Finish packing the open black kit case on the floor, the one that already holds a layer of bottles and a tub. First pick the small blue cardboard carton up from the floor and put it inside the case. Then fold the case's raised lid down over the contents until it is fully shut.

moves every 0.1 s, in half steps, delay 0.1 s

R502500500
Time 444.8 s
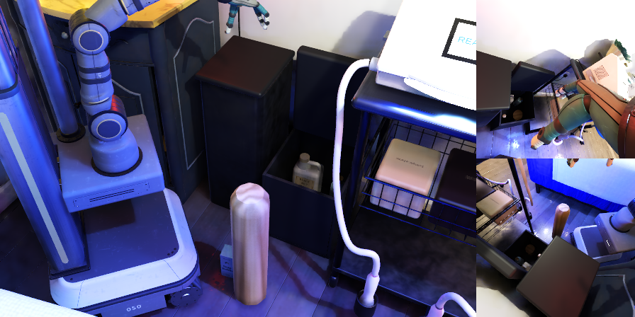C545 R501681557501600499595499530081t513490603i518589604m503590605e407664525

R502502500
R500510500e500512500
R500524500e500524500
R500538500e500540500
R502548500e500548500
R502560498e498552498
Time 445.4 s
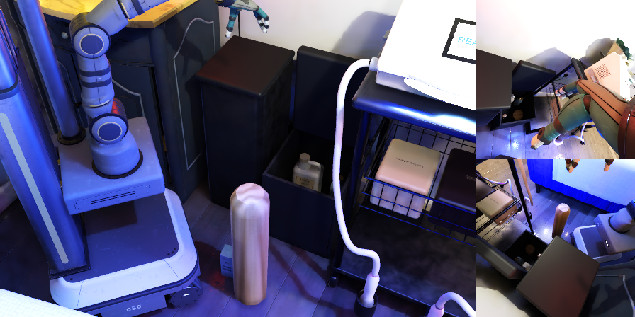C545 R501685558501600499595499530081t513490603i518589604m503590605e407668525

R502564498e496552499
R500560498e496552499
R500554500e500552500
R502550500e500552500
R502552500e500552500
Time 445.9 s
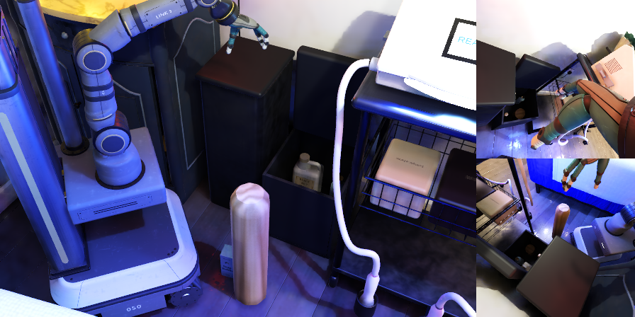C545 R501698557501600499595499530081t513490603i518589604m503590605e407679525

R502550500e502552502
R500550500e500552500
R502550500e500552500
R500552500e500550500
R502552498e500550500
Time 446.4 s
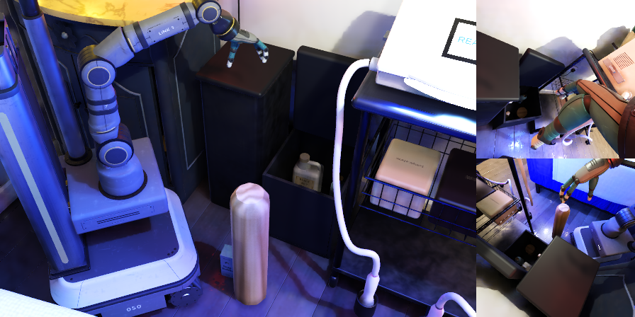C545 R501709558501600499595499530081t513490603i518589604m503590605e407690525

R500550498e500550500
R502548500e500550500
R500548500e500550500
R502550500e500550500
R500548500e500550500
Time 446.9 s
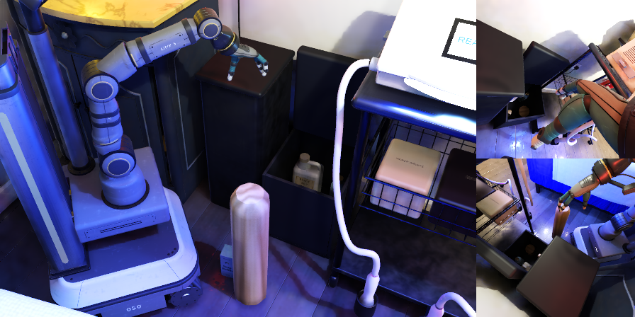C545 R501720557501600499595499530081t513490603i518589604m503590605e407701525

R502546500e502550500
R502540500e504550501
R502530500e504544501
R500518498e504528501
R500506500e500510500
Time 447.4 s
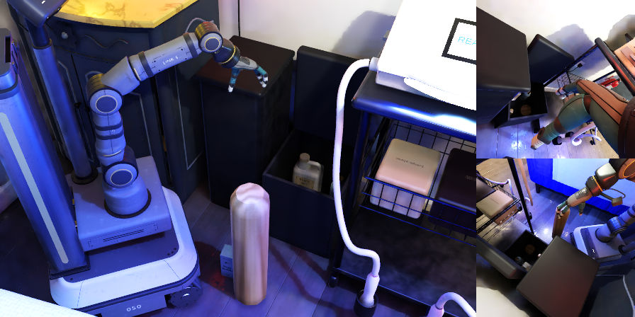C545 R501730557501600499595499530081t513490603i518589604m503590605e407712525

hold
hold
hold
hold
R497506496500504500500t500504501i500496501m500496500
R493512495500510500500m500495500
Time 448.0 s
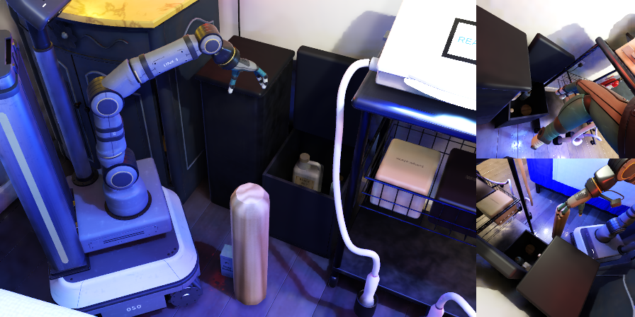C545 R501730558501600499595499530081t513490603i518589604m503590605e407713525

R489522491500516500500t500504501i500496501m500495500
R486530488498522502500t500506501i500497501m500499500
R482538484498528502500t500512502i500493502m500498501
R478548483498534502500t500500499i500499500m500499500
R475552481498538500500t500496499i500501499
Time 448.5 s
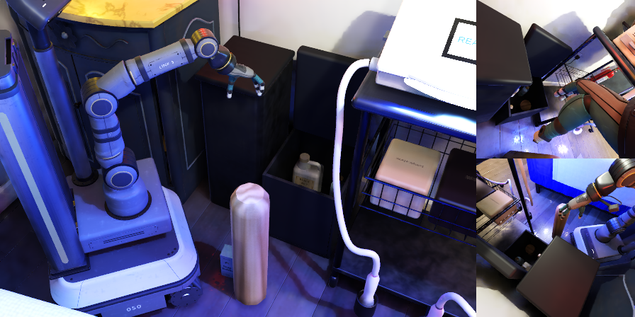C545 R498735556500600499598500518072t513498605i518582606m503585605e403713524

R477556481498538500500t500494499
R479556479498538500500
R479560479498538502500
R479560479498538502500
R479562479498538502500
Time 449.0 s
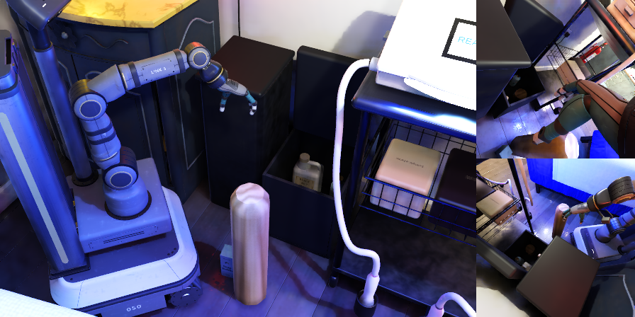C545 R493747551499600498599500489076t513495604i518583605m503584605e395714523

R481564478498538500500
R481566478496538503500
R483566478496538503500
R483568478498538502500
R485570480498538500500
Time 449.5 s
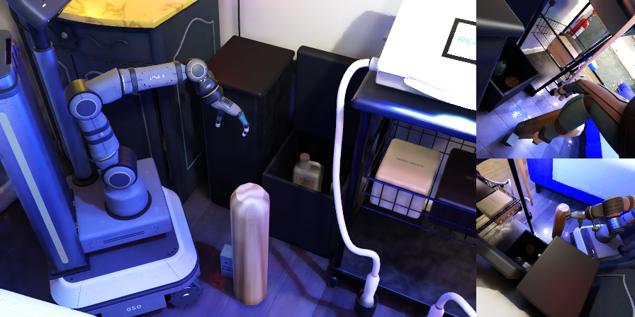C545 R489762546497600497592501461076t513495604i518583605m503584605e393714524

R485570480498538500500
R487570479498538502500
R487572479498538502500
R489574481498538502500
R489574479498538500500
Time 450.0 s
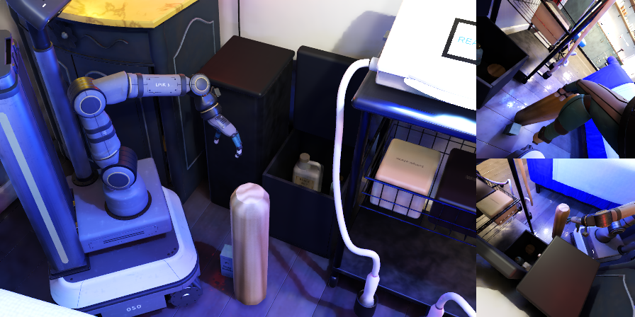C545 R486777542496600496577501436076t513495604i518583605m503584605e395714526

R489574479498538500500
R489576477498538500500
R489578477498540502500
R491578477498538502500
R493578479498538500500
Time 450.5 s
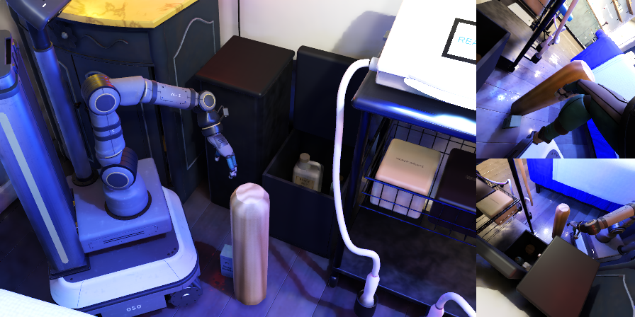C545 R483794537494600496555500416076t513495604i518583605m503584605e405713528

R495578480498538500500
R495580480498538500500
R495582478498538500500
R493586477498536500500
R495588476496536501500
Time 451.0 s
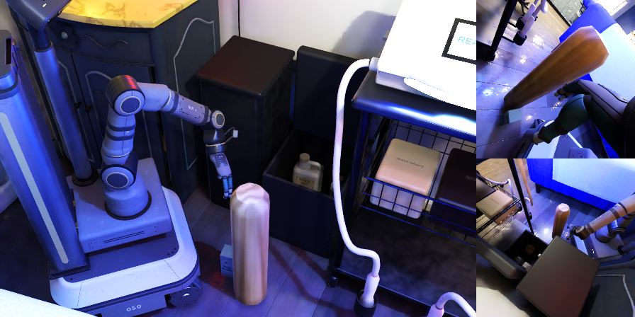C545 R482811532492600497529499404076t513495604i518583605m503584605e421716529

R495590478496536501500
R497592478496538501500
R499594478498538498500
R499596478498538498500
R501598478498536498500
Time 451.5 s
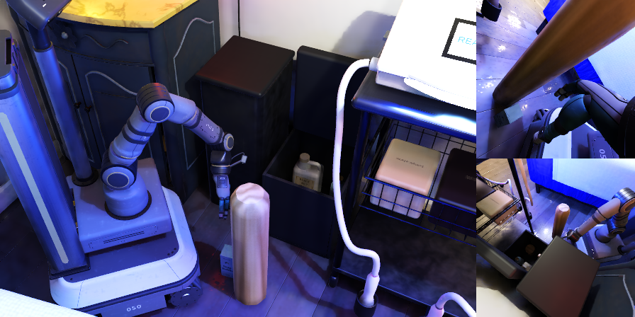C545 R481831527491600497501497400076t513495604i518583605m503584605e440724530

R501596476498536500500e576570496
R501588478498532500500
R500576482498528500500
R500560486498522498500
R501544490500516498500
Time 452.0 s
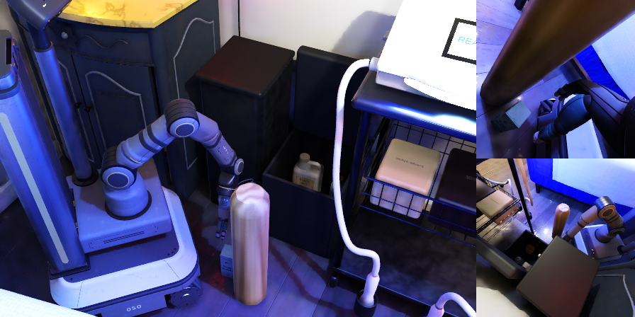C545 R481851523490599497475495403076t513495604i518583605m503584605e456738530

R499526494
R500510498500504500500
hold
hold
R500500500
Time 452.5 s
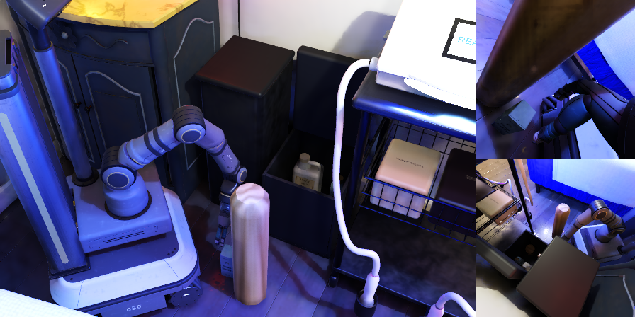C545 R481857521491600497468494406076t513495604i518583605m503584605e460743531

hold
R502506498
R501510496
R503520496
R505526495
R509536493
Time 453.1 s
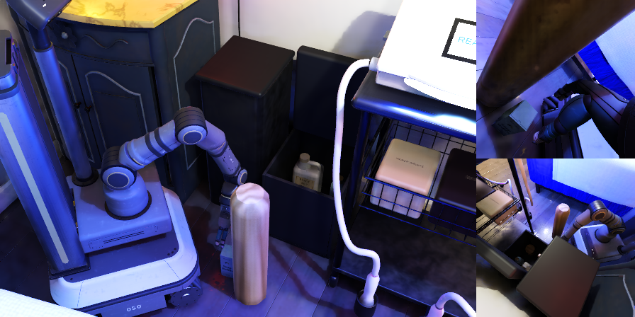C545 R481860521491600497467494406076t513495604i518583605m503584605e460744531

R509542491
R509546491
R505548493e520542497
R503548496
R504548497
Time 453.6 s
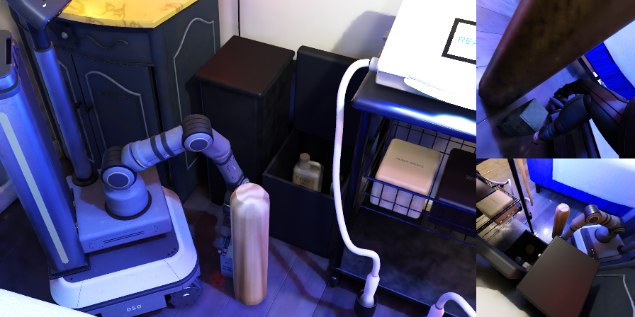C545 R483869519490599497467494406076t513495604i518583605m503584605e464752531

R504546499
R504546501
R502542500
R502536500
R500528498
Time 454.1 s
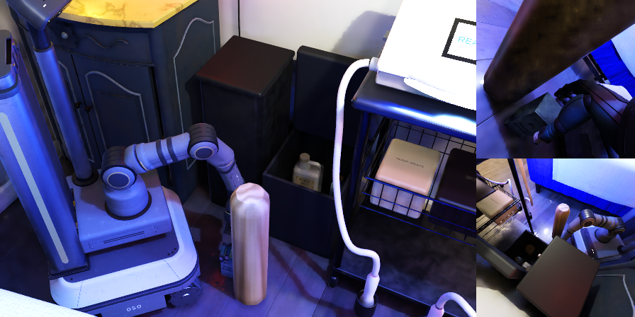C545 R484879519490599497467494406076t513495604i518583605m503584605e468761532

R500520500
R500512500
hold
hold
hold
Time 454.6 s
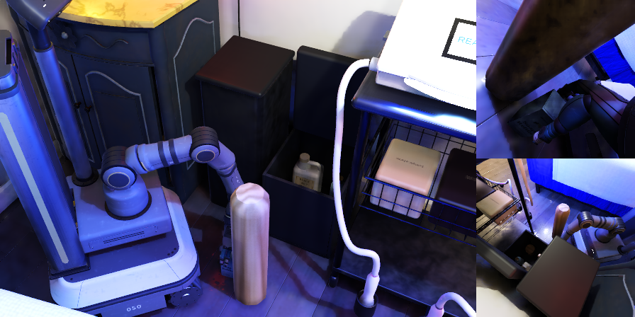C545 R484883519491600497468494406076t513495604i518583605m503584605e469765533

Rt500503500i500497500m500497500
Rt500505500i500495500m500495500
Rt500505500i500495500m500495500
Rt500504500i500495500m500495500
Rt500504500i500495500m500495500
Rt500505500i500495500m500495500
Ri500495500m500495500
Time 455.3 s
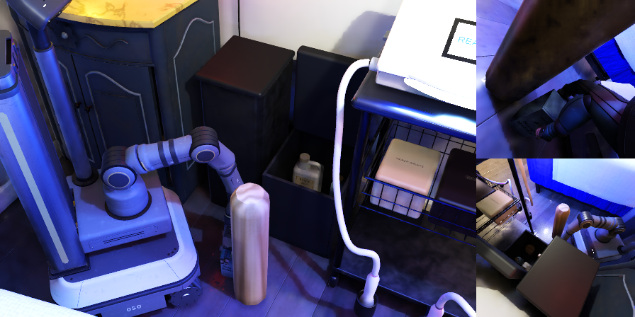C545 R484883519491600497468494406062t513501605i518575605m504576605e469765533

Rt500504500i500495500m500495500
Rt500504500i500495500m500495500
Rt500504500i500495500m500495500
Rt500504500i500495500m500495500
Rt500499500i501500500m500495500
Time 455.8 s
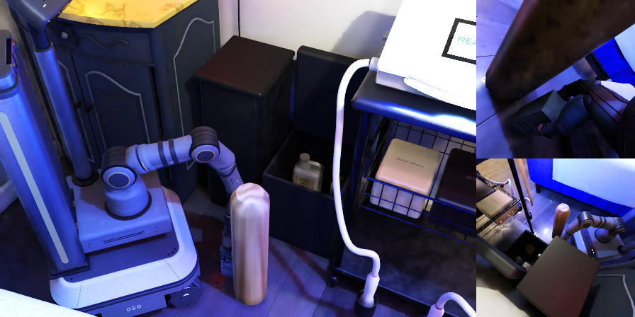C545 R484883519491600497468494406049t513507605i518568605m504569605e469765533

Rt500504500i500498500m500499500
Rt501514499i500492499m500497499
Rt501524496i499486497m500494498
Rt501525495i499484497m500492498
Rt502526495i499483497m500490498
hold
Ri500482497
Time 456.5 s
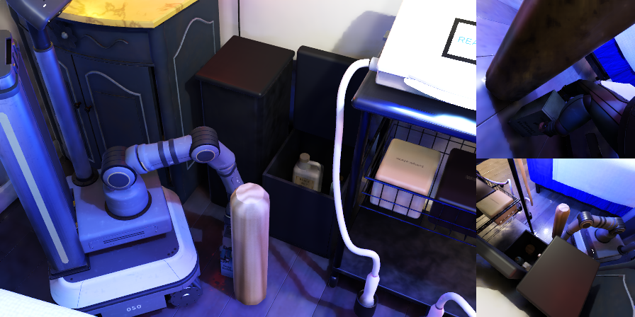C545 R484883519491600497468494406044t513510604i517566605m503567605e469765533

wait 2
R500492502500498500500
R498484502
R499474504
R499466504500498500500
R497456506500496500500e489460493
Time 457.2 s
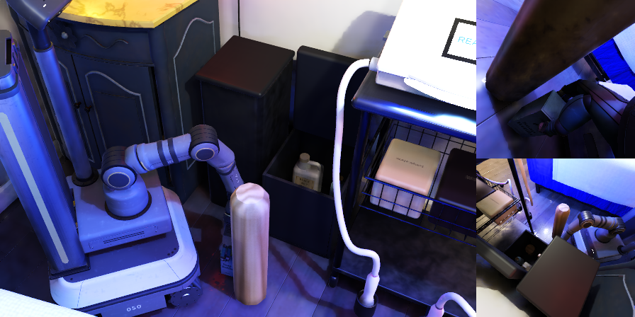C545 R484881519491600497468494405044t513510605i518565605m503566605e468763533

R495448507
R495442507500496500500
R495442507500496500500
R495442509
R495442511500496500500
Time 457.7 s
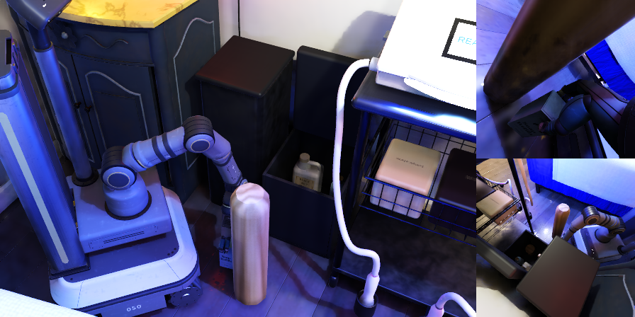C545 R483870521491600497471494404044t513510605i518565605m503566605e465753532

R495448509
R495456507500496502500
R497466504
R499474504
R500484502
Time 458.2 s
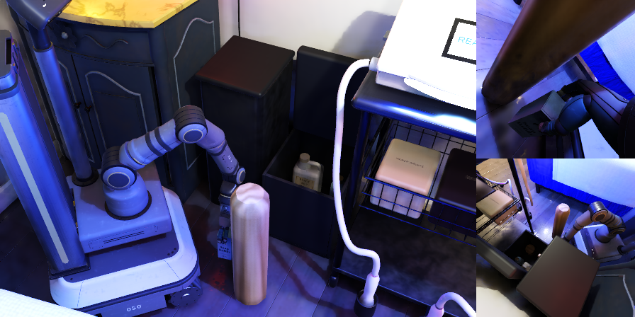C545 R482859523491600497474494404044t513510605i518565605m503566605e460744532

hold
hold
hold
R498490502500496500500
R499480504500492500500
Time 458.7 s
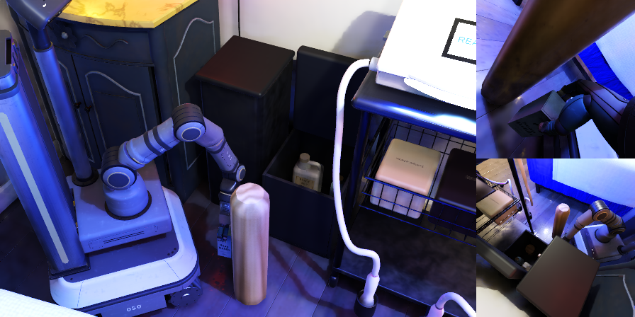C545 R482857523491600497474494404044t513510605i518565605m503566605e459743532

R499466510500488500500
R502456512500484500500e475468497
R502444516500478500500e465458497
R504434518500474500500e457452496
R505428520500472500500
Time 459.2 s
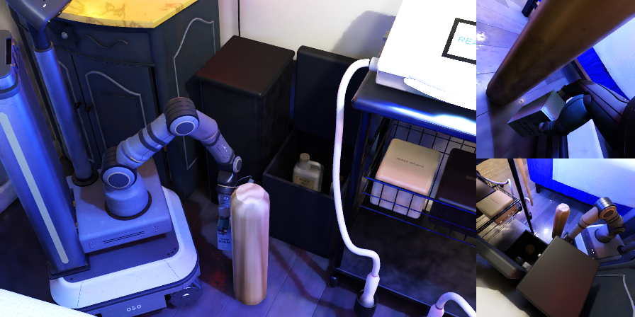C545 R482849525491600496485495401044t513510605i518565605m503566605e455737532

R507428519500470500500
R508430517500470500500
R510432517500470500500
R512434515498472500500
R514434514498472500500
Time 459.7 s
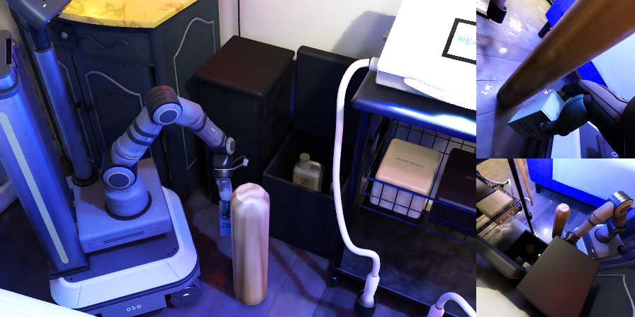C545 R483833529493600494508495400044t513510605i518565605m503566605e443726532

R516436514500470500500
R518438514500470500500
R518442512500470500500
R518444512500472500500
R519446510500472500500
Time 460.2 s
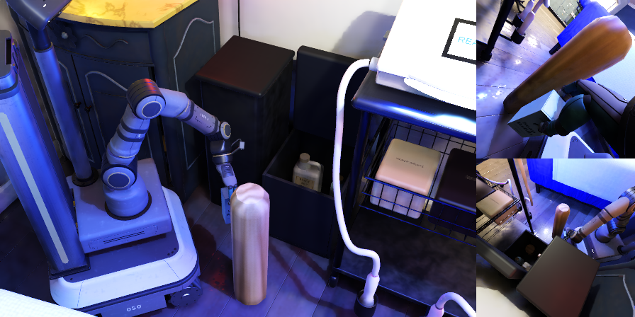C545 R487820532495600492530494405044t513510605i518565605m503566605e433720531

R521448505500470500500
R523448503500470500500
R524448501500470500500t501526494i499483496
R529446502500472500500
R532446500500472500500
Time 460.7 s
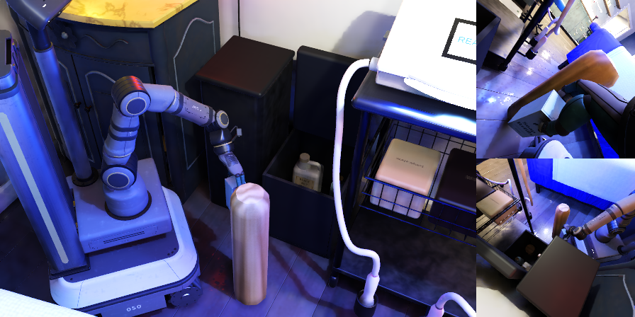C545 R492808534496600491550494414043t513510604i518565605m503566605e423716529

R534446502500470500500
R534448500500470500500
R536450501500470498500
R538454499500470498500
R540456501500470500500
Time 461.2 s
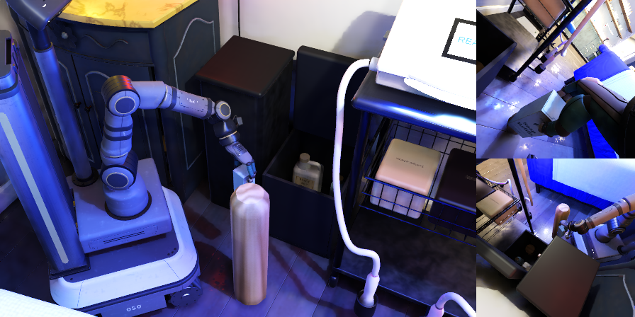C545 R499797534499600491568494427043t512510604i518565605m503566605e417715528

R540460501500470500500
R542464500500472500500
R544470500500472500500
R549476502500472500500
R549482504500470500500
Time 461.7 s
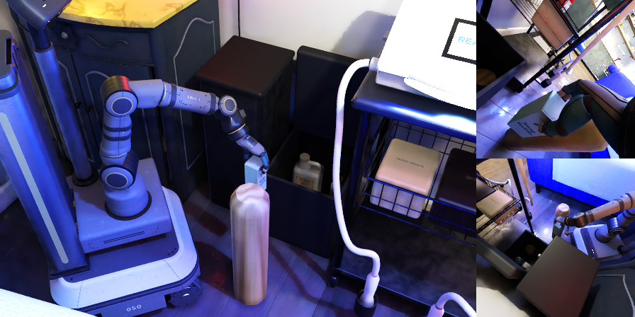C545 R508789534500600490583494444043t512510604i518565605m503566605e416714527

R553488503500470498500
R557490505500470498500
R565492506500472500500
R573492506500472500500
R578494508500472500500
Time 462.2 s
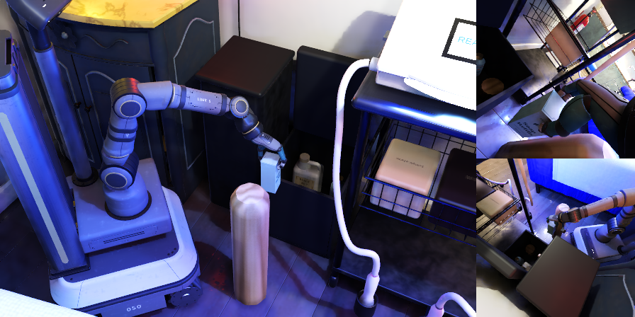C545 R521786536502599490593494464043t512510604i518565605m503566605e422716526

R580496512502472498500
R578498514502472498500e562526482
R575498516500474498500
R571500521500480498500
R566502526
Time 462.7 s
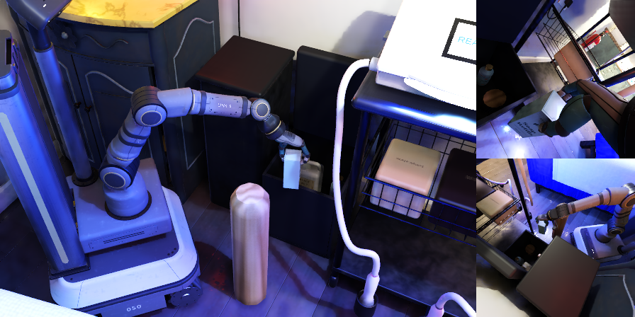C545 R538786539504599491598494483043t512510604i518565605m503566605e435721524

R562506530502494500500
R561508534500496500500
R558510543500494500500
R557512547500494498500
R553514553
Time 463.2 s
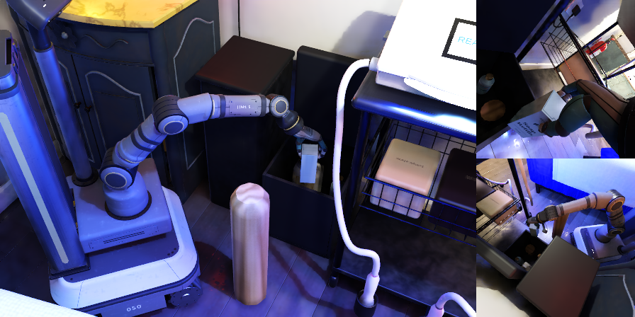C545 R551788547504600491599495489043t512510604i518565605m503566605e448730525

R550516556502496498500
R544516555
R535514548500496498500
R527512539
R520508530
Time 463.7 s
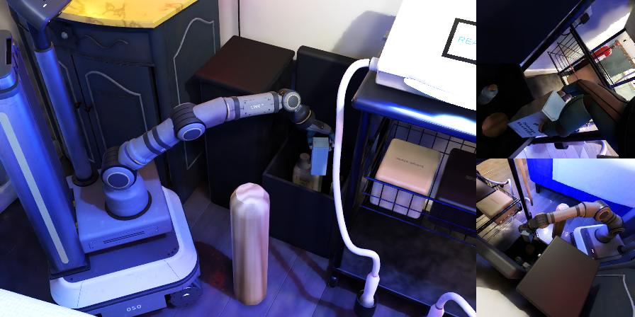C545 R561791558505600492599494491043t512510604i518565605m503566605e459742532

R512506517500498500500
hold
hold
hold
hold
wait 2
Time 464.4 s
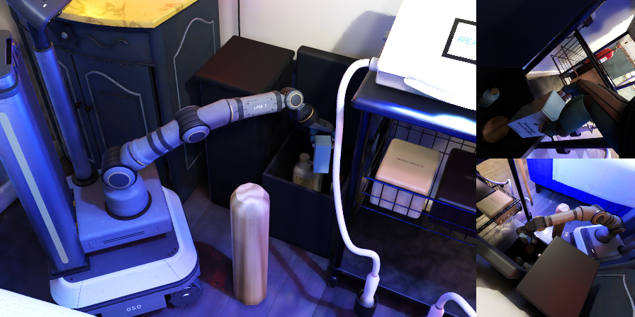C545 R563792561506599492600494493043t512510604i518565605m503566605e461747535

hold
R500496500
Rt503526495
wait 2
R500506498
R500516498
R502530498
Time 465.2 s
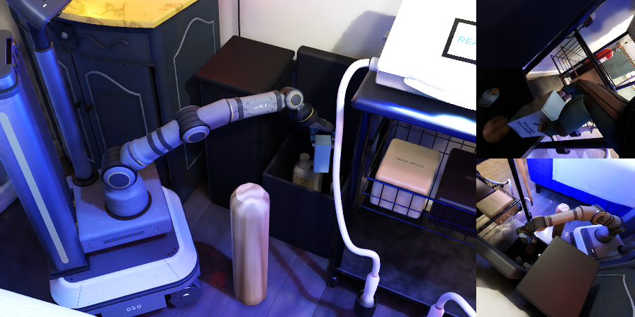C545 R563792561506599492600494493043t513509604i518565605m503566605e461747535

R504540499
R506552499
R506560501
R504568501
R504568501
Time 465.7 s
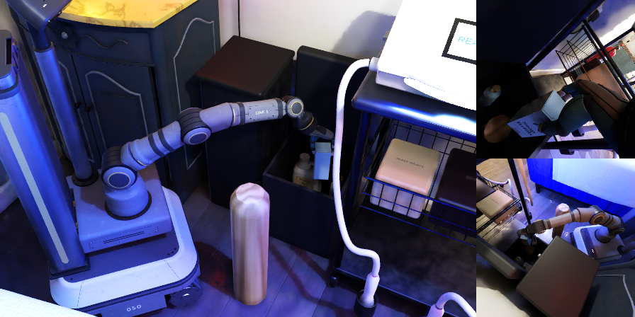C545 R564801561505599492600494492043t513509604i518565605m503566605e462749535

R506568499
R506568499
R504568499
R504568501
R502568502
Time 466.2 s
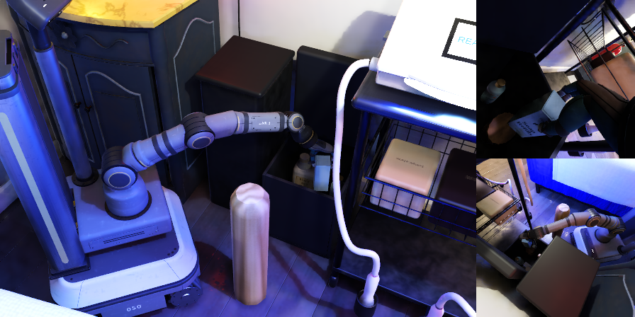C545 R565817561505599491600494493043t513509604i518565605m503566605e465755537

R504570499
R504568499502500500500
R504568499t501526495
R502566500
R500566502
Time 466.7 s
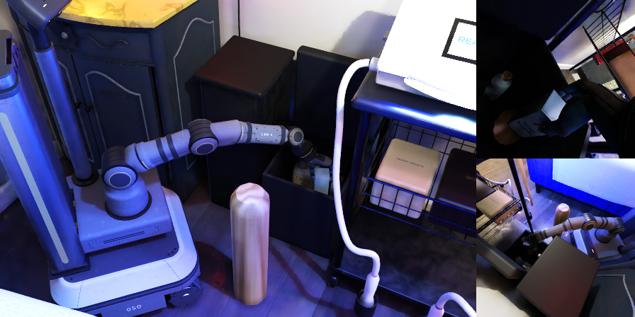C545 R566832561505600492600494492043t513509604i518565605m503566605e467763538

R500560502
R502552502
R502540500
R500528500
R500516500
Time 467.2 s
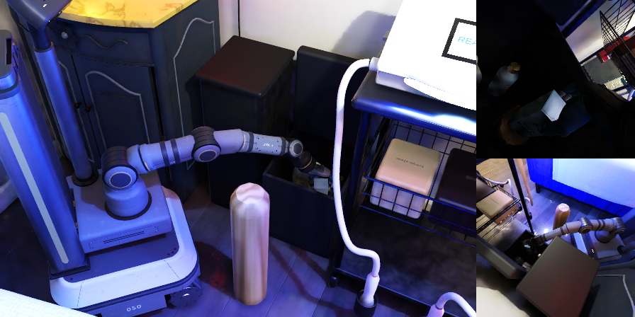C545 R566845562505600492600494492043t513509604i518565605m503566605e468772540

hold
hold
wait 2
R502502498
R502506498
R500510500
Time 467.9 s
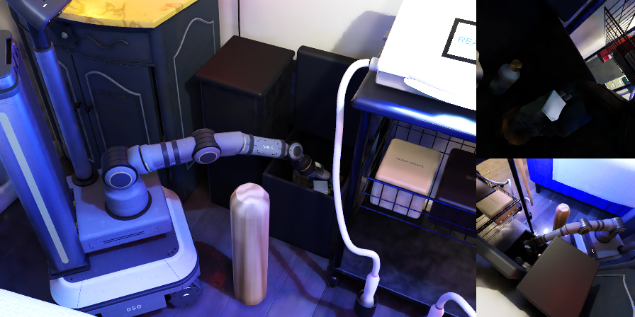C545 R566847562505600492600494492043t513509604i518565605m503566605e468774540

R500512500500500502500
R500514500
R502516500
R502518500
R502514502
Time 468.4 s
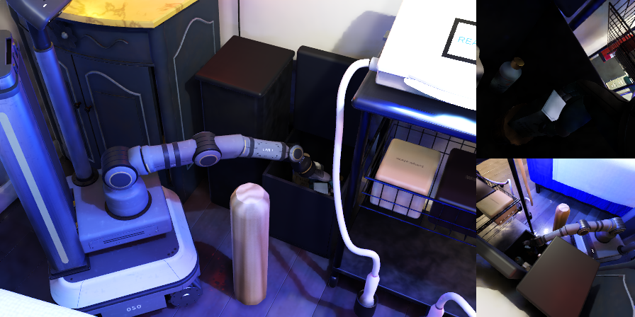C545 R566850562505600492600495492043t513509604i518565605m503566605e469777540

R500512500498500500500
R500508500
R500506500
R500506500500500502500
hold
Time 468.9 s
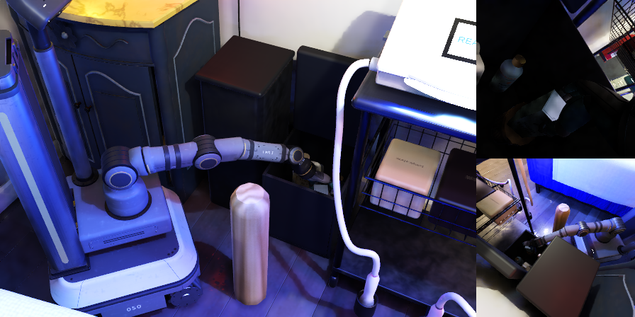C545 R567852562505600491600495492043t513509604i518565605m503566605e468780541

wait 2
Rt501520497i500488498m500494499
Rt500507500i500496500m500498500
Rt500499500i500501500m500501500
Rt500499500i500501500m500501500
Rt500499500i500501500m500501500
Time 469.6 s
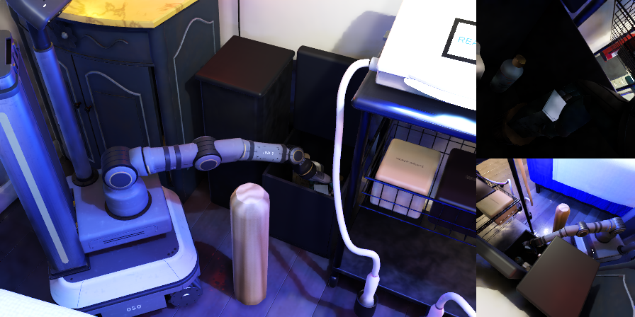C545 R567852562504600492600495492047t512507604i518567605m503567605e468782541

Rt500498500i500502500m500502500
Rt500495500i500505500m500505500
Rt501491500i500511500m500511500
Rt501493500
Rt500497500
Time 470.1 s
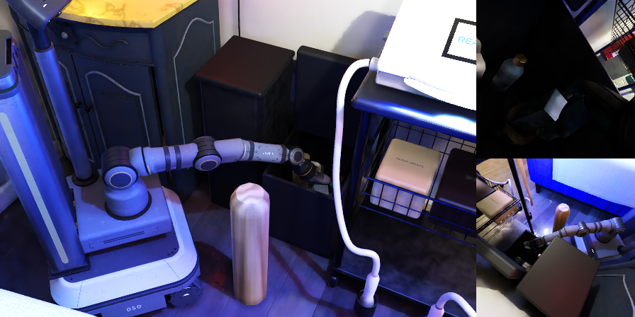C545 R567853562504600492600496493063t513501604i518576606m503576606e468782541

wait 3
R500496500
R500486500e501490494
R500476500e499478496
R500462498e501464496
R500456500e500456498
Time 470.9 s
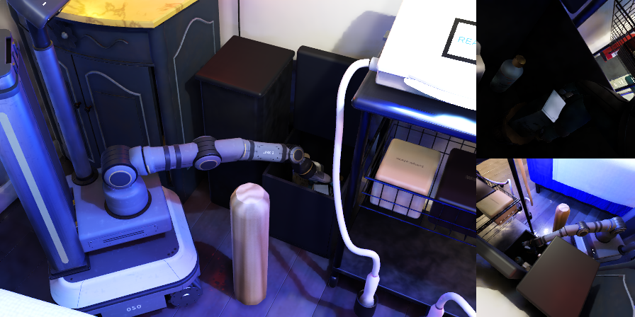C545 R567851562504600492600496492067t512499604i518579606m503579605e469780540

R500444500e500444498
R500442500e500442498
R500438500e500438500
R500444500e498444500
R500452500e498452502
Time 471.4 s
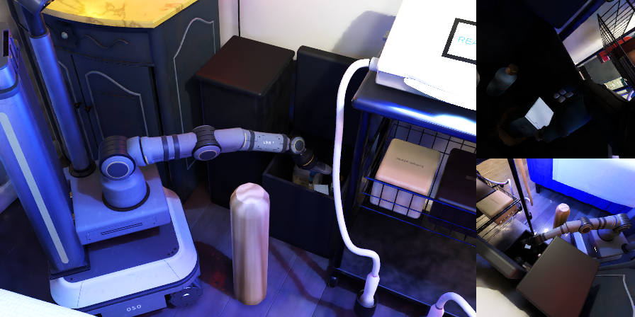C545 R567840562504600492600496492067t512499604i518579606m503579605e469768540

R500456500e498458500
R500454500e502452498
R500448500e500450500
R500450500e502448498
R500450500e500452500
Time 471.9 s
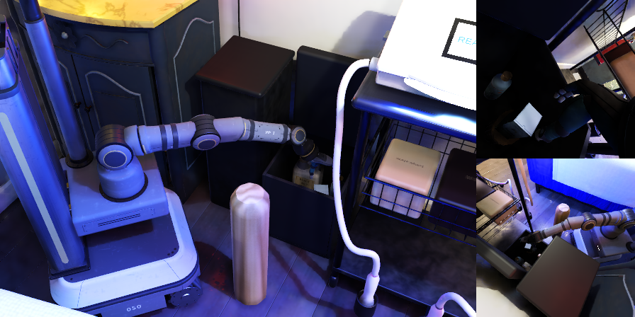C545 R567829562504600492600496492067t512499604i518579606m503579605e469758540

R500450500e502448498
R500446500e498446500
R500450500e498450502
R500456500e500454502
R500464500e498464500
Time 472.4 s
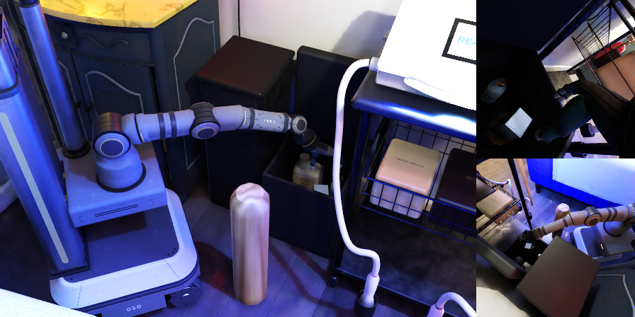C545 R567818562504600492600496493067t512499604i518579606m503579605e469747540

R500468500e502468500
R500470498e500472500
R500462498e500462498
R500454500e500456500
R500450500e500452500
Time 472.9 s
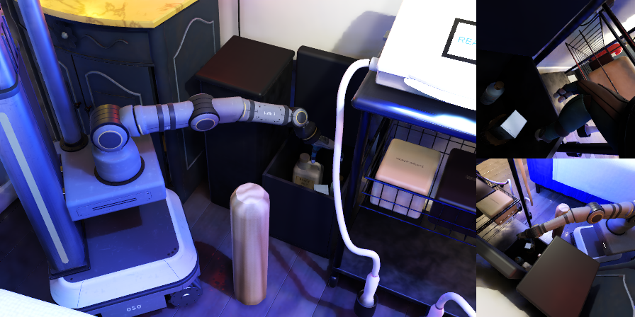C545 R567810562504600492600496492067t512499604i518579606m503579605e469739540

R500450500e500452500
R500452500e502450498
R500452500e502450498
R500450500e500452500
R500450500e498452500
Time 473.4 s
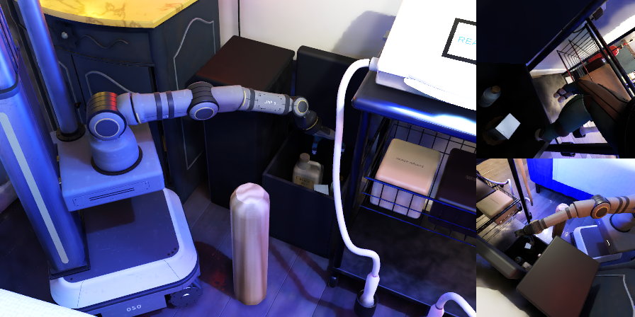C545 R567800562504600492600496492067t512499604i518579606m503579605e469729540

R500452500e498452500
R500458500e498458502
R500464500e498466500
R500472500e498474502
R500484498
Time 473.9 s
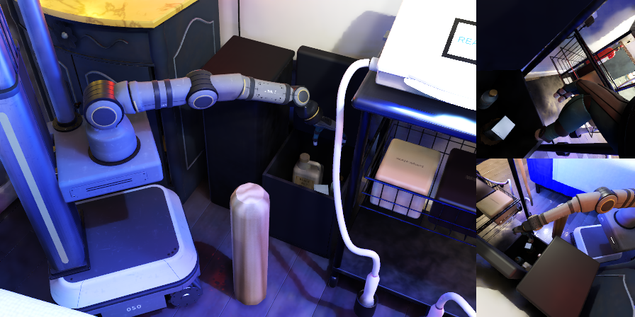C545 R567790562504600492600496493067t512499604i518579606m503579605e469719540

hold
hold
hold
hold
R498488502
R495478505
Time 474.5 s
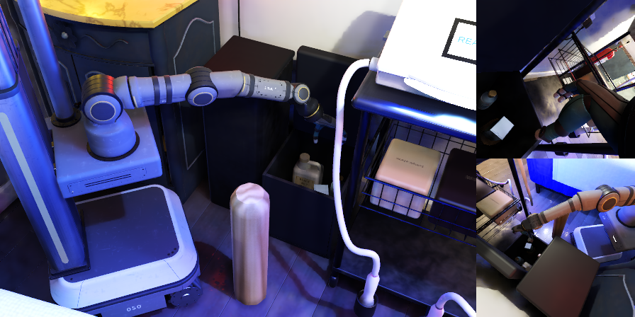C545 R567788562504600492600496492067t512499604i518579606m503579605e469717540

R491464507
R487454508
R485438510
R481428513
R480422515
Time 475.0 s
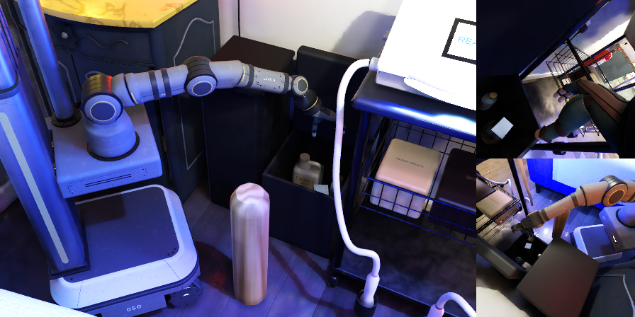C545 R565781563504600491600495493067t512499604i518579606m503579605e468707540

R478422513
R479430513
R483440510
R487454508
R491464505
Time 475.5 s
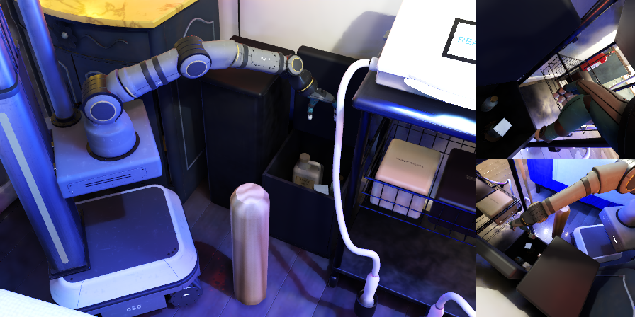C545 R560765566504600492600495492067t512499604i518579606m503579605e465692540

hold
R498490500
hold
R500498500
R500498500
hold
R508492501499498494500
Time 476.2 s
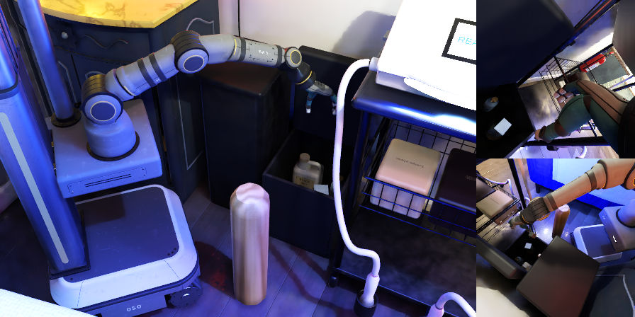C545 R559761567504600492600496493067t512499604i518579606m503579605e464689540

R527476507500494482500
R553450517500484466500e499498506
R573420537499470450500e497496510
R579394562500454437500e494494517
R567376594501436433500e489492524
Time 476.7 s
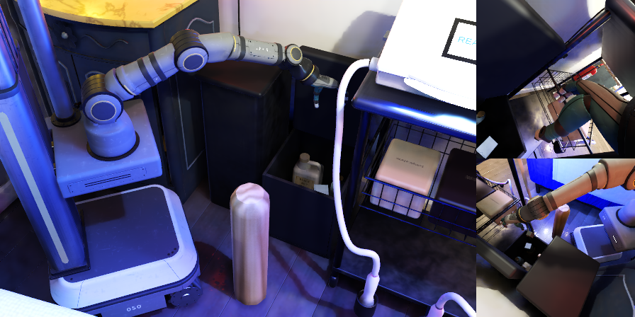C545 R567754570521597492598479501067t512499604i518579606m503579605e463689541

R538374622498420442500e487494526
R498388639494408456500e486492530
R462414638486404474500
R431452620477408493500
R415484590469420508500
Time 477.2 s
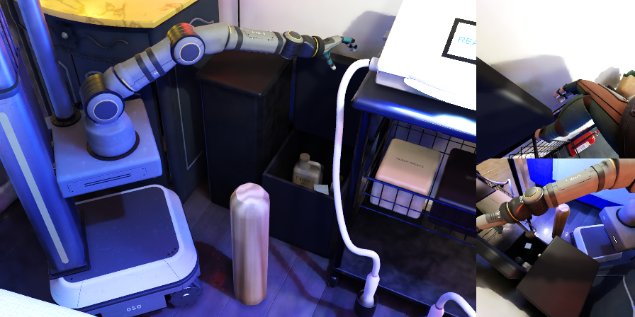C545 R574728596556582515567445551067t512499604i518579605m503579605e461687546

R415504558464436517500
R427512528466454521500
R447512511474470518500
R470508502
R488502500495494505500
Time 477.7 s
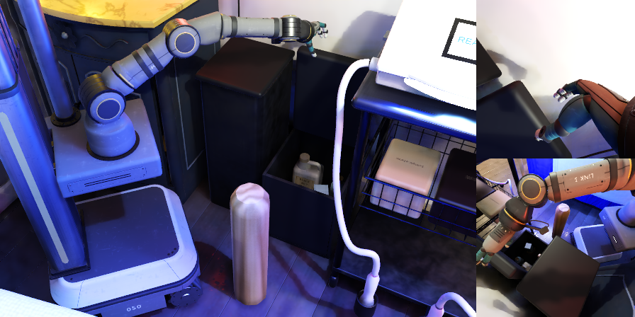C545 R557728608539590517539466586067t512499604i518579606m503579605e458686551

R496500499
hold
hold
hold
R504500503
R508504511
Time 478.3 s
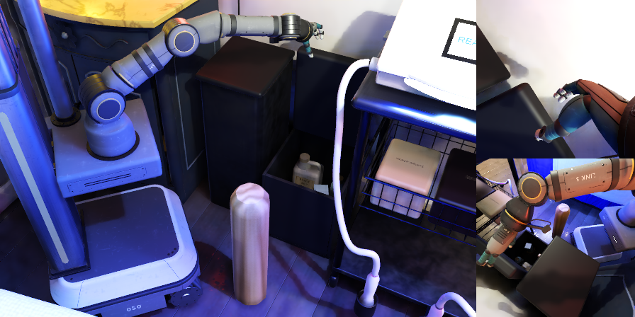C545 R555729608537591516537469588067t512499604i518579606m503579605e457685551

R513510521
R516514526
R518520528
R516526526
R511534519
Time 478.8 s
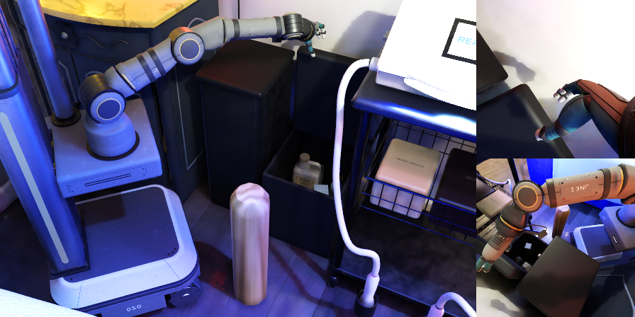C545 R558731613537592516537470588067t512499604i518579605m503579605e461694553

R505538509500498500500
R502542502
R500544498
R500544498
R500538500
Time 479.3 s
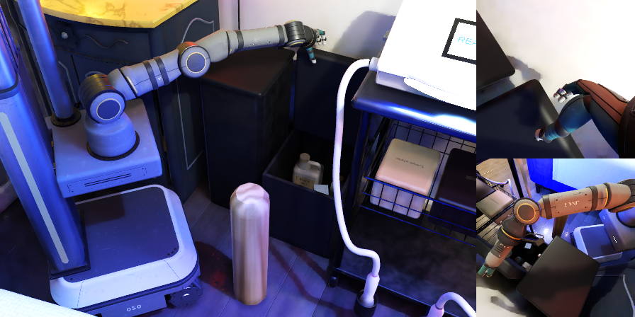C545 R559740615537592516537470588067t512499604i518579606m503579605e463704553

R502532498
R500524498
R500514498
hold
hold
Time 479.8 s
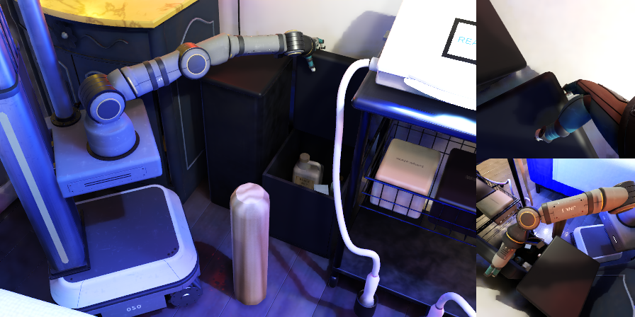C545 R559747615537592516537470588067t512499604i518579606m503579605e463705553

hold
R497498496500502500500t500503500i500498500m500497500
R497500492t500505500i500496500m500495500
R494500487t500505500i500496500
R493500481502502502500t500502500i500499500m501500500
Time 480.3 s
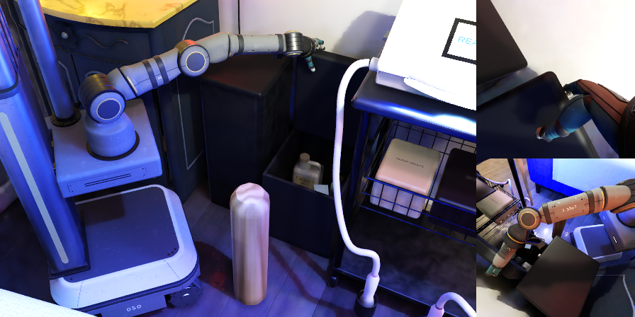C545 R559747615537592516537470588061t513502604i518577605m503576605e463703554

R491500475505502505500t500509501i500495501m500499500
R490500469505502507500t501517499i500489500m500496499
R489502465505502509500t501522498i499485500m500493499
R491502463505502509500t500494499i500500499m500499500
R491504463507502509500t499488500i500504500m500502501
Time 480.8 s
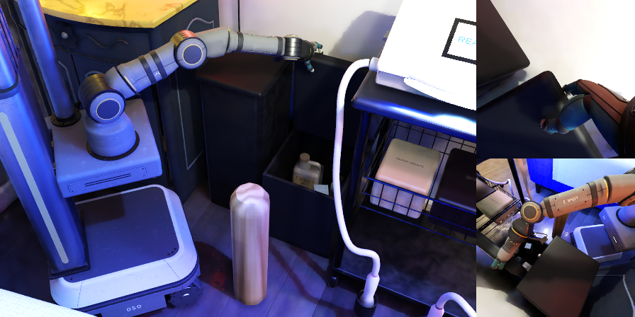C545 R556747609533593518540469586042t513515605i518569605m504570605e461695552

R491504463507500507500t499486500i500505500
R491506463507500507500t500495500i500503500e502478469
R491506463505500507500
R491508463i499499500
R489508463503500506500t500501500
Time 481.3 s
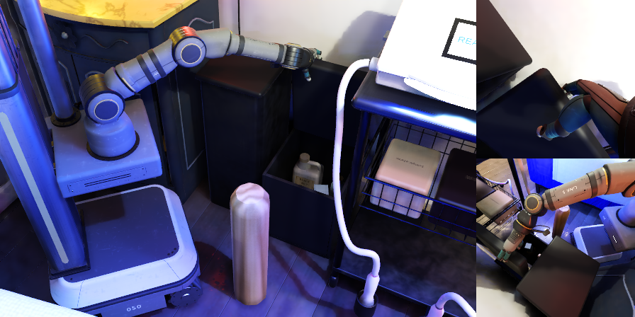C545 R554748602528593522542467585059t513504605i518577605m504575606e462690547

R489510465505500505500i499497500m500499499
R491510465m500498499
R492510469503502504500i500497501
R492508473503502504500i500497501
R495508478i500497501m499497500
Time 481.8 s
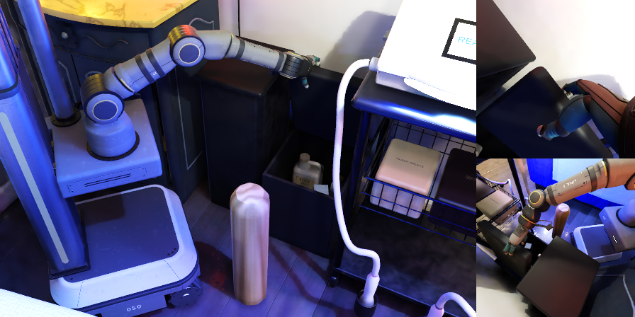C545 R552750595526594524543467584058t513505605i518575605m504575605e462687543

R496506484i500497500
R498504488i500497500
Ri500497500m500497500
hold
hold
R496502488500500502500t500495500i499504500m500504500
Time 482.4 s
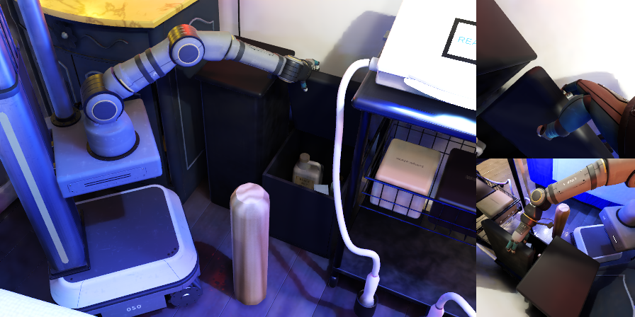C545 R551751593525594525544466583056t513505605i518574606m503574605e462685541

R493506479i499505500m500505500
R492508473503498504500i499505500m500505501
R492512473m500503501
R494516469503500504500i500501500m500502500
R491520465503500504500m500500499
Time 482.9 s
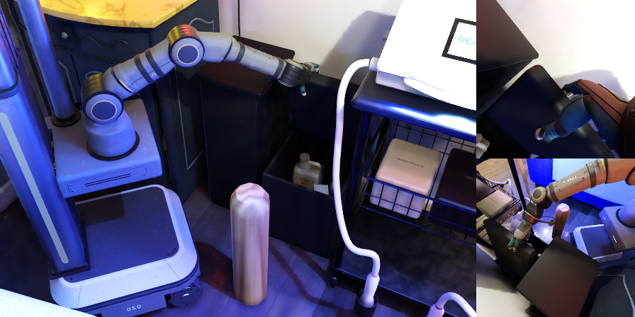C545 R550753589523594526543466584068t512500605i517580605m503580606e462685539

R491522463i500499500m500499500
R489524463502500502500i500498500m500498500
R488524467502500502500
R486526468502500502500i500498500
R486528470502500500500i500497500
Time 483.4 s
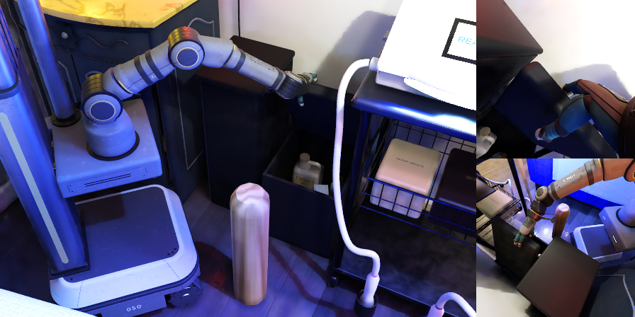C545 R548757582522594527544466583068t512500605i518581605m503581605e462684536

R484530472502502498500m500497500
R484530474499504496500
R483530476499506494500
R483532478499508492500
R483534478499508492500
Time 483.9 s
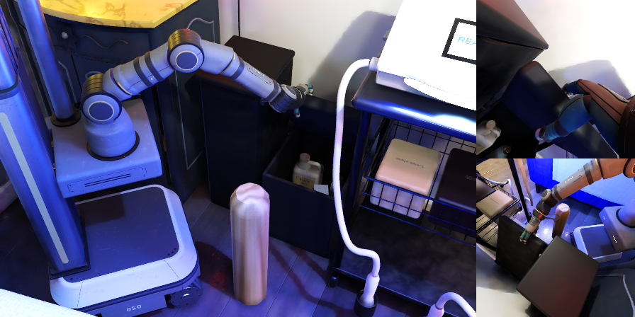C545 R545763576524593528545464582067t512500605i518579605m503579605e462683532

R483534478497510490500
R483534478497512490500
R481534480499512490500
R484534482501512490500
R486532484501510492500i501499501
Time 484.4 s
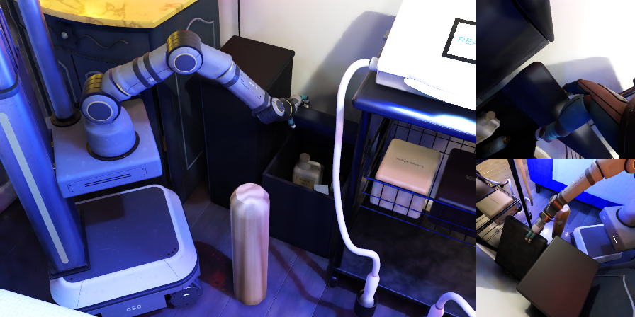C545 R542771571533591525548461578067t513500605i518579605m503579605e462682528

R488528487499508494500
R491522491499508496500
R491516493499506496500
Ri500499500m500499500
hold
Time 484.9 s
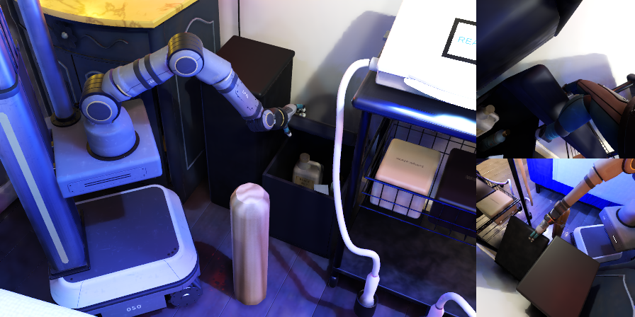C545 R539776569539589523552458575066t513500605i518579606m503579605e463683528

Ri499499500
hold
Rm501500500
R500502498t500497500i500502500m501503500
R499506496500502498500t500492499i500507499m501509500
R497514494502504498500i500508499m500509500
R493520495501508496500t500496500m499505500
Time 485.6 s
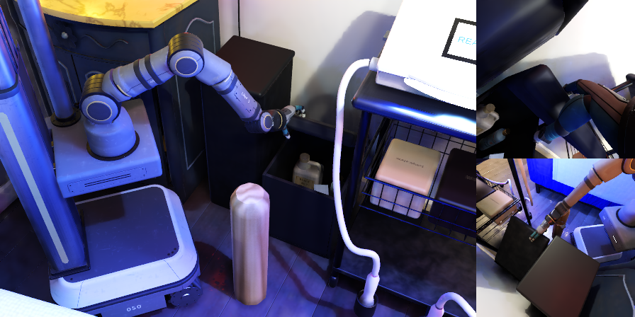C545 R539777568541589522552458574077t512495604i518584605m504585605e463684528

R489526493501510494500i500502500m499501500
R485530490501512492500m500499500
R484538488501514492500i500498501m500498500
R482542486503516492500i500497501
R482542486503516492500m500497500
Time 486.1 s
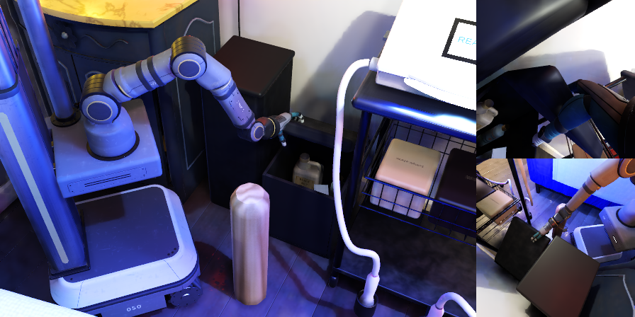C545 R536784566547586520556454569081t512492604i517588605m503588605e464686528

R482540486505516491500
R482538486505514491500i501498501
R482538486507512491500m501498501
R484540488509512491500t501500500i501497501m501497501
R486538488511512491500
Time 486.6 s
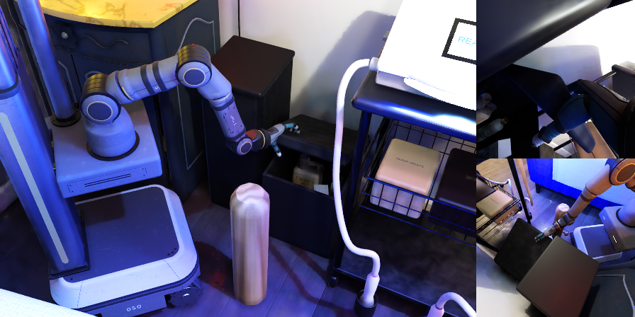C545 R533792563555582518559447561081t512492604i518587605m503588605e467693529

R486538488511512491500
R486538488511512492500
R486540488511510492500
R486540488511510492500
R486540486511508492500t501501500
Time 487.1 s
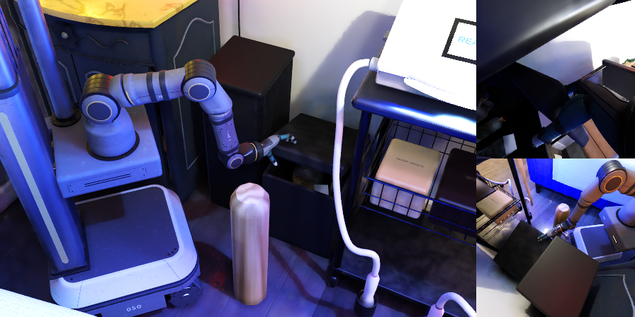C545 R530800560561576520560438551081t512492604i518586605m504587605e470703528

R486538486513508492500i499498500
R488540485513506492500i499499500m499498500
R490540487513504492500m499499500
R493542491513504492500m500501500
R493538493513502494500i500502499m500502500
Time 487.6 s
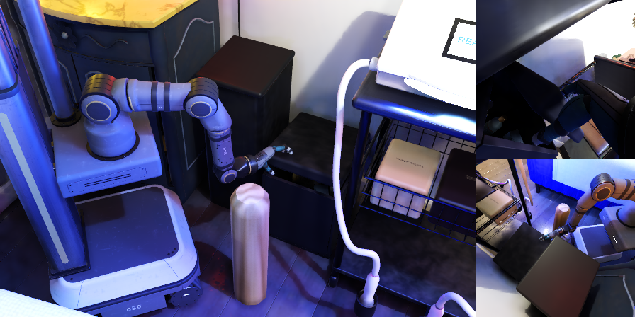C545 R528809558567571524559431542079t513493604i518583606m503585606e471716525

R493534495511502494500i500503498
R496526497508502497500i500504498
R498518498506502497500i500504498
R500510500i500504497
Ri500504497
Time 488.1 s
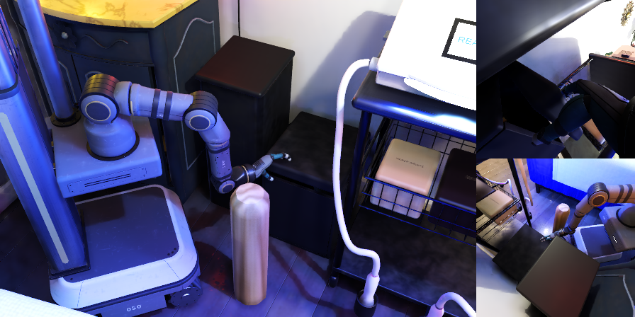C545 R527815557569567528557426536081t513493604i518585605m503586606e470726524

R500500500i500503497
Ri500501500
Ri500499502
R500500500
R500502500
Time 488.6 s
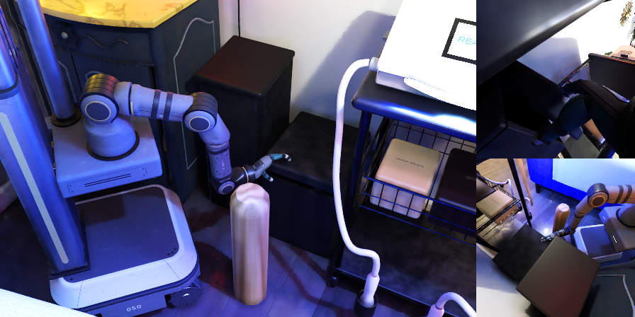C545 R527815557569566528557426535081t513493604i518589604m503587605e469727524

R500506500502500498500m500499499
R500510500504500497500i500499500
R498514498
R498516498506500497500
R498518498506500497500
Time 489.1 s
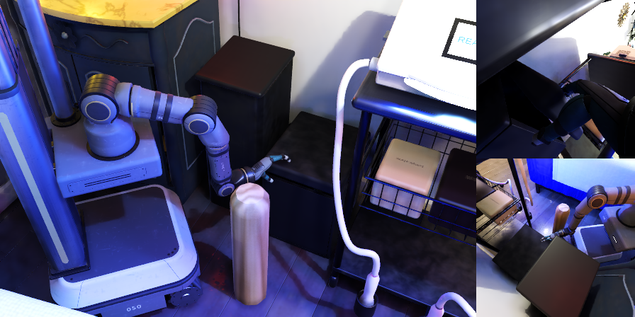C545 R527817557570565529556424534081t513493604i518587605m503587604e469729524

R498520498508500497500i500498501m500499501
R498520498508500497500
R498520498508500497500m500498501
R498522498508500497500
R496522499506500497500
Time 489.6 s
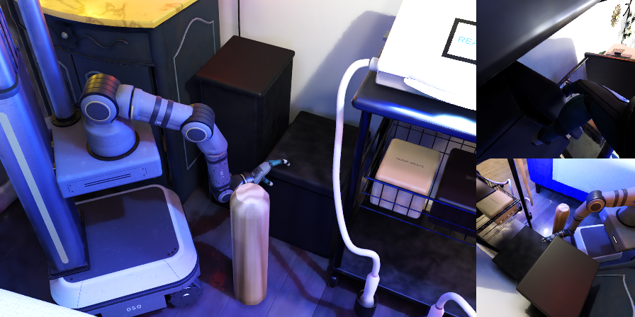C545 R526821557572562533554421530081t513493604i518587605m503587605e467736524

R496522499506500497500
R498518498506500497500
R498516498506500497500
R498512498
R498512498504500499500i501497501
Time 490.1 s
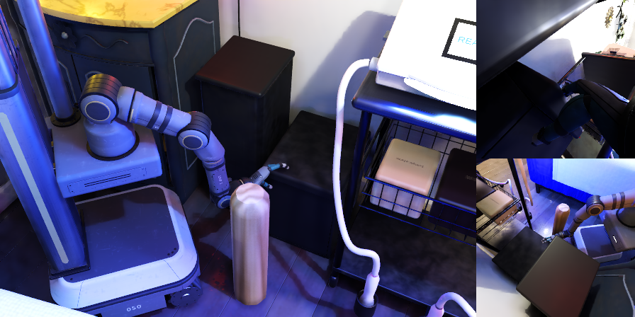C545 R526825556573558536552419526081t513493604i518588604m503589605e464743524

Ri501495501m501495501
Ri500494502
Ri500493502m500492501
Ri499492502
Rm499491501
Rt500498500m499492502
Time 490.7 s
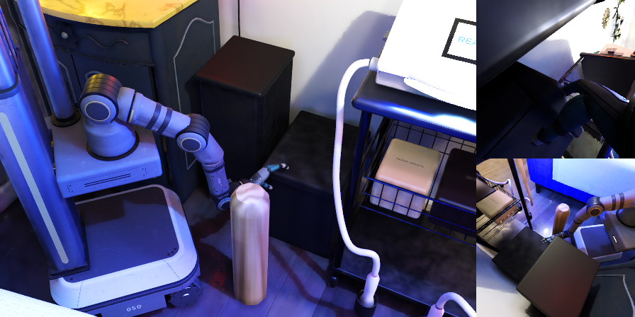C545 R526826556574557537551418525081t513493604i518590604m504590605e463745523

R494504497t500497499i499494502m500494502
R487500494m500494502
R480492488
R474486485i500494502
R468476484
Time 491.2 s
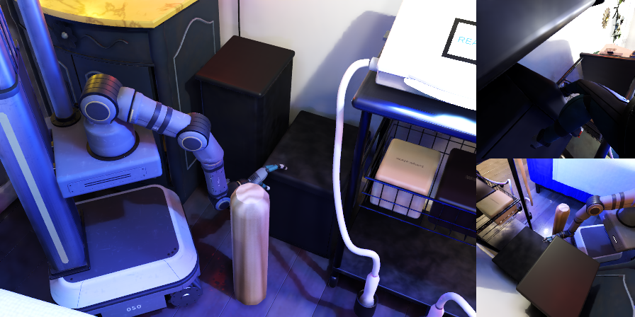C545 R524825555573557537551418525081t513490603i517587605m504588606e464744523

R463470483
R462464485i500502499m500501499
R464462487i500505499m500504499
R464460489m500505499
R466460488i500503499
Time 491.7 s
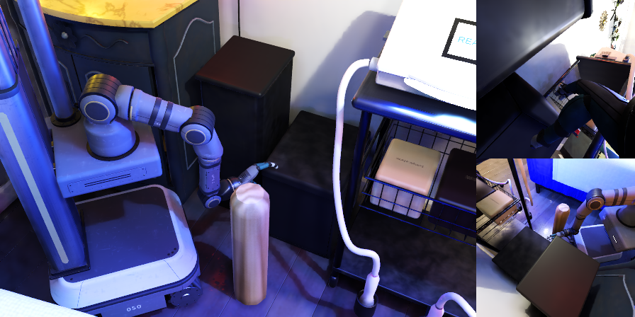C545 R516818552573558536552418525081t513490603i518587605m504587606e467736521

R466458490
R466456490
R468454490
R470454490
R473452492
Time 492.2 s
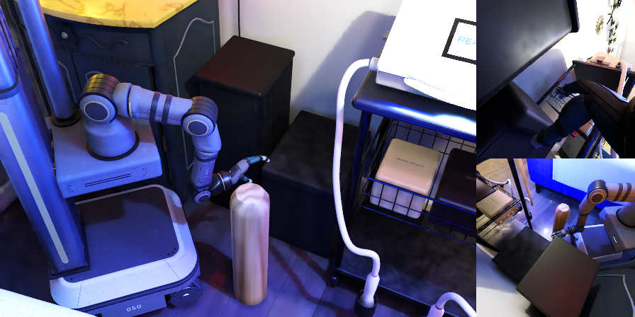C545 R508809549573558536552418525081t513490603i518589604m504589605e469726519

R473450493
R475452495
R482458498
R486468500
R490476499
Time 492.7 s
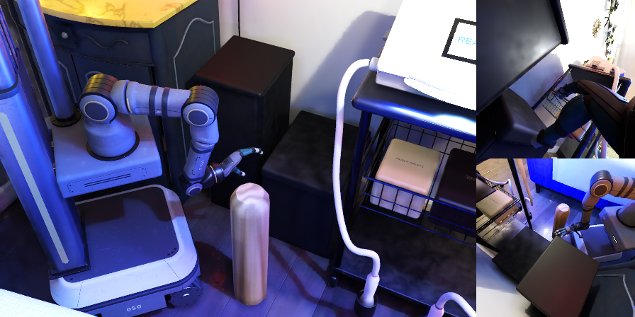C545 R503798548573558536552418525081t513490603i518589604m504589605e470717518

R494486499
hold
hold
hold
hold
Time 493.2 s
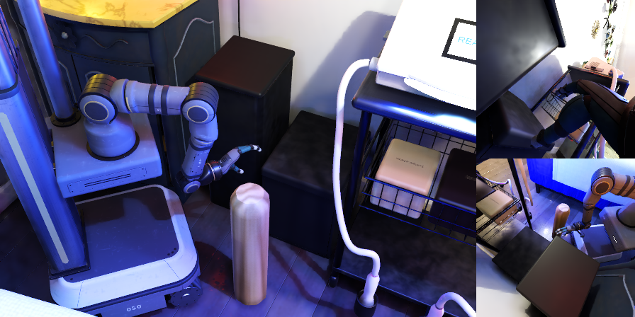C545 R502796548573558537552418525081t513490603i518589604m504589605e470714518

hold
hold
hold
hold
hold
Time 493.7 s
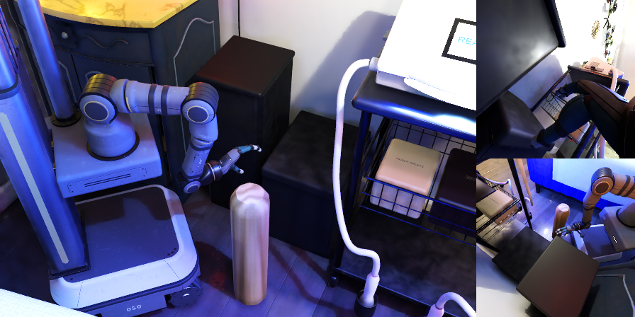C545 R502796548573558537552418525081t513490603i518589604m504589605e470714518

hold
hold
hold
hold
hold
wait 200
done
